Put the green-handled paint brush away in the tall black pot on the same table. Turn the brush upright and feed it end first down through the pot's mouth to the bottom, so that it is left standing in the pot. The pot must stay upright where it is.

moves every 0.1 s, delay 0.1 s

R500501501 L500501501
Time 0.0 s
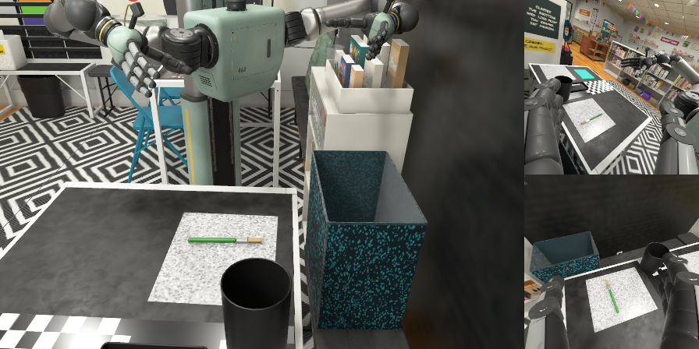C530 R451564463579550466465492407126t500425645i523574647m500574647r477574647e359551558 L559553513422507438439472574126t500576645i523426647m500426647r477426647e614550639

Ri500503499r500503499
Ri500511495r500511495
R499500502i500517491r500517491
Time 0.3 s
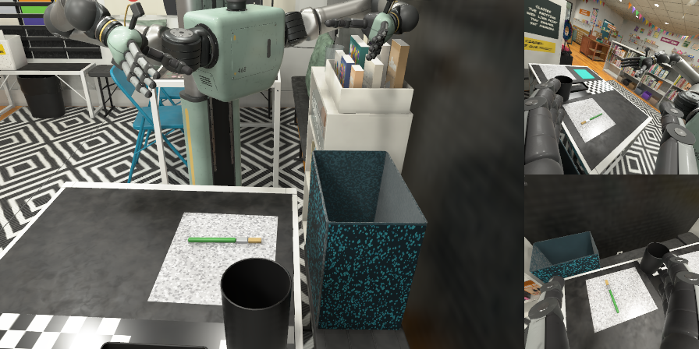C530 R451564463579550466465492407126t500425645i523575646m500574647r477575646e359551557 L559553513422507438439472574126t500576645i523426647m500426647r477426647e614550639

Ri500519489r500519489 L499500502
Ri500514491r500514491
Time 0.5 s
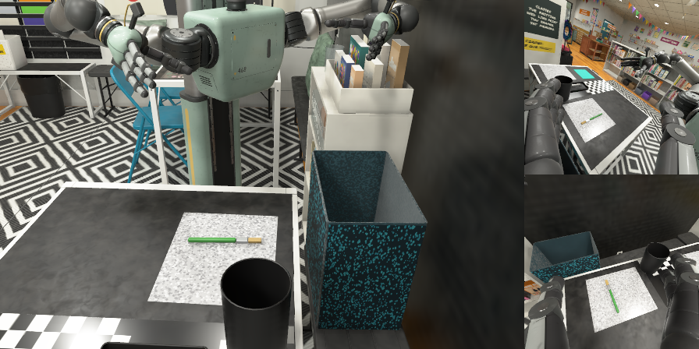C530 R451564463579550466465492407126t500425645i523585641m500574647r477585641e359551558 L559553513422507438439472574126t500576645i523426647m500426647r477426647e614550639

Ri500512491r500512491
Ri500509493r500509493
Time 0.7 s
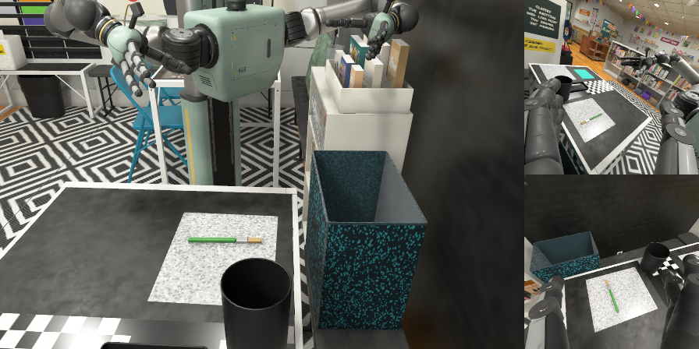C530 R450564463579550466465492407126t500424645i523594636m500574647r477594636e359551558 L559553513422507438439472574126t500576645i523426647m500426647r477426647e614550639

hold
Ri500504497r500504497
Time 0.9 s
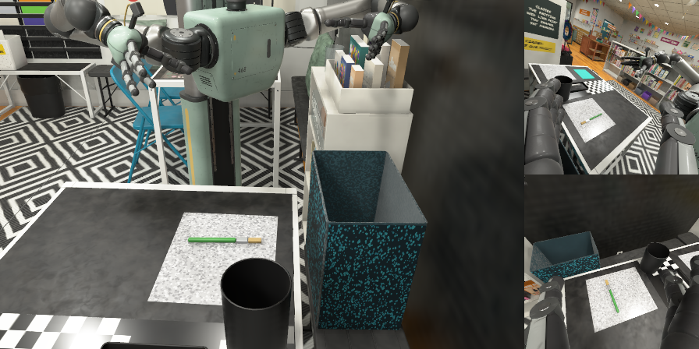C530 R451564463579550466465492407126t500424645i523600631m500574647r477600631e359551558 L559553513422507438439472574126t500576645i523426647m500426647r477426647e614550639

R500505496502502500500t500504500m500496500e499502492
R501511489505506500500t500507500m500493500e498505483
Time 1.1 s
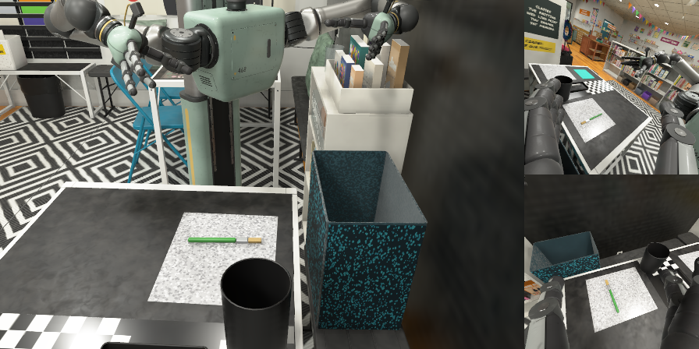C530 R450565463579551466464492407126t500424645i523602629m500574647r477602629e359551558 L559553513422507438439472574126t500576645i523426647m500426647r477426647e614550639

R503519480509510500500t500510500m500490500e497510470
R504526473513514501500t500511500m500490500e498506463
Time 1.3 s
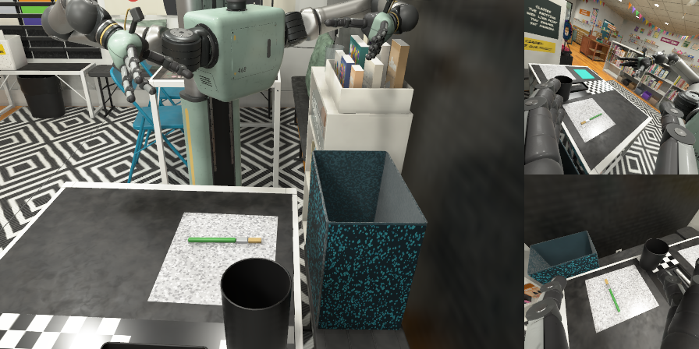C530 R451567460577552464459497409121t500429645i523603629m500568647r477603629e358552554 L559553513422507438439472574126t500576645i523426647m500426647r477426647e614550639

R505531469515518501500t500510500m500489500e502497463
R506535469516520501500t500508500m500489500
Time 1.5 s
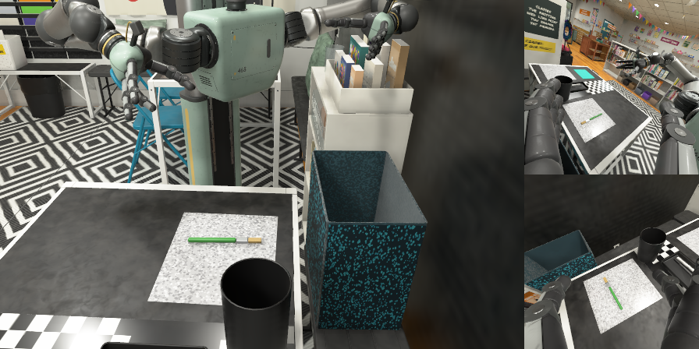C530 R452574453573557461449507414109t500435645i523603629m500562647r477603629e358554546 L559553513422508438439472574126t500576645i523426647m500426647r477426647e614550639

R508538470516522501500t500506499m500489499e509484464
R510540471516523501500t500506499m500489499e512484461
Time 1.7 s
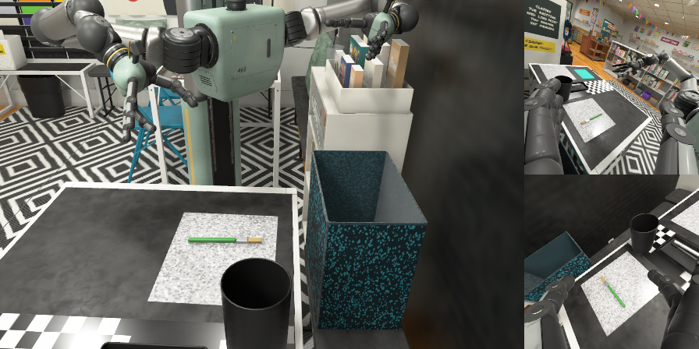C530 R453582446566562458437517424098t500440646i523603629m500555647r477603629e359552538 L559553513422508438439472574126t500576645i523426647m500426647r477426647e614550639

R512542473516525500500t500506499m500489498e513492456
R513543476515526499500t500507500m500489494
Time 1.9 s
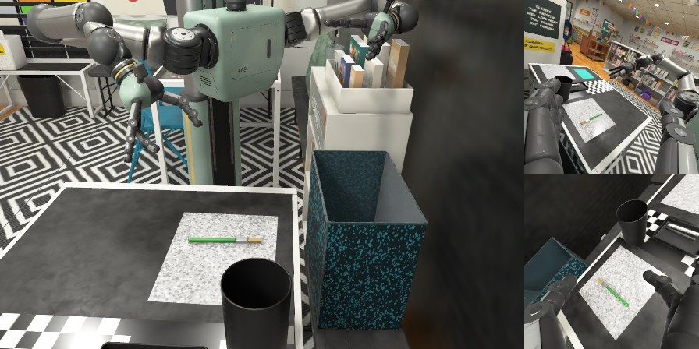C530 R455591439558568455424525439088t500443645i523603629m500549646r477603629e361549530 L559553513422507438439472574126t500576645i523426647m500426647r477426647e614550639

R515544481515526498500t500508500m500489490
R517544486514526497500t500509500m500489487
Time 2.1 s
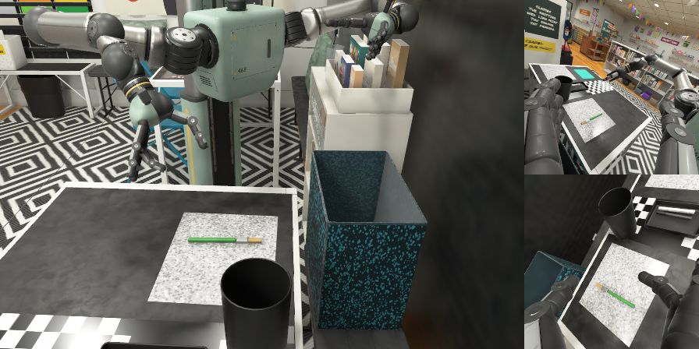C530 R458601434550573453415532459077t500446645i523603629m500541643r477603629e364549520 L559553513422508438439472574126t500576645i523426647m500426647r477426647e614550639

R519543491513527496500t500510496m500490489
R521543495513527494500t500510494m500490494
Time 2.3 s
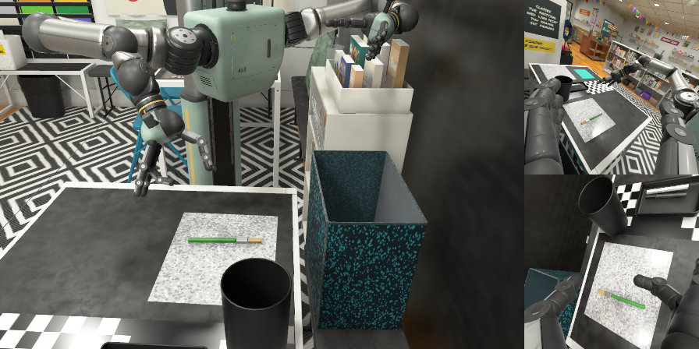C530 R461610431542577452410538480065t500451645i523603629m500534635r477603629e368551510 L559553513422508438439472574126t500576645i523426647m500426647r477426647e614550639

R521542500513526493500t500509491m500491498
R522541504513526492500t500509488m500497499
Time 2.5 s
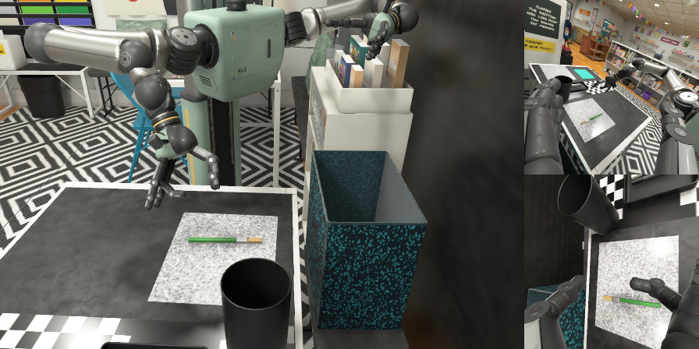C530 R466620430537580452410543503053t500458642i523603629m500529631r477603629e372555500 L559553513422508438439472574126t500576645i523426647m500426647r477426647e614550639

R522537507513526492500t500509489m500496500
R522536509514525493500t500509492
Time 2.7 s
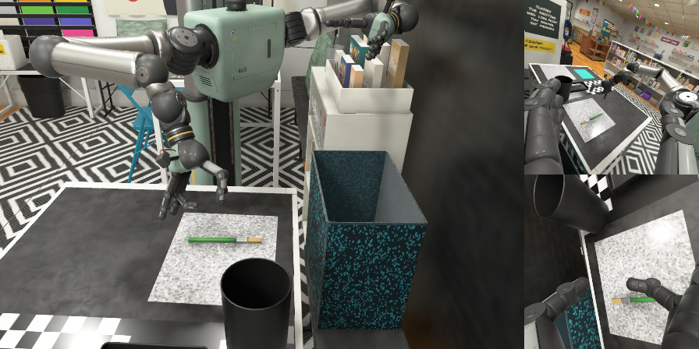C530 R471629431532582453415547524044t500464635i523603629m500526631r477603629e377561492 L559553513422508438439472574126t500576645i523426647m500426647r477426647e614550639

R521534512514525494500t500508496
R520533514515525494500t500507499
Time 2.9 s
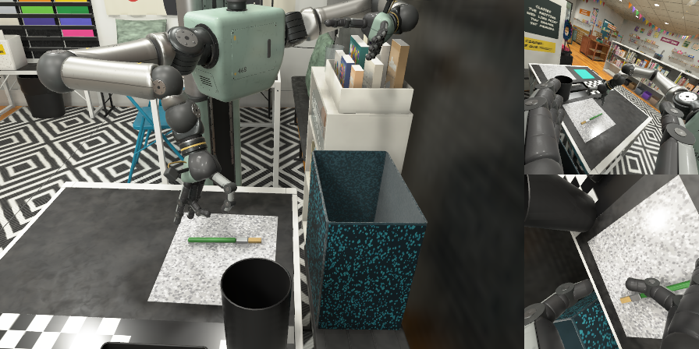C530 R476636432528585456424548544037t500469629i523603629m500524631r477603629e383568486 L559553513422508438439472574126t500576645i523426647m500426647r477426647e614550639

R519529515516525496500t500496503m500496498e536529475
R518527516517525498500t500503501m500499500e537526477
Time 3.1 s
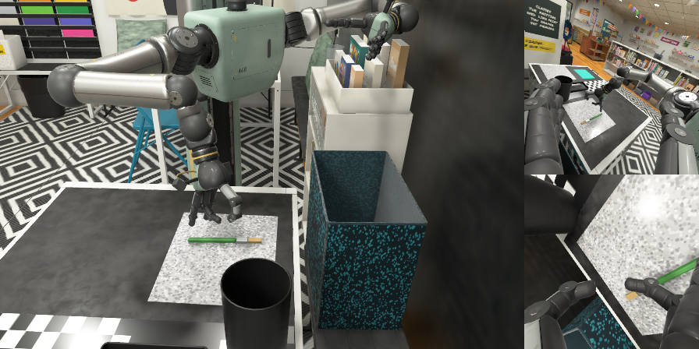C530 R480643435524589461437545563033t500473628i523603629m500523631r477603629e389575480 L559553513422508438439472574126t500576645i523426647m500426647r477426647e614550639

R517524516517524499500t500503500e537516480
R514524517518524501500e537503481
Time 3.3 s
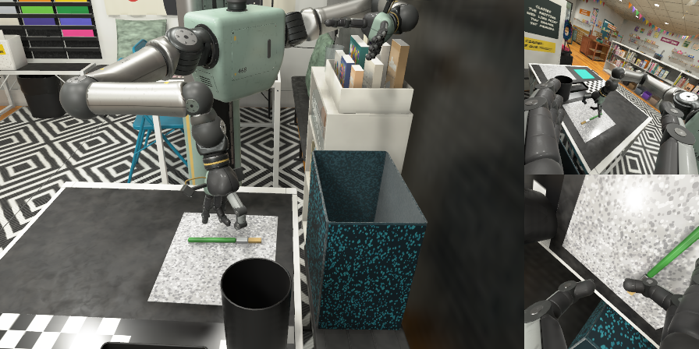C530 R484649439519593469450537579033t500471630i523603629m500522630r477603629e397580475 L559553513422507438439472574126t500576645i523426647m500426647r477426647e614550639

R512521516518525503500m500501500e538492481
R510519516517524504500e535488484
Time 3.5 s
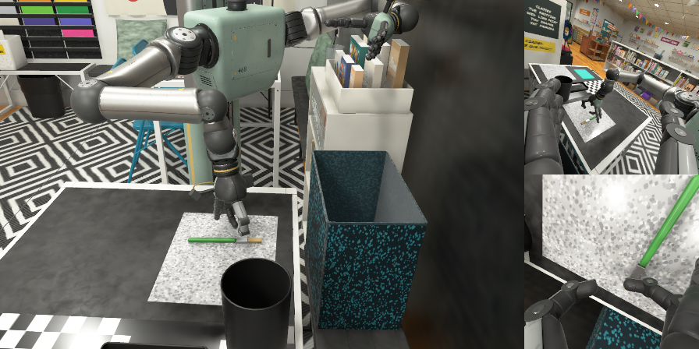C530 R487654442513597479466525591030t500474629i523603629m500522631r477603629e404581471 L559553513422507438439472574126t500576645i523426647m500426647r477426647e614550639

R508517515515523505500e532489487
R506515512512519505500e528491490
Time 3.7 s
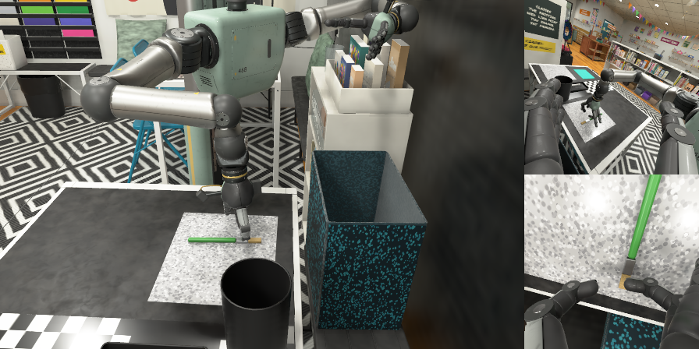C530 R489658446507599489483512598030t500475629i523603629m500523631r477603629e412579467 L559553513422507438439472574126t500576645i523426647m500426647r477426647e614550639

R504512509510515504500e522495493
R503508507507511503500e515497496
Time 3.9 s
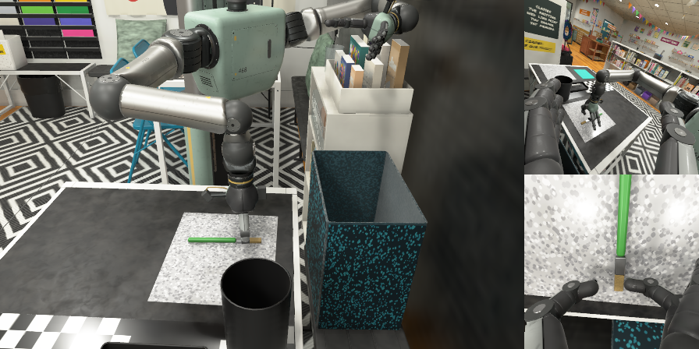C530 R490661448502600497496503600030t500475629i523603629m500523631r477603629e417577465 L559553513422507438439472574126t500576645i523426647m500426647r477426647e614550639

R501505505504506502500
hold
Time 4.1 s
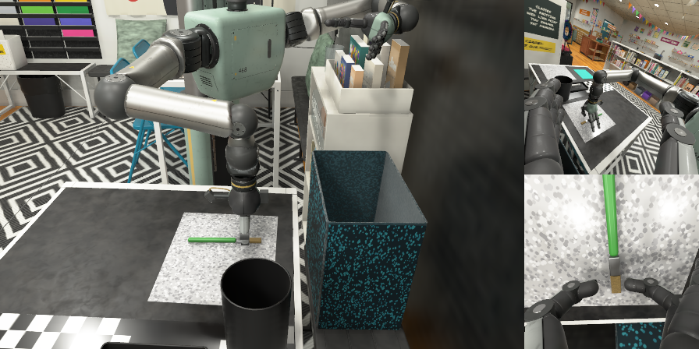C530 R490662449500600501503499600030t500475629i523603629m500523631r477603629e420576464 L559553513422507438439472574126t500576645i523426647m500426647r477426647e614550639

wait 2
R499501501
R499504502
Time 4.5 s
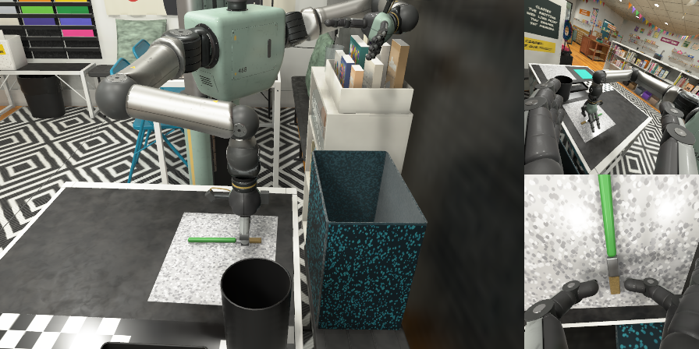C530 R490663450500600502504498600030t500475629i523603629m500523631r477603629e421576464 L559553513422507438439472574126t500576645i523426647m500426647r477426647e614550639

R499506503e500496500
R499506503e502495499
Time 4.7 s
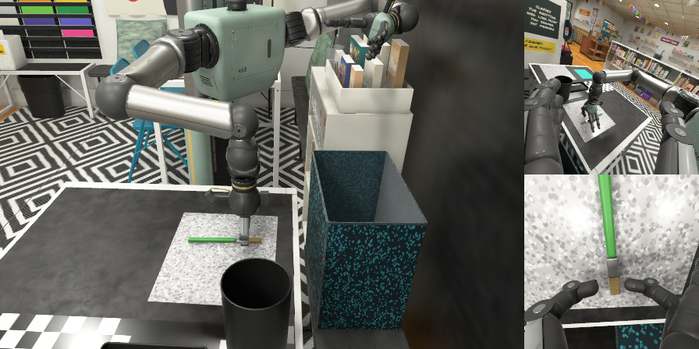C530 R490663450500600502504498600030t500475629i523603629m500523631r477603629e421576464 L559553513422507438439472574126t500576645i523426647m500426647r477426647e614550639

R499505502500499500500e501497500
R499505503e501499500
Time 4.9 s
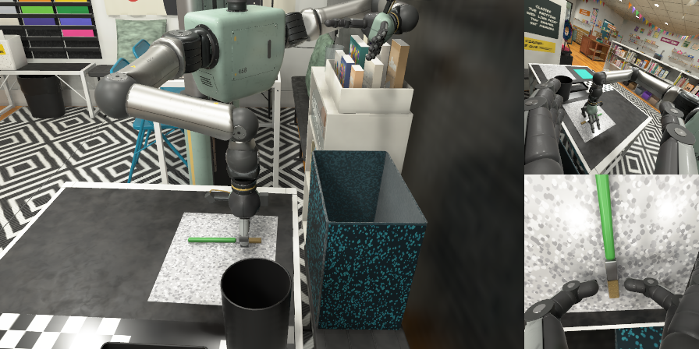C530 R490664450500600502504498600030t500475629i523603629m500523631r477603629e421575464 L559553513422507438439472574126t500576645i523426647m500426647r477426647e614550639

R498506502e501498500
R499506502e501497500
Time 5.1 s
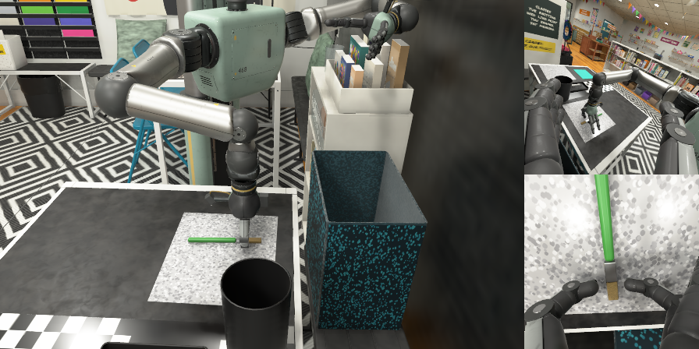C530 R490665451500600502503498600030t500475629i523603629m500523631r477603629e421575464 L559553513422507438439472574126t500576645i523426647m500426647r477426647e614550639

R500506501500500499500e502496499
R499506501e502497499
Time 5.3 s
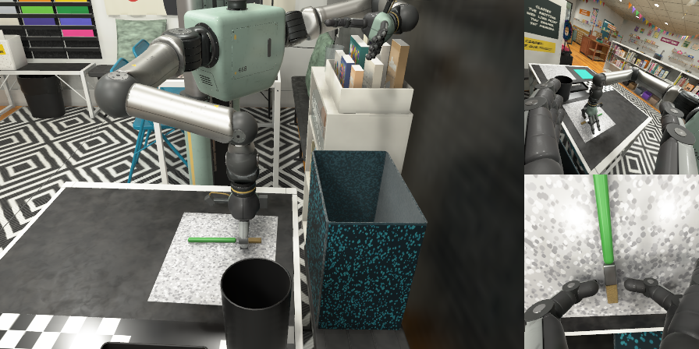C530 R490667451500600502503498600030t500475629i523603629m500523631r477603629e421574464 L559553513422507438439472574126t500576645i523426647m500426647r477426647e614549639

R499505501e504497498
R499506501e503498499
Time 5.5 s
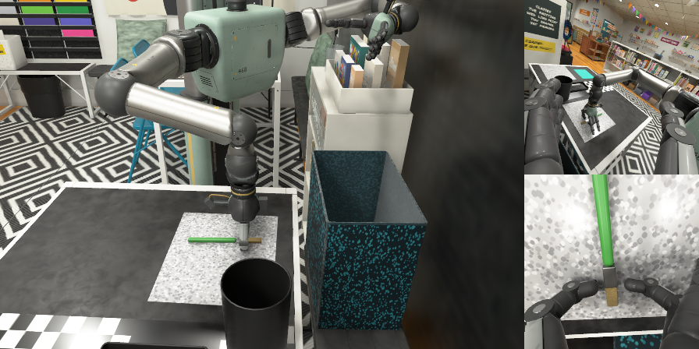C530 R490668451500600502503498600030t500475629i523603629m500523631r477603629e421574464 L559553513422507438439472574126t500576645i523426647m500426647r477426647e614550639

R500506501e505499498
R500500501e501500500
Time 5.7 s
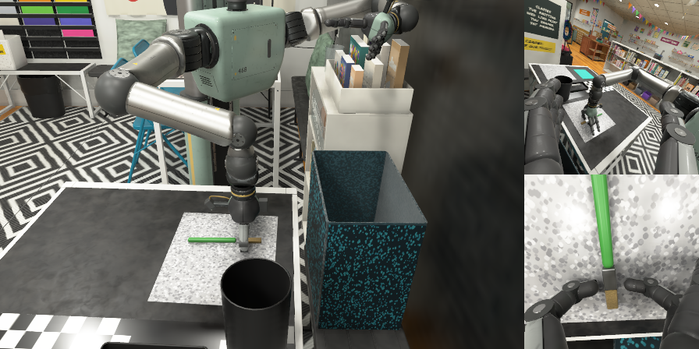C530 R490669451501600502503498600030t500475629i523603629m500523631r477603629e422573464 L559553513422507438439472574126t500576645i523426647m500426647r477426647e614550639

hold
hold
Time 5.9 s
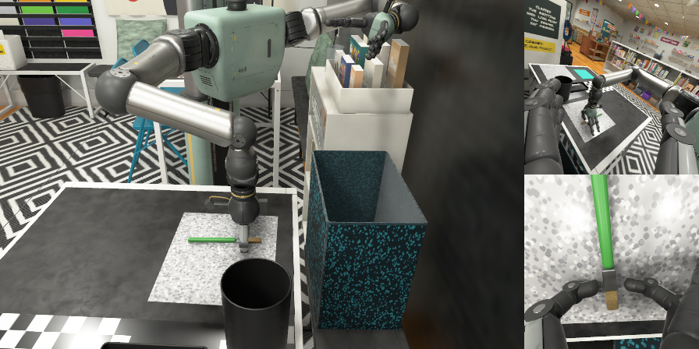C530 R490669451501600502503498600030t500475629i523603629m500523630r477603629e422573464 L559553513422507438439472574126t500576645i523426647m500426647r477426647e614550639

hold
hold
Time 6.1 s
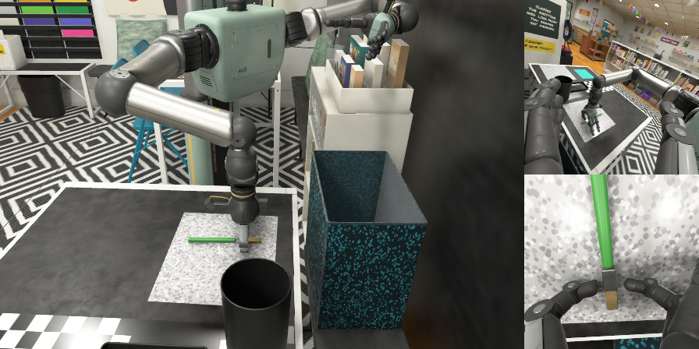C530 R490669451501600502503498600030t500475629i523603629m500523630r477603629e422573464 L559553513422507438439472574126t500576645i523426647m500426647r477426647e614550639

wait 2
R499501500
hold
R500502501t500503500m500496500
Rt500504500m500495500
hold
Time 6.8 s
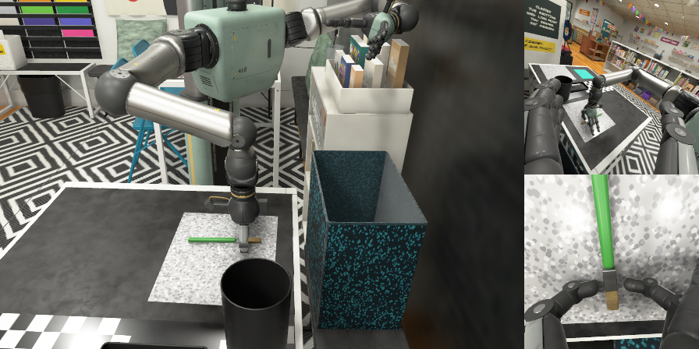C530 R490669451501600502503498600028t500476628i523603629m500521631r477603629e422574464 L559553513422507438439472574126t500576645i523426647m500426647r477426647e614550639

R499501501t500503500m500495500
Rt500503500m500495500
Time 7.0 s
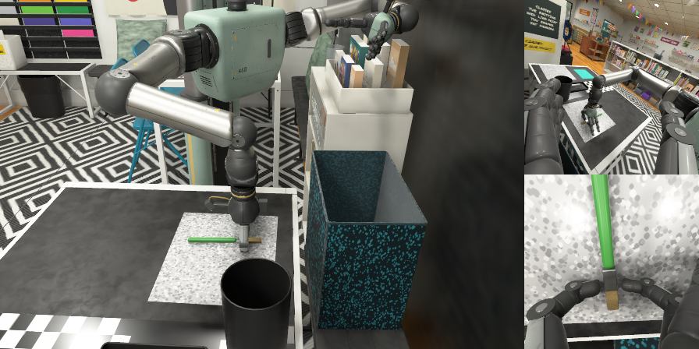C530 R490669451501600502503498600023t500478628i523603629m500518630r477603629e422574464 L559553513422507438439472574126t500576645i523426647m500426647r477426647e614550639

Rm500495500
Rt500503500m500495500
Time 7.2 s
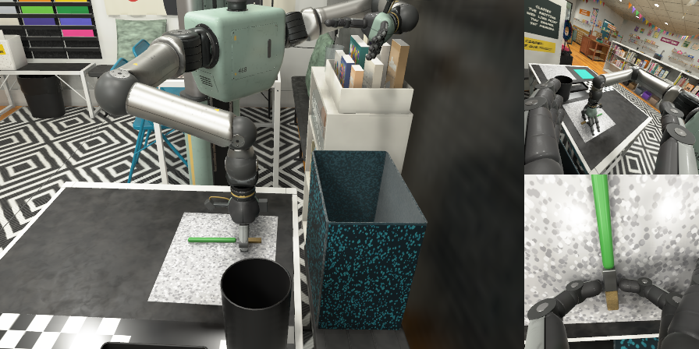C530 R490669451501600502503498600018t500479628i523603629m500516631r477603629e422574464 L559553513422507438439472574126t500576645i523426647m500426647r477426647e614550639

Rt500504500m500495500
Rm500495500
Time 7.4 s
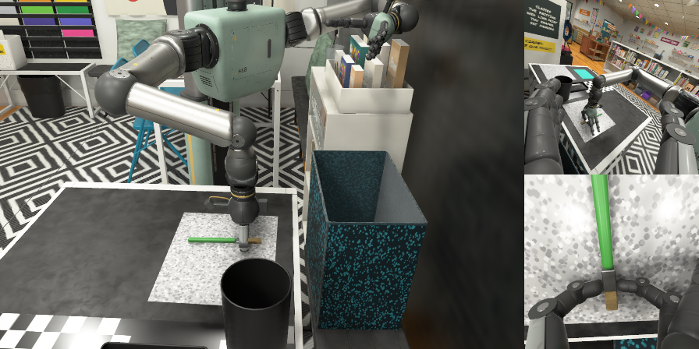C530 R490669451501600502503498600015t500481628i523603629m500513631r477603629e422574464 L559553513422507438439472574126t500576645i523426647m500426647r477426647e614550639

Rt500499500m500499499
Rt500501499i500496503m500496497r500496503
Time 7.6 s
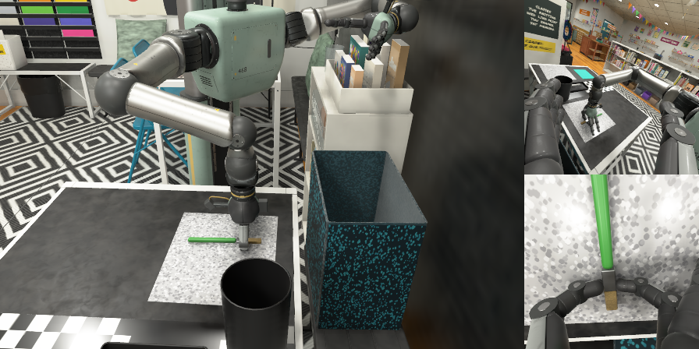C530 R490669451501600502503498600013t500482629i523603629m500512631r477603629e422573464 L559553513422507438439472574126t500576645i523426647m500426647r477426647e614550639

Ri500494505r500494505
Rt500503499i500494505m500495498r500494505
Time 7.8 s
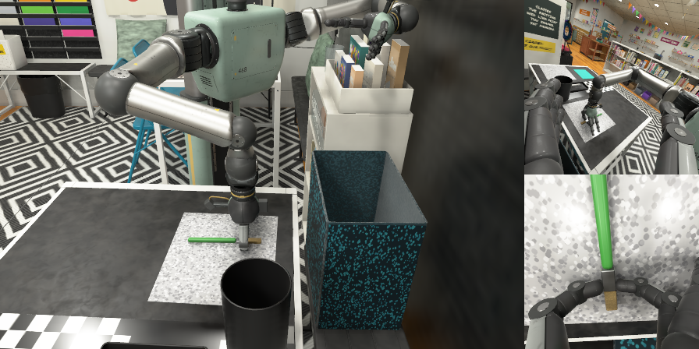C530 R490669451501600502503498600013t500481628i523601631m500512630r477601631e422574464 L559553513422507438439472574126t500576645i523426647m500426647r477426647e614550639

R500501501i500494505r500494505
Ri500494505r500494505
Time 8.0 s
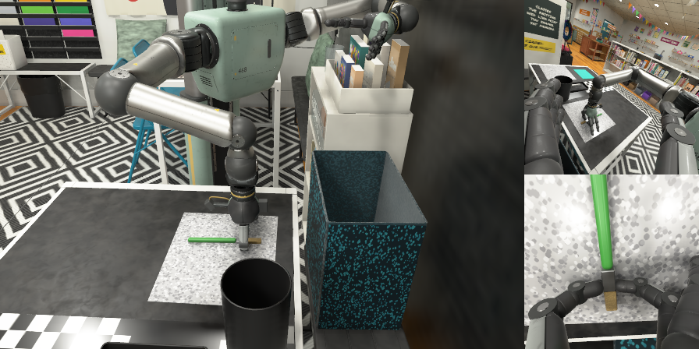C530 R490669451501600502503498600012t500481628i523598633m500511630r477597633e422574464 L559553513422507438439472574126t500576645i523426647m500426647r477426647e614550639

Ri500494505r500494505
hold
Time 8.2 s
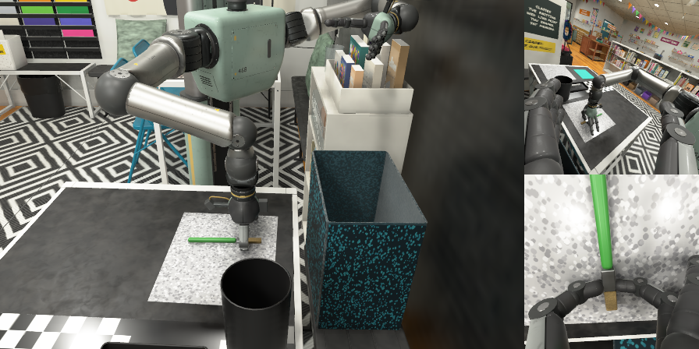C530 R490669451501600503503497600012t500482628i523597634m500511630r477596635e422574464 L559553513422507438439472574126t500576645i523426647m500426647r477426647e614550639

R499499500i500497502m500497498r500498501
R498495500t500502500i500499501m500497499r500499500
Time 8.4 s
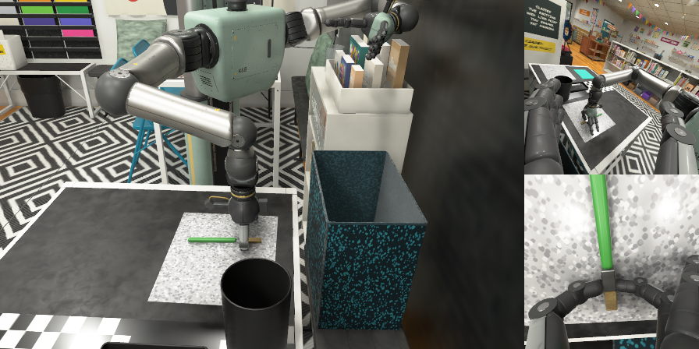C530 R490669451501600503503497600012t500482628i523596635m500511631r477595636e422574464 L559553513422507438439472574126t500576645i523426647m500426647r477426647e614550639

R496488500499500499500r500501499
R495481501499500496500i500503498r500504497
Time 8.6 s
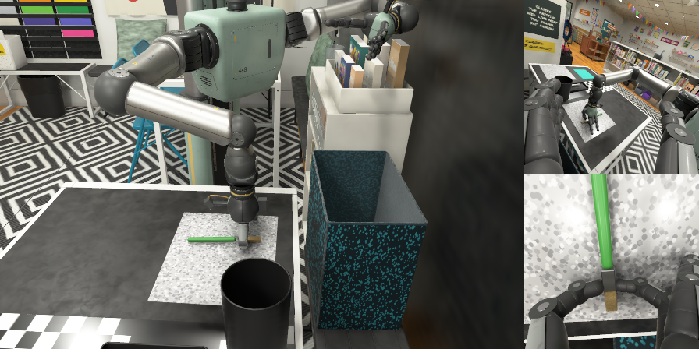C530 R489668451501600503503497600012t500482629i523593637m500512631r477591639e421573464 L559553513422507438439472574126t500576645i523426647m500426647r477426647e614550639

R492476501499500492500t500501499i500503497r500506496
R488473501499500489500
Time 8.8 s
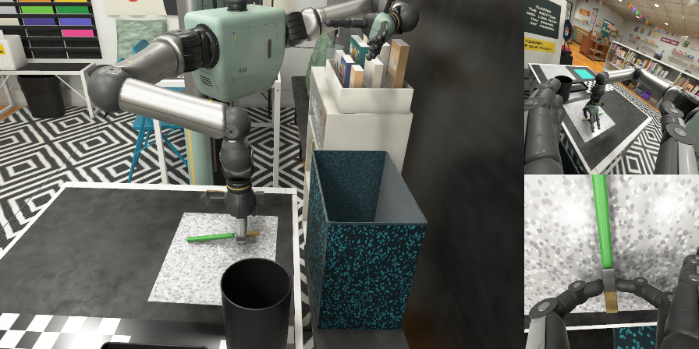C530 R488663451505600502503498600013t500482629i523595636m500512631r477592638e418572465 L559553513422507438439472574126t500576645i523426647m500426647r477426647e614550639

R485472500499500487500i500502498m500497498r500504496
R482471499500500486500i500504497r500503498
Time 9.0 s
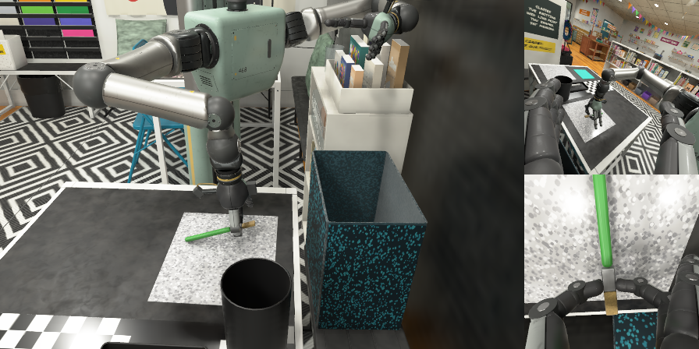C530 R485657451514599501503499600013t500481629i523593637m500512631r477595636e409571468 L559553513422507438439472574126t500576645i523426647m500426647r477426647e614550639

R480469499500500485500m500498499r500501499
R479468498500502484500r500498501
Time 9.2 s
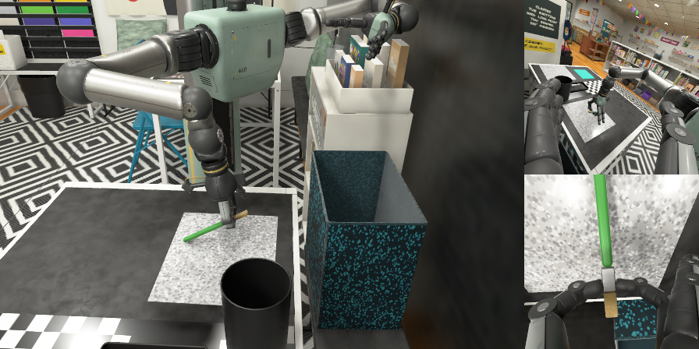C530 R482650451525597501503498600013t500481629i523594637m500511631r477597634e398570473 L559553513422507438439472574126t500576645i523426647m500426647r477426647e614550639

R478468496499503483500r500498501
R477466495499504483500r500498501
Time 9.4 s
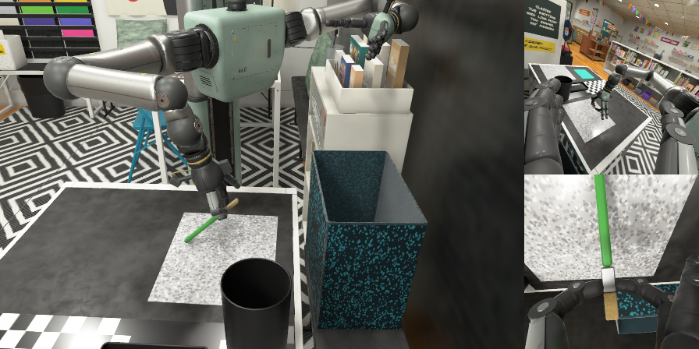C530 R478645450533594500504499600013t500481629i523596635m500512631r477596635e388570481 L559553513422507438439472574126t500576645i523426647m500426647r477426647e614550639

R478463492499506483500i500501499
R480460489498508484500e472509533
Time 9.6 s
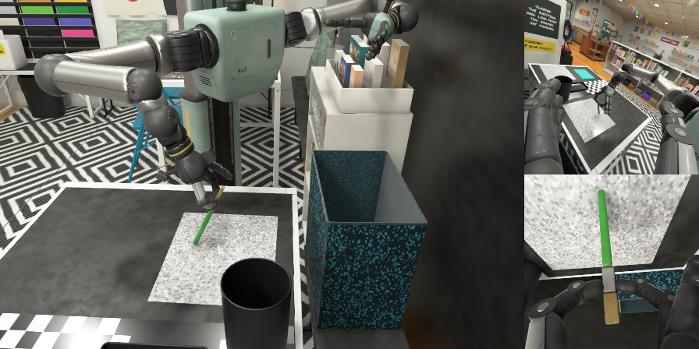C530 R472635449548588497508499600013t500481629i523597634m500512631r477594635e378571490 L558553513422507438439472574126t500576645i523426647m500426647r477426647e614550639

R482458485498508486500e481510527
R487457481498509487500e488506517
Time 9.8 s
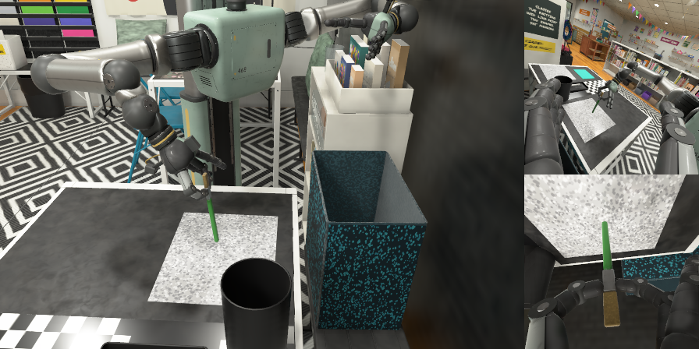C530 R468625446558581492514500599013t500481629i523596635m500512631r477594636e372573499 L558553513422507438439472574126t500576645i523426647m500426647r477426647e614550639

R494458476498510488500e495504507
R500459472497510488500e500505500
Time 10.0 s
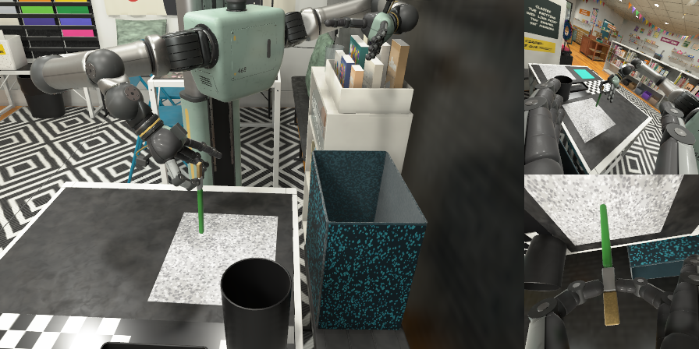C530 R466616441564575486521499598013t500481629i523596635m500512631r477594636e369574503 L558553513422507438439472574126t500576645i523426647m500426647r477426647e614550639

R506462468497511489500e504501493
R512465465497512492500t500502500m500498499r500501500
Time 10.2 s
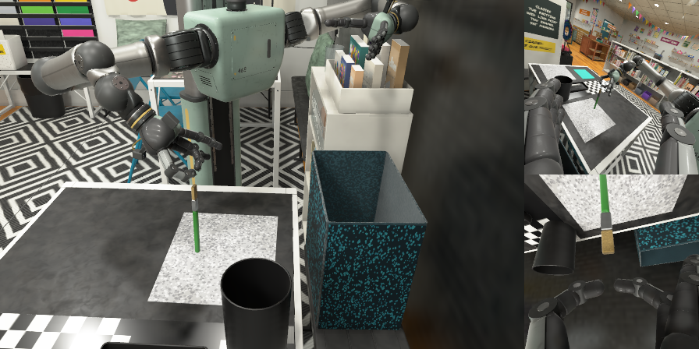C530 R467606433569569479529499596011t500482628i523595635m500510630r477594636e369576504 L559553513422507438439472574126t500576645i523426647m500426647r477426647e614550639

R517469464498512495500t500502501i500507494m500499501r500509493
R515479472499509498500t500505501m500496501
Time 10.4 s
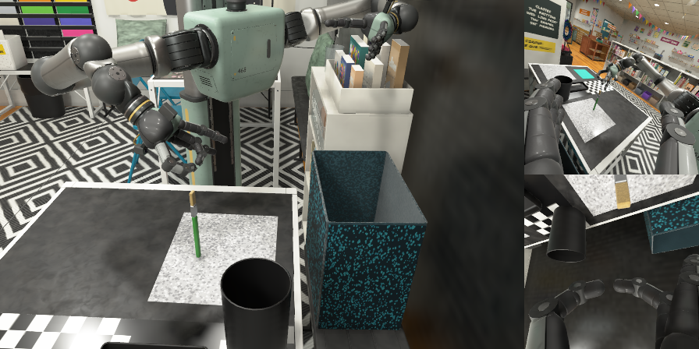C530 R469599425571565472537499593009t500483628i523595635m500510630r477595635e370575501 L558553513422508438439472574126t500576645i523426647m500426647r477426647e614550639

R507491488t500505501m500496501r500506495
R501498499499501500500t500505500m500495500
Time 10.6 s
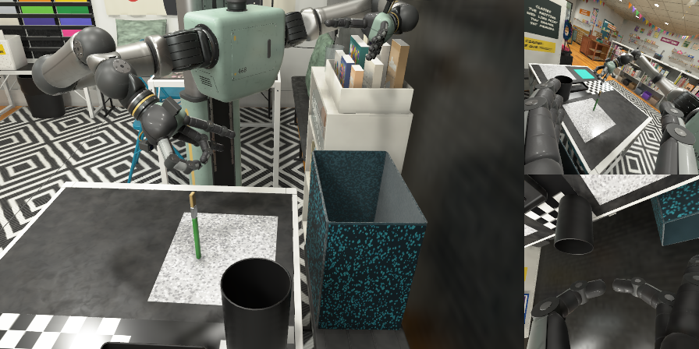C530 R472595419569565468543499590006t500485629i523600632m500508631r477601630e374573496 L559553513422507438439472574126t500576645i523426647m500426647r477426647e614550639

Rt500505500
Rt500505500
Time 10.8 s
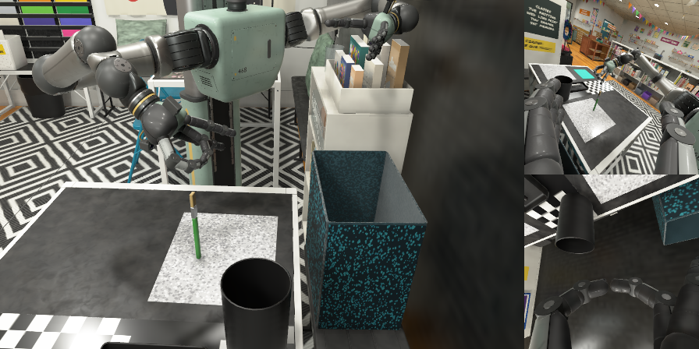C530 R472595419569564468543499590001t500487629i523601631m500506631r477603629e374572495 L559553513422507438439472574126t500576645i523426647m500426647r477426647e614550639

Rt500505500
Rt500501500i500502498m500503500
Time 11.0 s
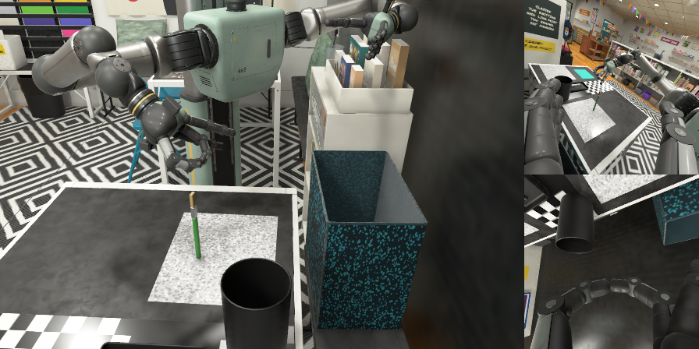C530 R472595419569564467543500590000t500490629i523601631m500505631r477603629e374572495 L558553513422508438439472574126t500576645i523426647m500426647r477426647e614550639

Rt500497499m500506499
Rt500493500m500509499
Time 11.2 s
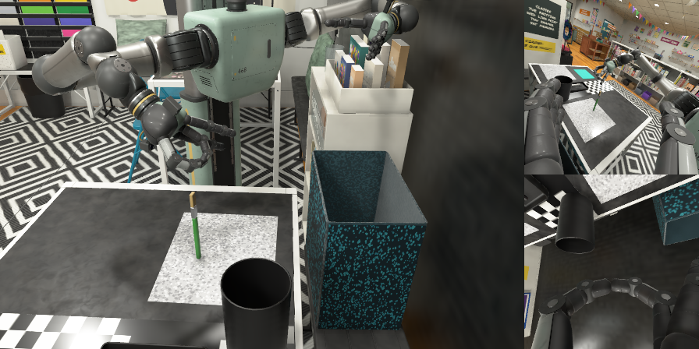C530 R472595419569564467543500590000t500491630i523601630m500507631r477603629e374572495 L559553513422507438439472574126t500576645i523426647m500426647r477426647e614550639

Rt500490500m500511500
Rt500488500m500512500
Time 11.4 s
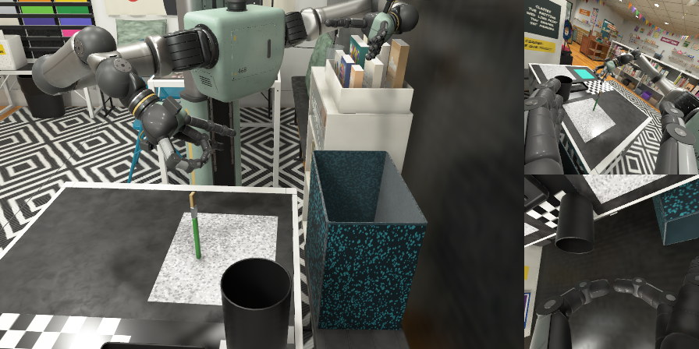C530 R472595419569564467543500590007t500487629i523601631m500511630r477603629e374572495 L559553513422507438439472574126t500576645i523426647m500426647r477426647e614550639

Rt500490500m500510500
hold
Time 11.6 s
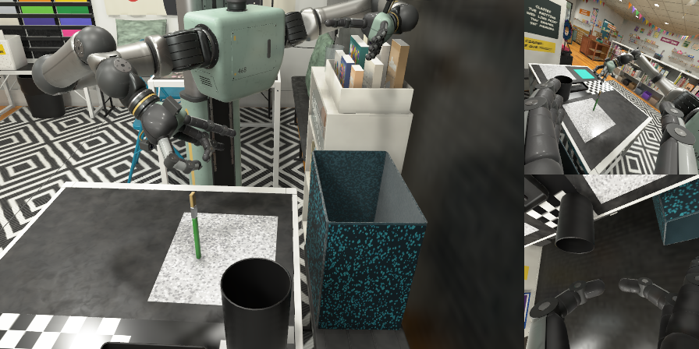C530 R472595419569564467543500590016t500482629i523601631m500517631r477603629e374572495 L559553513422508438439472574126t500576645i523426647m500426647r477426647e614550639

Rt500496500
hold
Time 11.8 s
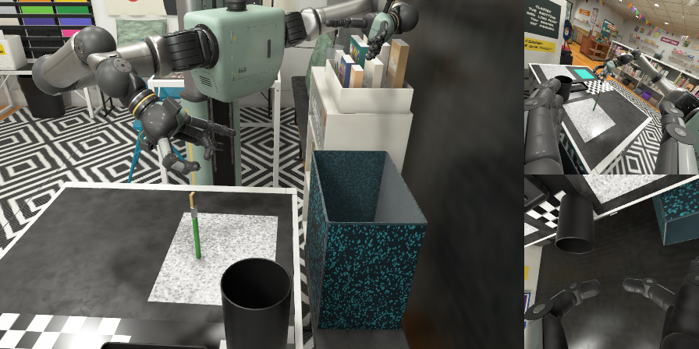C530 R472595419569564467543500590028t500477629i523601631m500522631r477603629e374572495 L559553513422507438439472574126t500576645i523426647m500426647r477426647e614550639

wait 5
R500500502
R500500503
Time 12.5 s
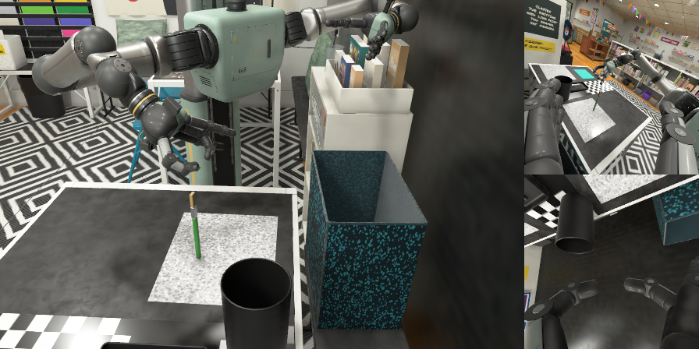C530 R472595419569564467543500590030t500476629i523601631m500523631r477603629e374572495 L559553513422507438439472574126t500576645i523426647m500426647r477426647e614550639

hold
hold
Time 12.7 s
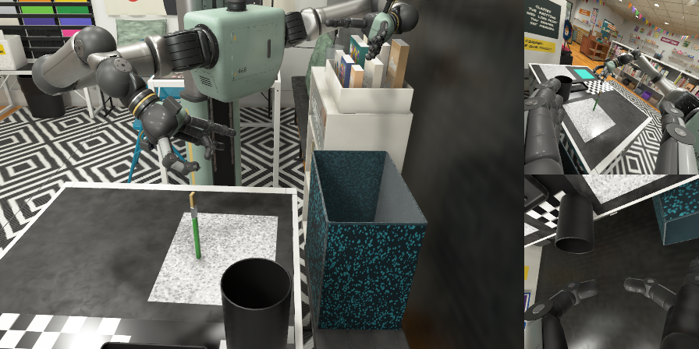C530 R472595420569564467543500590030t500476629i523601631m500523631r477603629e374573495 L559553513422507438439472574126t500576645i523426647m500426647r477426647e614550639

R492503507
R482506513t500496500m500503500
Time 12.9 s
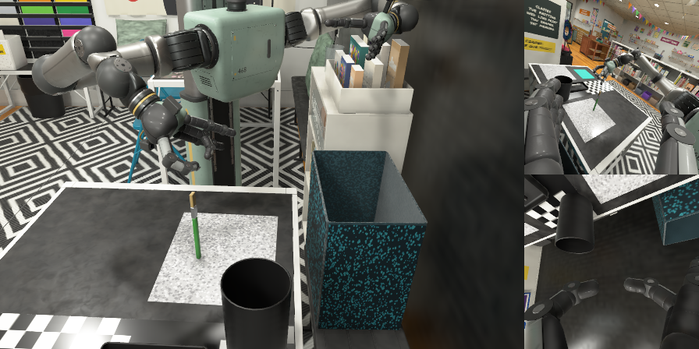C530 R472595420569564467543500590030t500476629i523601631m500523631r477603629e374573496 L559553513422507438439472574126t500576645i523426647m500426647r477426647e614550639

R473510520500499501500t500494500m500506500
R468515524501498502500
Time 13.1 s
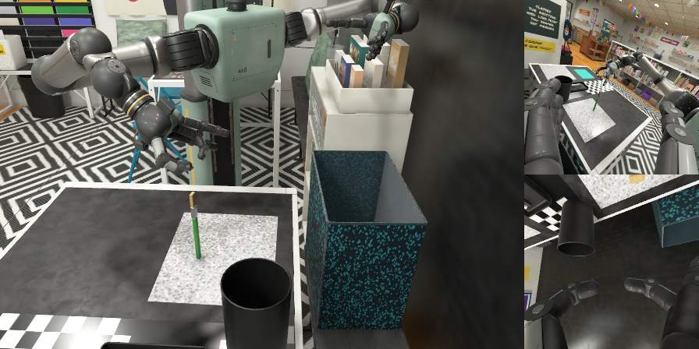C530 R467597423569564467543500590032t500474629i523601631m500524631r477603629e371574499 L559553513422507438439472574126t500576645i523426647m500426647r477426647e614550639

R465522526501497504500e484509529
R468528526502496505500e487508526
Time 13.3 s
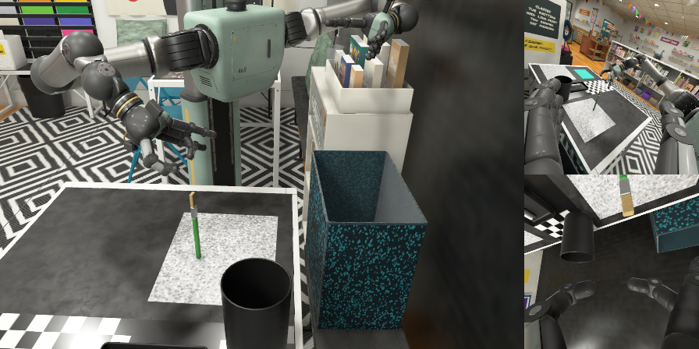C530 R460601429569566469541500591039t500471629i523601631m500528631r477603629e367576506 L558553513422507438439472574126t500576645i523426647m500426647r477426647e614550639

R479537522503495506500e492504517
R492544515502495507500e497500505
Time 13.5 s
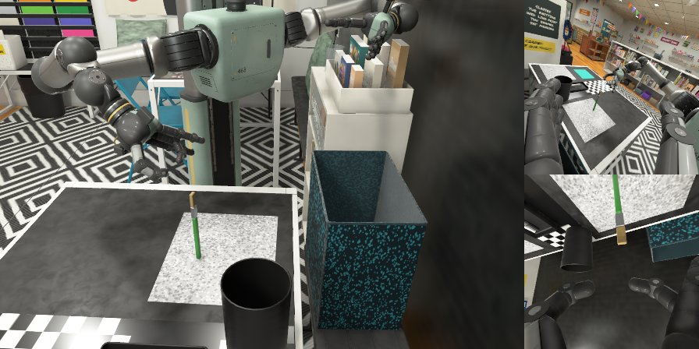C530 R453608434567569472538500592041t500470629i523601631m500529631r477603629e364578512 L558553513422507438439472574126t500576645i523426647m500426647r477426647e614550639

R509548506502496506500e503498494
R521545499501497503500e507497484
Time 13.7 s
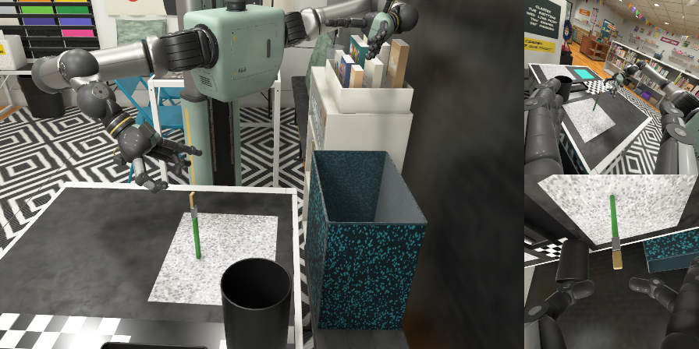C530 R453618437564573476535500594041t500470629i523601631m500529631r477603629e363578515 L558553513422507438439472574126t500576645i523426647m500426647r477426647e614550639

R522535496e508498482
R517524496
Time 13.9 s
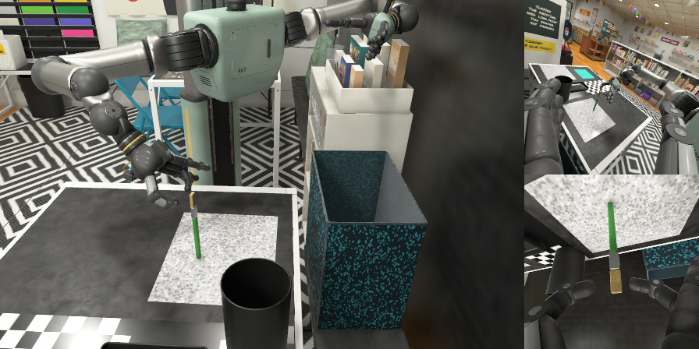C530 R458627436563574478532500595041t500470629i523601631m500529631r477603629e365577511 L559553513422508438439472574126t500576645i523426647m500426647r477426647e614550639

R512515498
R507509499
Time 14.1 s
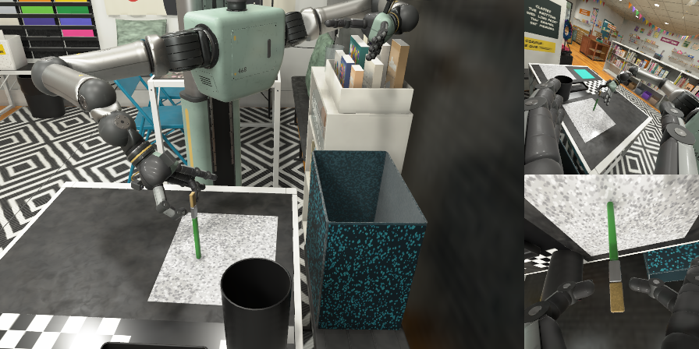C530 R461631435563574478532500595041t500470629i523601631m500529631r477603629e366577508 L559553513422508438439472574126t500576645i523426647m500426647r477426647e614550639

R504504500
hold
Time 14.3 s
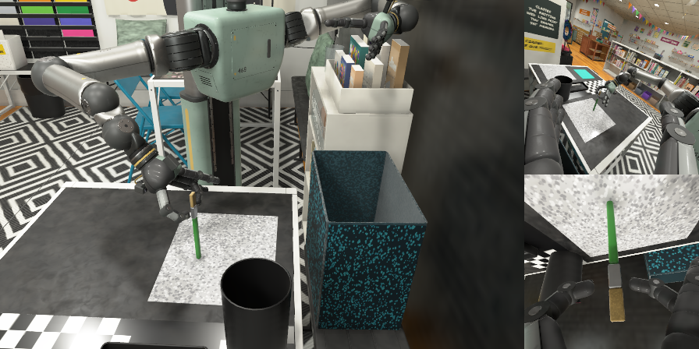C530 R463633435564574478533500595041t500470629i523601631m500529631r477603629e367577507 L559553513422507438439472574126t500576645i523426647m500426647r477426647e614550639

R500500501
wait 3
R500502504t500503500i500502498
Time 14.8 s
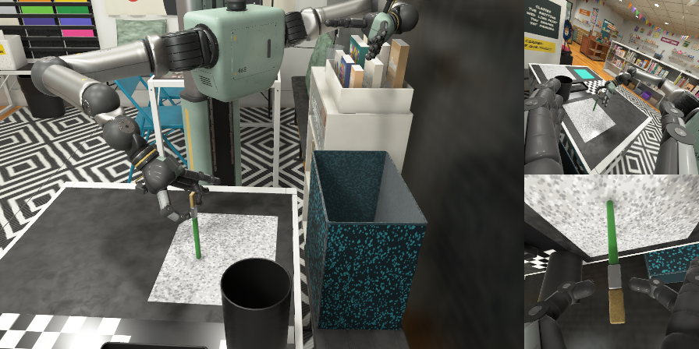C530 R463633434564574478533500595041t500470629i523601631m500529631r477603629e367577507 L559553513422507438439472574126t500576645i523426647m500426647r477426647e614550639

R501503507t500505499i500501499m500496499r500498501
Rt500504500i500502498m500499500r500500499
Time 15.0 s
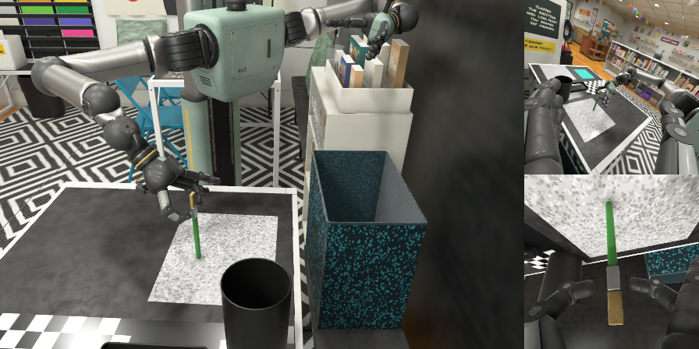C530 R463634435563574478533500595040t500471629i523601631m500529631r477603629e367577507 L559553513422508438439472574126t500576645i523426647m500426647r477426647e614550639

R500501503t500505500m500495500r500501499
Rm500495500
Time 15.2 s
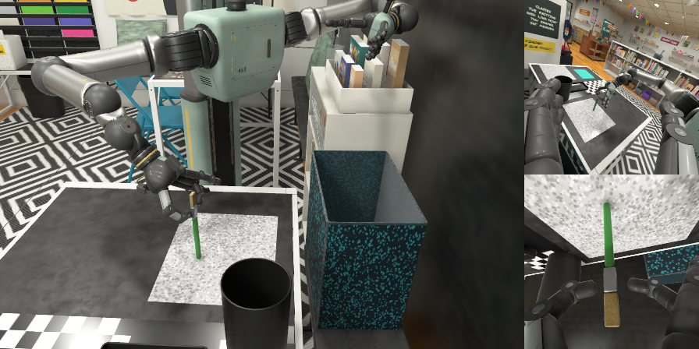C530 R463634436563574478533500594036t500474629i523600631m500527630r477601630e366577508 L559553513422507438439472574126t500576645i523426647m500426647r477426647e614550639

Rm500495500
R500500501t500502500m500495500
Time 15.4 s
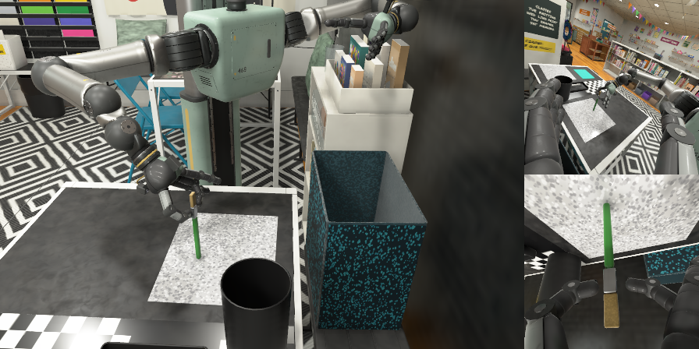C530 R463634436563574478533500594031t500476629i523600631m500524630r477603628e366577508 L559553513422507438439472574126t500576645i523426647m500426647r477426647e614550639

Rt500502500m500495500
Rt500502500m500495500
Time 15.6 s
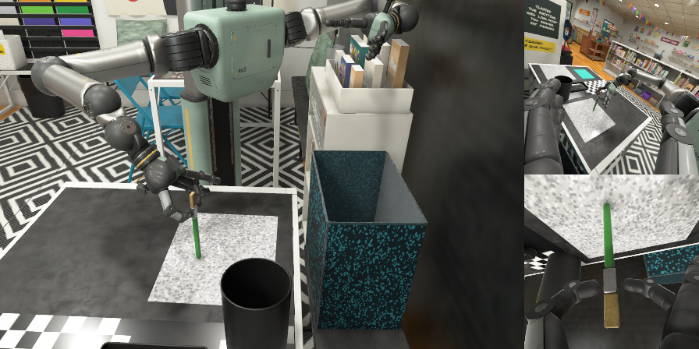C530 R463634436564574478533500594027t500476629i523600631m500521630r477603628e366577508 L559553513422507438439472574126t500576645i523426647m500426647r477426647e614550639

R500500501t500503500m500495500
Rt500504500m500495500
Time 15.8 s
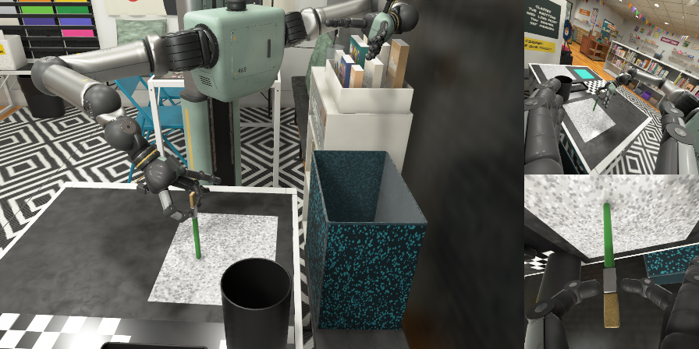C530 R463634436564574478533500595023t500477629i523600631m500518630r477603629e366577508 L559553513422507438439472574126t500576645i523426647m500426647r477426647e614550639

Rt500504500m500495500
Rt500504499m500495500
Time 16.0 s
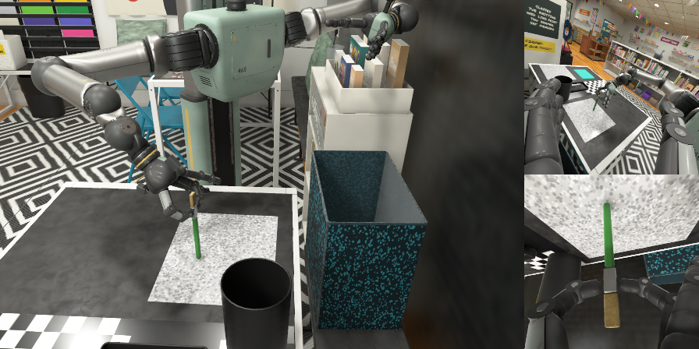C530 R463634436564574478533500595019t500479629i523600631m500516630r477603629e366577508 L559553513422507438439472574126t500576645i523426647m500426647r477426647e614550639

Rt500504499m500495500
Rt500504499m500495500
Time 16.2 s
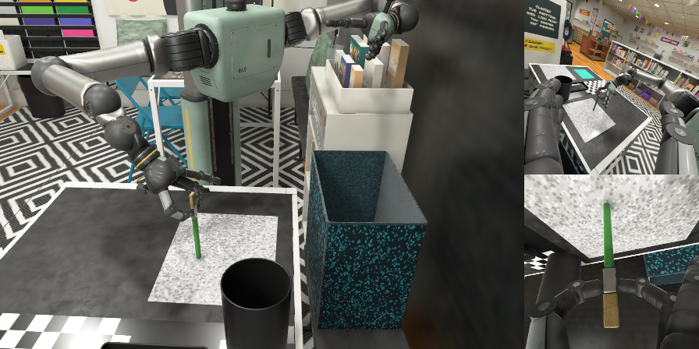C530 R463634436564574478533500595014t500481629i523600631m500513631r477603629e366577508 L559553513422507438439472574126t500576645i523426647m500426647r477426647e614550639

Rt500500499i500502498m500498499r500499501
Rt500502498i500499500m500496497r500495504
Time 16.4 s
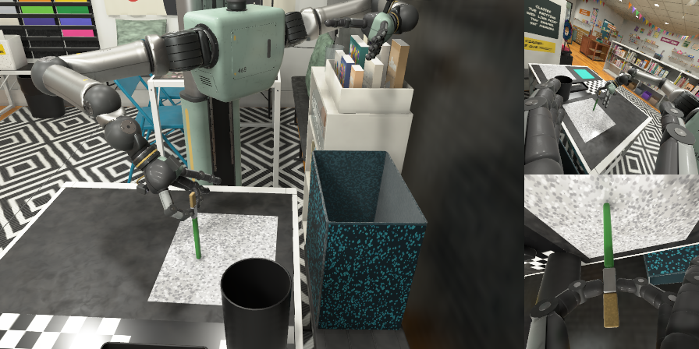C530 R463634436564574478533500595013t500482629i523600631m500512631r477603629e366577508 L559553513422507438439472574126t500576645i523426647m500426647r477426647e614550639

Ri500496504m500494496r500494505
Rt500504498i500494505m500493496r500494505
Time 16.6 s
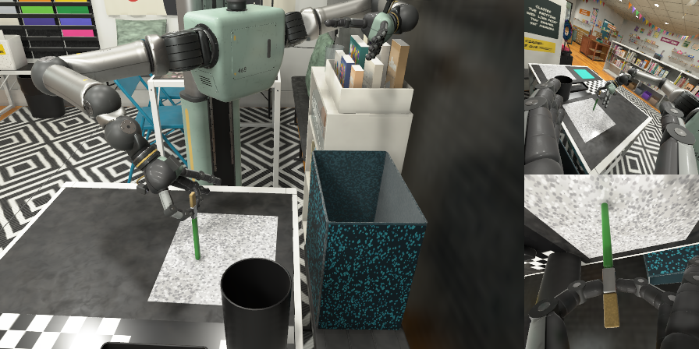C530 R463634436564574478533500595013t500482629i523598633m500512630r477601631e366577508 L559553513422507438439472574126t500576645i523426647m500426647r477426647e614550639

Ri500494504m500494497r500494505
Ri500494504r500494505
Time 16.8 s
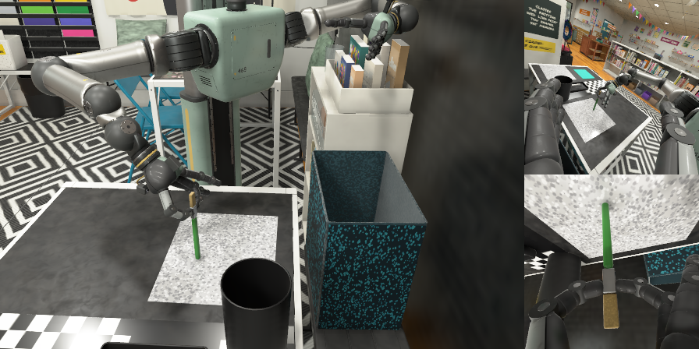C530 R463634436564574478533500595012t500482628i523595636m500511630r477597633e366577508 L559553513422507438439472574126t500576645i523426647m500426647r477426647e614550639

Rt500504499i500495503r500493505
R500499501i500493504r500493504
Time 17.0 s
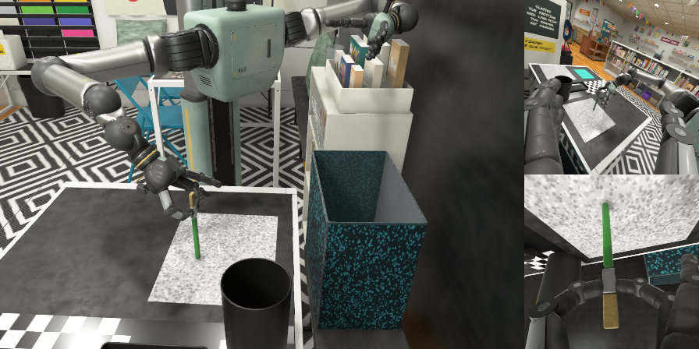C530 R463634436564574478533500595012t500482628i523591638m500511630r477594636e366577508 L559553513422507438439472574126t500576645i523426647m500426647r477426647e614550639

R500495501i500493504r500493504
R500488501i500493504r500493504
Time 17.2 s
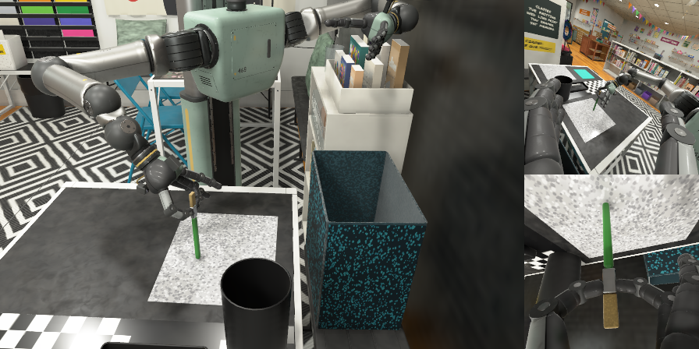C530 R463634436563574478533500594012t500482629i523588640m500511630r477589639e366577508 L559553513422507438439472574126t500576645i523426647m500426647r477426647e614550639

R501479500i500494503r500493504
R502472499500501500500i500495502r500493504
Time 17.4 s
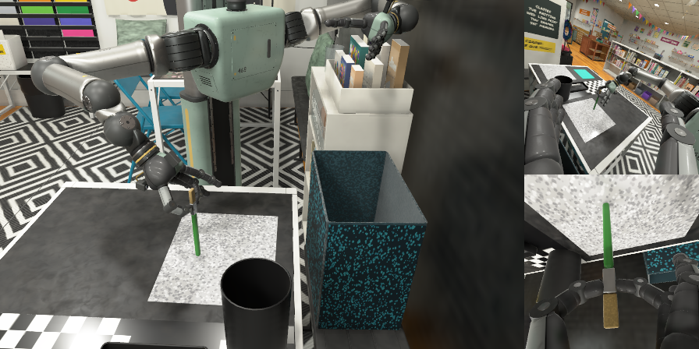C530 R463631436564574478533500595012t500482629i523584643m500511630r477586641e366577508 L559553513422507438439472574126t500576645i523426647m500426647r477426647e614550639

R503465496501502500500
R505460492501503501500i500497501r500496502e510498484
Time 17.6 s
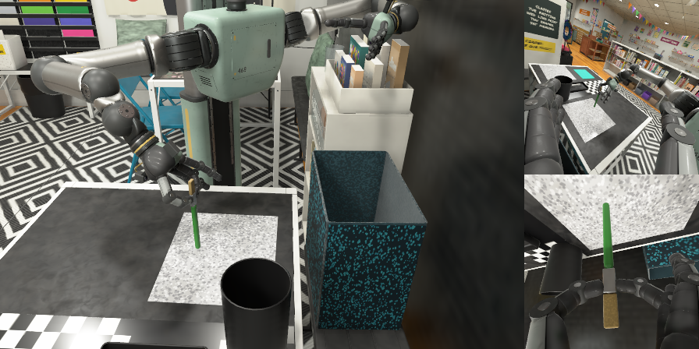C530 R463624435563574477534500594012t500482629i523580644m500511630r477582644e367576507 L559553513422507438439472574126t500576645i523426647m500426647r477426647e614550639

R509456487500504501500
R512454482500506500500
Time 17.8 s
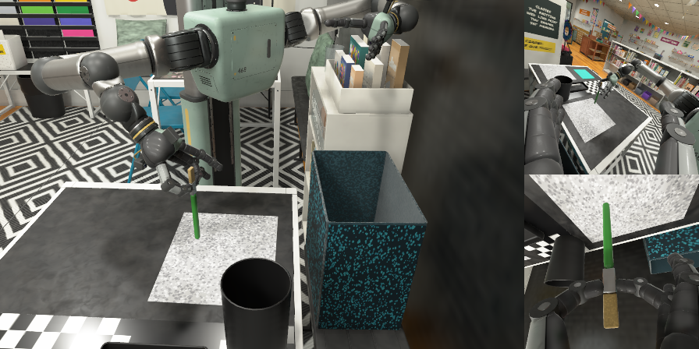C530 R465614433562574476536500593012t500482629i523579644m500511630r477580645e368576504 L559553513422507438439472574126t500576645i523426647m500426647r477426647e614550639

R515457477500507500500
R517461473500508500500
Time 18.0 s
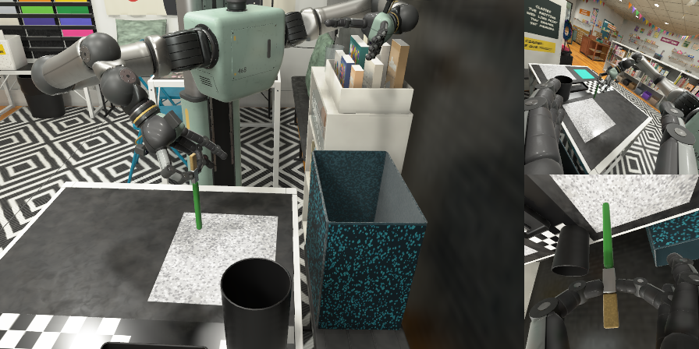C530 R467604428561574473541500591012t500482629i523578644m500511630r477579645e372574499 L559553513422507438439472574126t500576645i523426647m500426647r477426647e614550639

R520467469500509500500
R522472465500510500500
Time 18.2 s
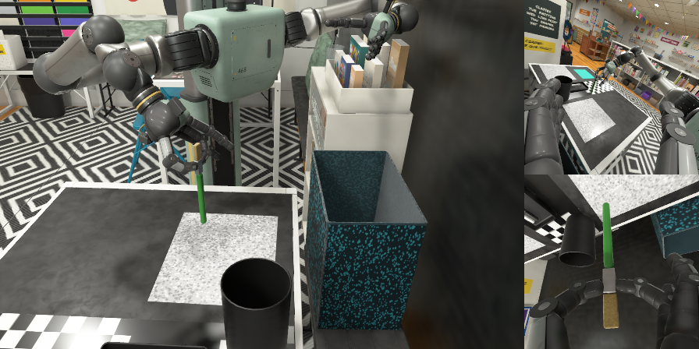C530 R471596421559574469546500589012t500482629i523578645m500511630r477579645e377571492 L559553513422507438439472574126t500576645i523426647m500426647r477426647e614550639

R523477462500510500500
R524482460500509501500
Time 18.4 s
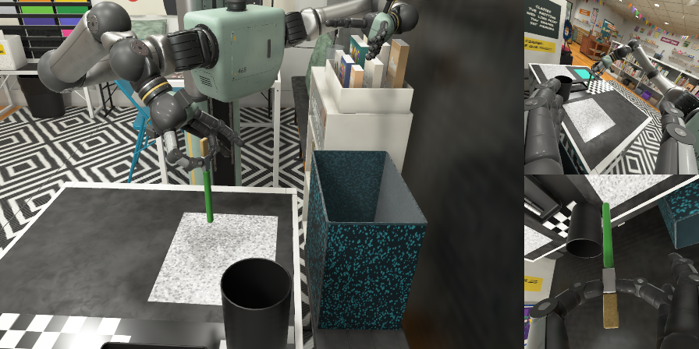C530 R476590412557574465553499585012t500482629i523578645m500511630r477579645e384567485 L559553513422508438439472574126t500576645i523426647m500426647r477426647e614550639

R525488459499509501500
R526493457499509500500e539484478
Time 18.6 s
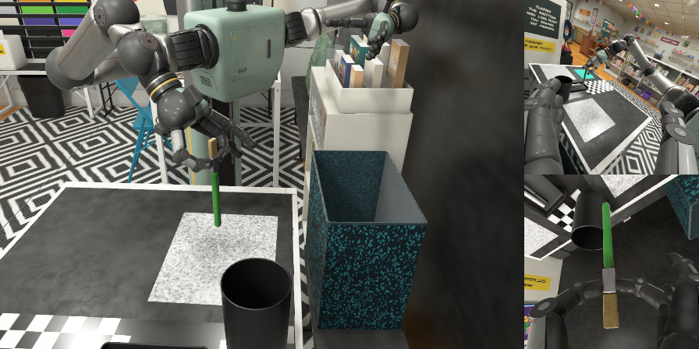C530 R480587405555575463557499582012t500482629i523578645m500511630r477579645e392564478 L559553513422508438439472574126t500576645i523426647m500426647r477426647e614550639

R525497457499508500500
R524499458499507500500
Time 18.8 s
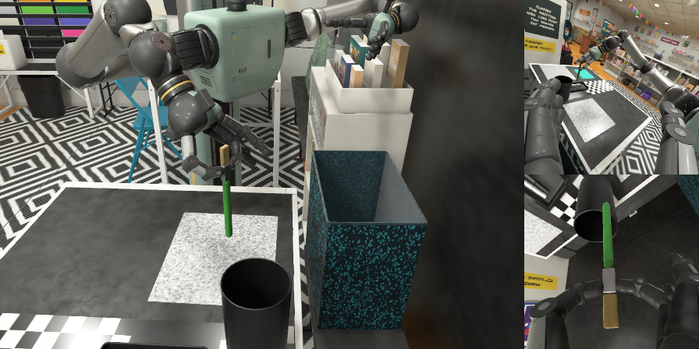C530 R487585393552575459563499577012t500482629i523578645m500511630r477579645e401561473 L559553513422507438439472574126t500576645i523426647m500426647r477426647e614550639

R522504462499505500500
R518505467499504500500
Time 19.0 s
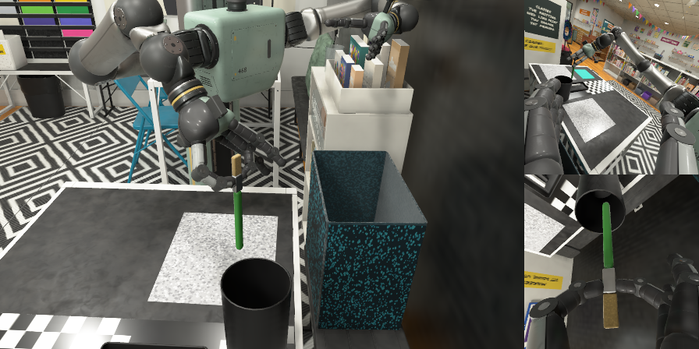C530 R492586384550575457567499575012t500482629i523578645m500511630r477579645e410558469 L559553513422507438439472574126t500576645i523426647m500426647r477426647e614550639

R512504477
R508503486
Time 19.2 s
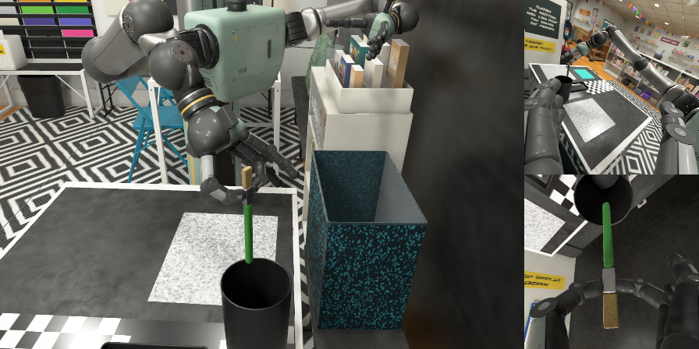C530 R496587377549575456568499573012t500482629i523578645m500511630r477579645e418556466 L559553513422507438439472574126t500576645i523426647m500426647r477426647e614550639

R503502494
R500500499
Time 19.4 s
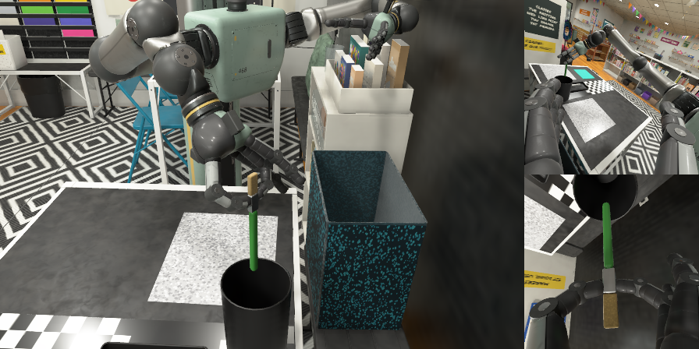C530 R497587374549575455568499573012t500482629i523578645m500511630r477579645e422555465 L559553513422507438439472574126t500576645i523426647m500426647r477426647e614550639

hold
hold
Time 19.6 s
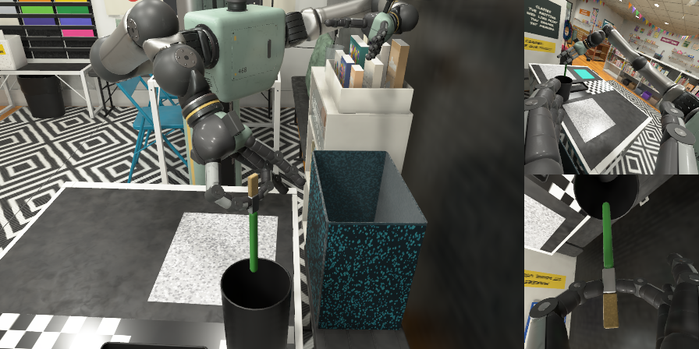C530 R497587374549575455568500573012t500482629i523578645m500511630r477579645e423555465 L559553513422507438439472574126t500576645i523426647m500426647r477426647e614550639

R501509501
R502520501t500503499
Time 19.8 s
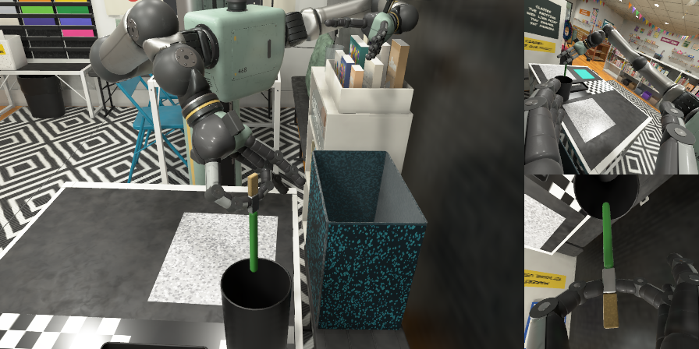C530 R497587374549575455568500573012t500482629i523578645m500511630r477579645e423555465 L559553513422507438439472574126t500576645i523426647m500426647r477426647e614550639

R502530500500500501500i500502499m500495498r500501499
R502537500500500502500i500503499r500503498
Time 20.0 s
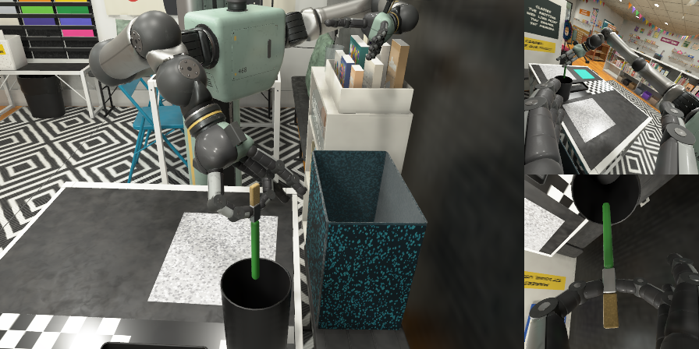C530 R498593374548575455568500573012t500482629i523578645m500511630r477579645e422557465 L559553513422507438439472574126t500576645i523426647m500426647r477426647e614550639

R502543500i500504498r500504498
R502546500501500501500i500504498r500504498
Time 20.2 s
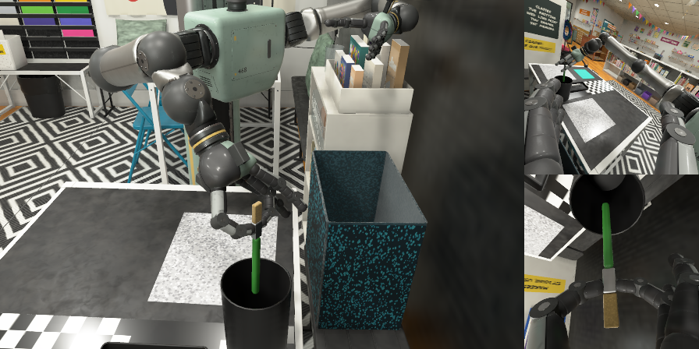C530 R499602373547576455568501573012t500482629i523580644m500512630r477580644e421560464 L559553513422507438439472574126t500576645i523426647m500426647r477426647e614550639

R501546501t500502499r500503498e500513499
R501546501i500503499r500503499
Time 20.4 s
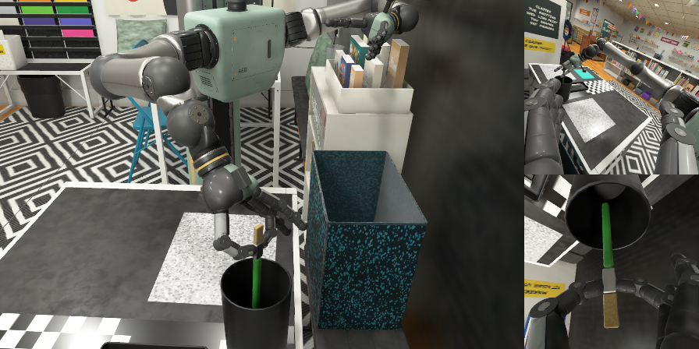C530 R499612373547577456568500573012t500482629i523582643m500512630r477582643e421564464 L559553513422508438439472574126t500576645i523426647m500426647r477426647e614550639

R500540501
R499532501i500502499r500502499
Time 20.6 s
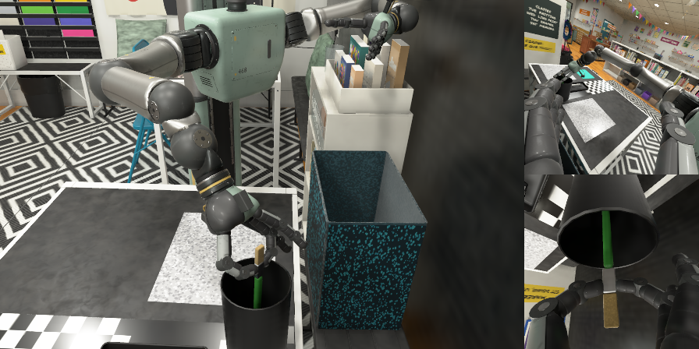C530 R499622373547577456568500573012t500482629i523584642m500512630r477584642e420567464 L559553513422507438439472574126t500576645i523426647m500426647r477426647e614550639

R499523501
R500515501
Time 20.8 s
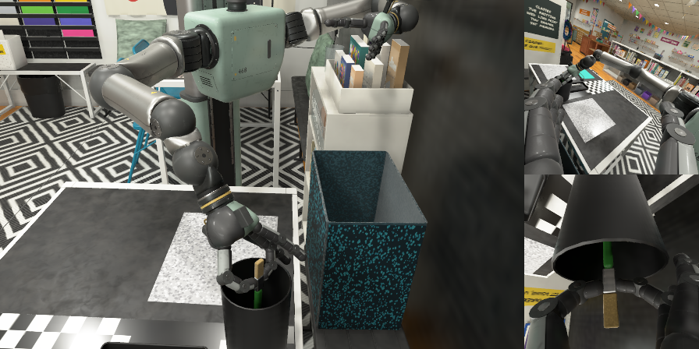C530 R499628373547577456568500573012t500482629i523585642m500512630r477585642e419570464 L559553513422508438439472574126t500576645i523426647m500426647r477426647e614550639

R500508502
hold
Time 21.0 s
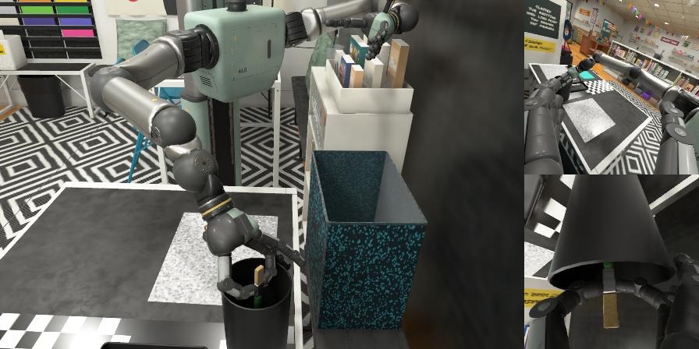C530 R499631373547576456568500573012t500482629i523585641m500512630r477585641e419572464 L559553513422507438439472574126t500576645i523426647m500426647r477426647e614550639

hold
R500499501
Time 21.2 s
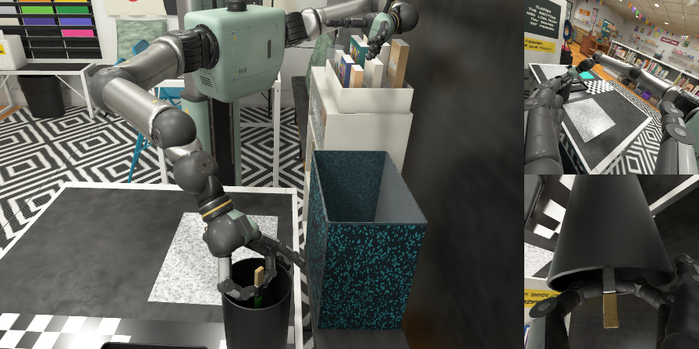C530 R499632373547576456568500573012t500482629i523585641m500512630r477585641e419572464 L559553513422507438439472574126t500576645i523426647m500426647r477426647e614550639

hold
R501502502
R501504502500500501500
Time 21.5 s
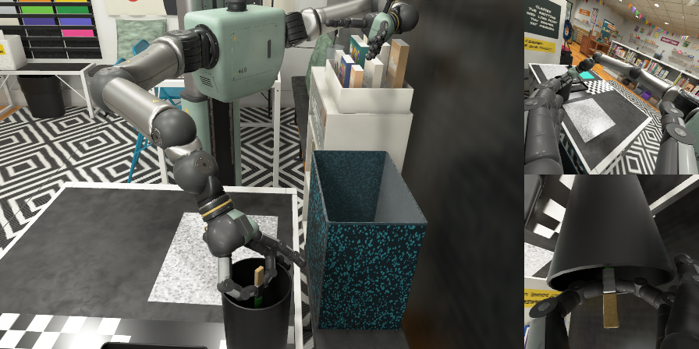C530 R499631373547576456568500573012t500482629i523585641m500512630r477585641e419572464 L559553513422507438439472574126t500576645i523426647m500426647r477426647e614550639

R500505502
R499505501
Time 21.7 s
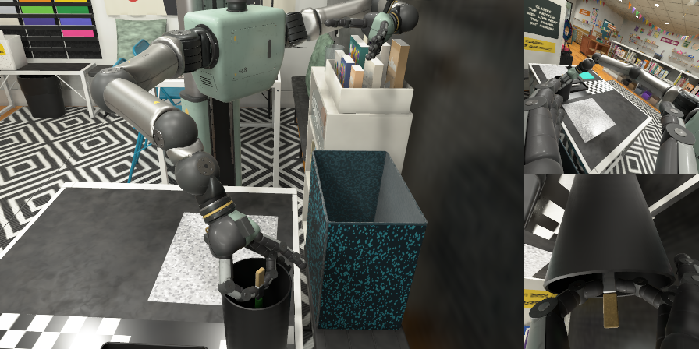C530 R500633373546577456568501573012t500482629i523585641m500512630r477585641e420572464 L559553513422507438439472574126t500576645i523426647m500426647r477426647e614550639

R499506501
R500506501
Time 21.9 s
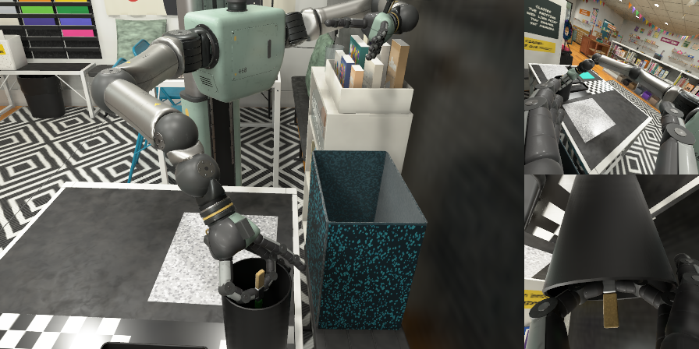C530 R499634373546577456568501573012t500482629i523585641m500512630r477585641e420573464 L559553513422507438439472574126t500576645i523426647m500426647r477426647e614550639

R500499501
R499498501
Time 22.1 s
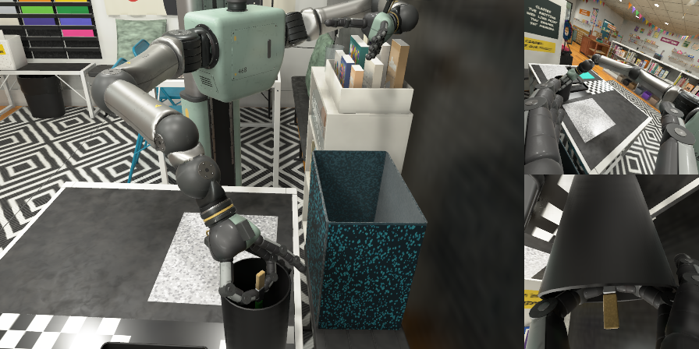C530 R500634373546577456568501573012t500482629i523585641m500511630r477585641e420573464 L559553513422507438439472574126t500576645i523426647m500426647r477426647e614550639

hold
hold
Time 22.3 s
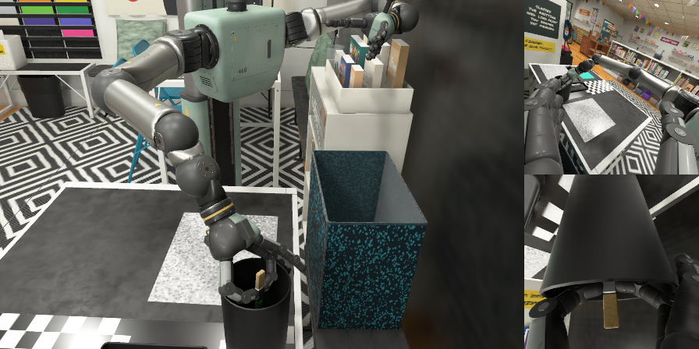C530 R500634373546577456568501573012t500482629i523585641m500511630r477585641e420573464 L559553513422507438439472574126t500576645i523426647m500426647r477426647e614550639

hold
hold
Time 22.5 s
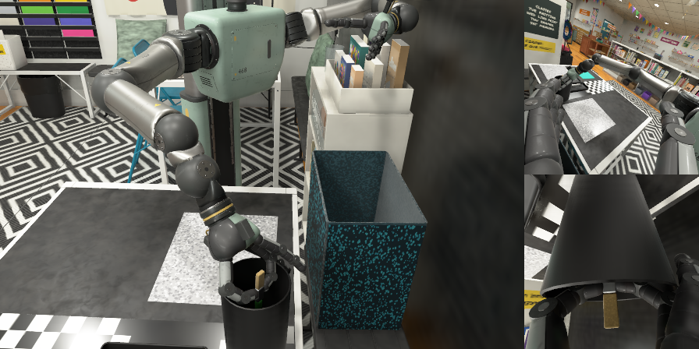C530 R499634373546577456568501573012t500482629i523585641m500511630r477585641e420573464 L559553513422507438439472574126t500576645i523426647m500426647r477426647e614550639

Ri500501500m500497498r500501500
Rt500501500i500501500m500499500
Rt500499500i500499500m500501500r500499500
Ri500499500r500499500
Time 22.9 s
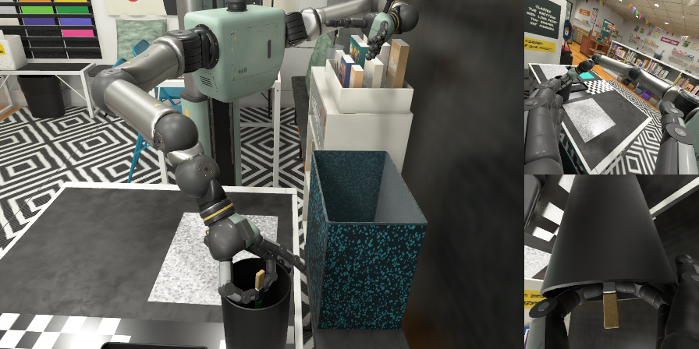C530 R499634373546577456568501573012t500482629i523586641m500512630r477586641e420573464 L559553513422507438439472574126t500576645i523426647m500426647r477426647e614550639

Rt500499500
Rt500498500m500501500
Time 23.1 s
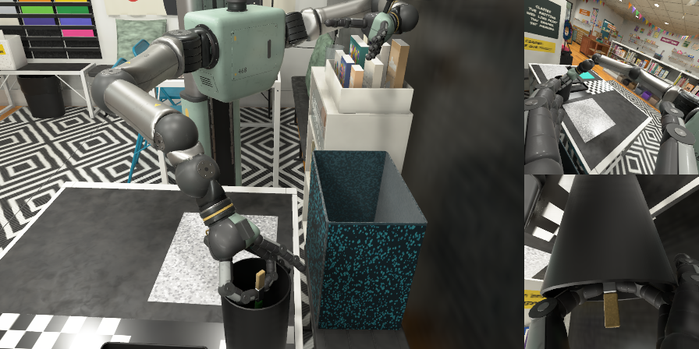C530 R499634373546577456568501573014t500481629i523585641m500513631r477585641e420573464 L559553513422507438439472574126t500576645i523426647m500426647r477426647e614550639

Rt500497500m500502500
hold
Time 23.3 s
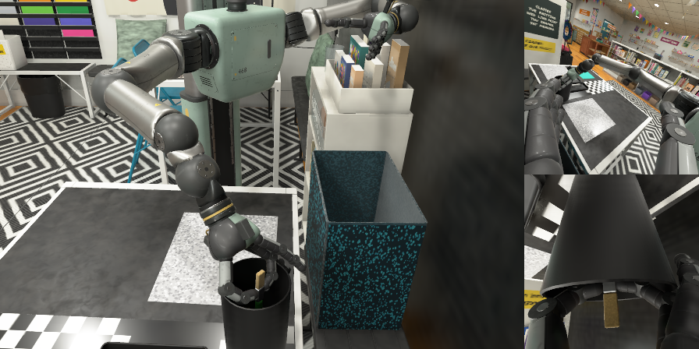C530 R500634373546577456568501573015t500481629i523585641m500513631r477585641e420573464 L559553513422507438439472574126t500576645i523426647m500426647r477426647e614550639

Rt500497500
hold
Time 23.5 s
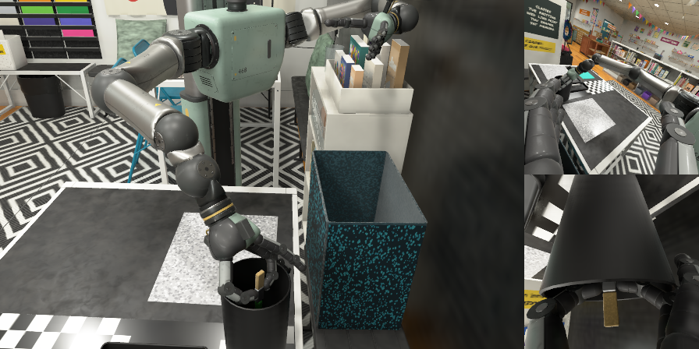C530 R500634373546577456568501573017t500479629i523586641m500514631r477585641e420573464 L559553513422507438439472574126t500576645i523426647m500426647r477426647e614550639

R499499501t500498500
R499495501t500497500m500502500
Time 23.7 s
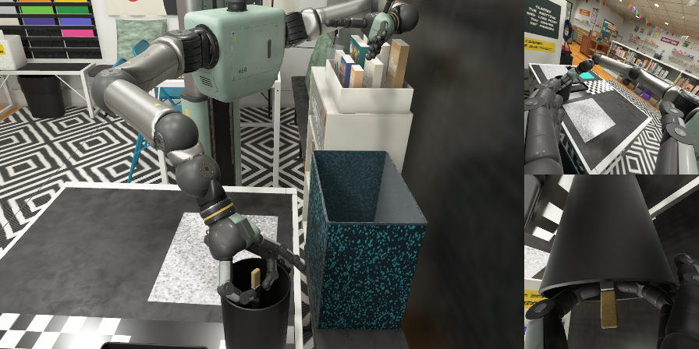C530 R500634373546577456568501573019t500478629i523586641m500515631r477585641e420573464 L559553513422507438439472574126t500576645i523426647m500426647r477426647e614550639

R499489502m500501500
R498480504t500496500i500506497m500506500r500506497
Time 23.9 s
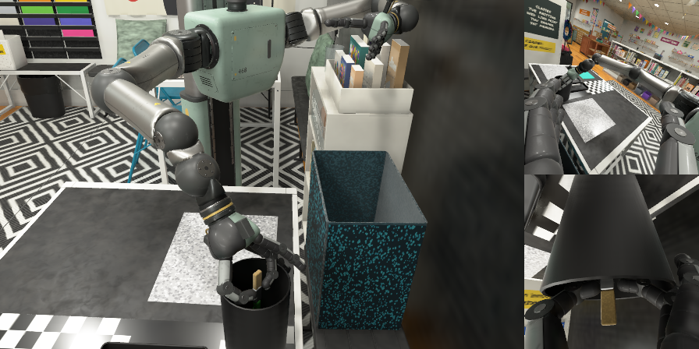C530 R499633373546577456568501573020t500477629i523586641m500515631r477585641e420573464 L559553513422507438439472574126t500576645i523426647m500426647r477426647e614550639

R495472506t500501500i500510494m500503499r500510494
R489464511t500498501i500512492m500506500r500513491
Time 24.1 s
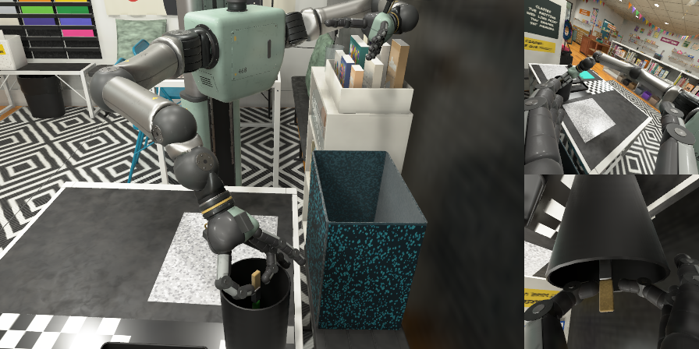C530 R499629373546577456568501573023t500476629i523587641m500516631r477587641e419571464 L559553513422507438439472574126t500576645i523426647m500426647r477426647e614550639

R485458516t500495501i500510492m500507500r500511492
R480458520501500500500t500491501i500508494m500510500r500508494
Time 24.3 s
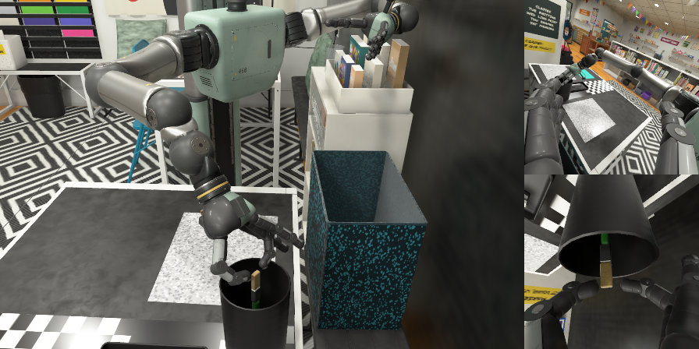C530 R497621375546577456568501573026t500476629i523594636m500519630r477594636e416569465 L559553513422507438439472574126t500576645i523426647m500426647r477426647e614550639

R478462521t500489504m500512501
R481472518t500492502i500503497r500502498
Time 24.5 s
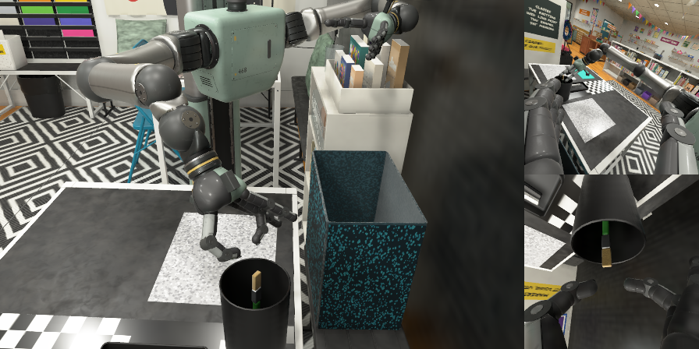C530 R493612379546577456568501573034t500472629i523599632m500524631r477601631e411566467 L559553513422507438439472574126t500576645i523426647m500426647r477426647e614550639

R487482513t500496500
R494492507t500499499i500501499
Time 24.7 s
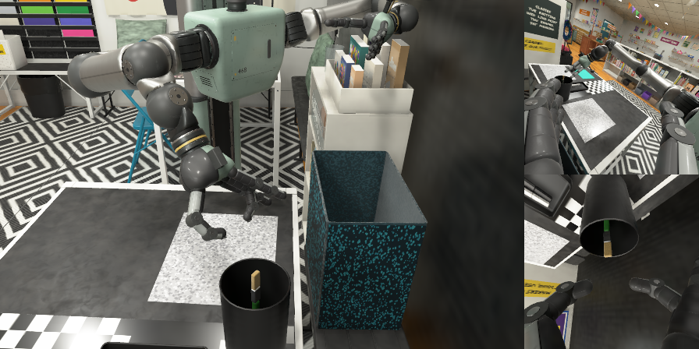C530 R488605383546577456569501573047t500466631i523602630m500531631r477602630e407565469 L558553513422507438439472574126t500576645i523426647m500426647r477426647e614550639

R498497503r500502498
R500500502r500503497
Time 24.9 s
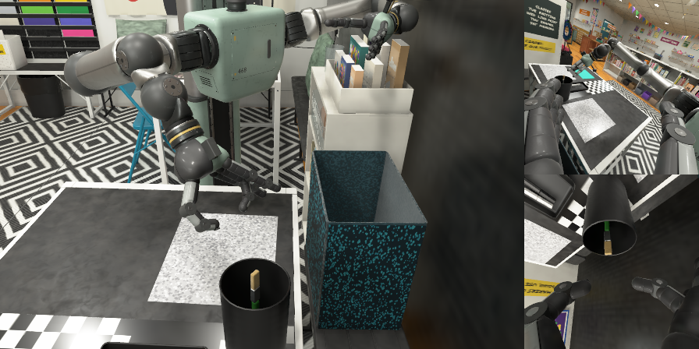C530 R487603385546577456569500573050t500465630i523602629m500533632r477600631e405565470 L559553513422507438439472574126t500576645i523426647m500426647r477426647e614550639

hold
hold
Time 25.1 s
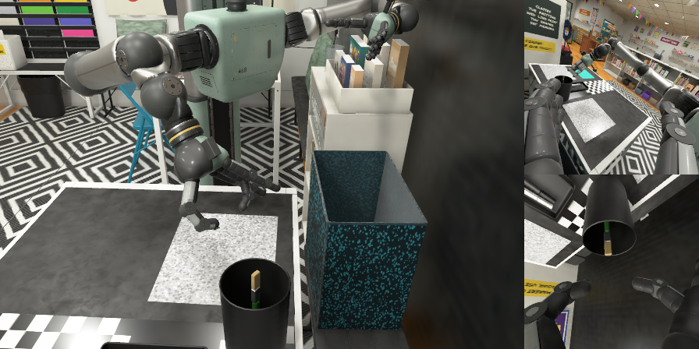C530 R487602385546577456568500573050t500465630i523603629m500533632r477600631e405564470 L559553513422507438439472574126t500576645i523426647m500426647r477426647e614550639

hold
hold
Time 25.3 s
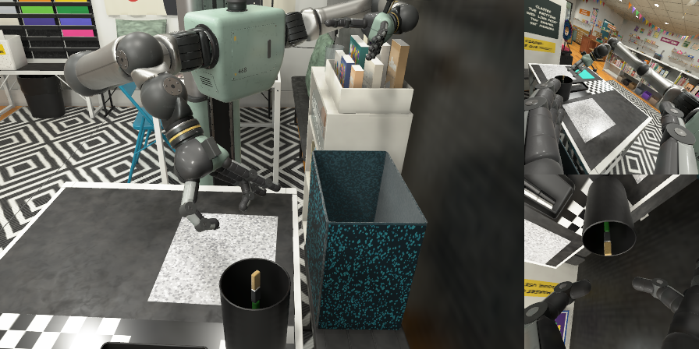C530 R487602385546577456568500573050t500465630i523603629m500533632r477600631e405565470 L559553513422507438439472574126t500576645i523426647m500426647r477426647e614550639

hold
hold
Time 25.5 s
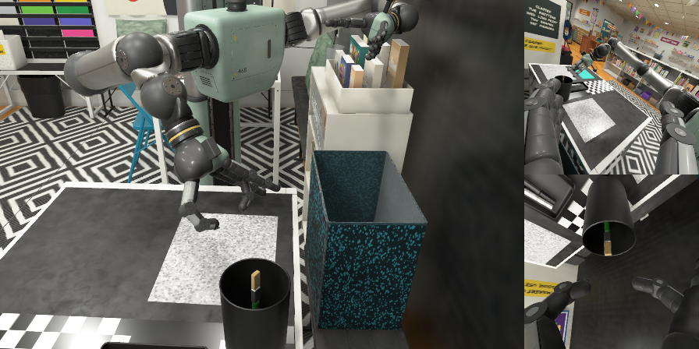C530 R487603385546577456568500573050t500465630i523603629m500533632r477600631e405565470 L559553513422507438439472574126t500576645i523426647m500426647r477426647e614550639

hold
hold
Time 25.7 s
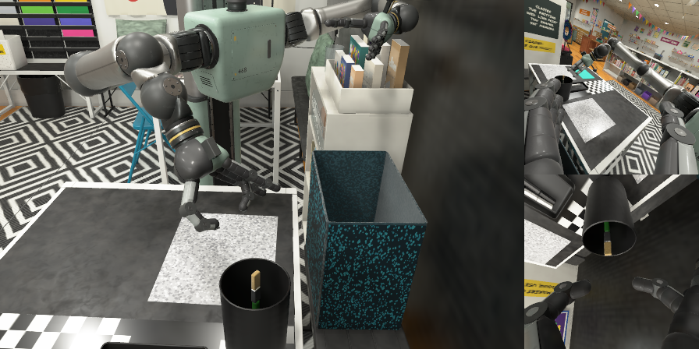C530 R487603385546577456568500573050t500465630i523603629m500533632r477600631e405565470 L559553513422507438439472574126t500576645i523426647m500426647r477426647e614550639

hold
hold
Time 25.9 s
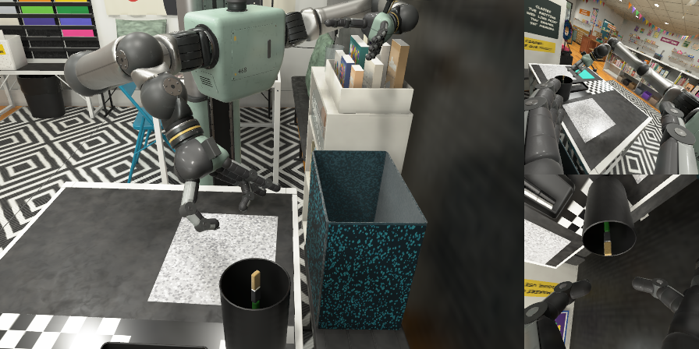C530 R487603385546577456568500573050t500465630i523603629m500533632r477600631e405565470 L559553513422507438439472574126t500576645i523426647m500426647r477426647e614550639

hold
hold
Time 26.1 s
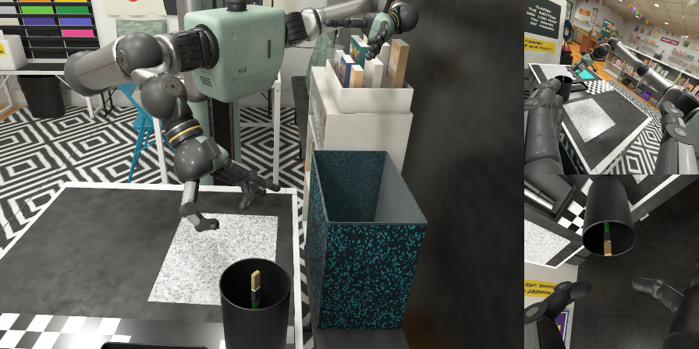C530 R487603385546577456568500573050t500465630i523603629m500533632r477600631e405565470 L559553513422507438439472574126t500576645i523426647m500426647r477426647e614550639

done
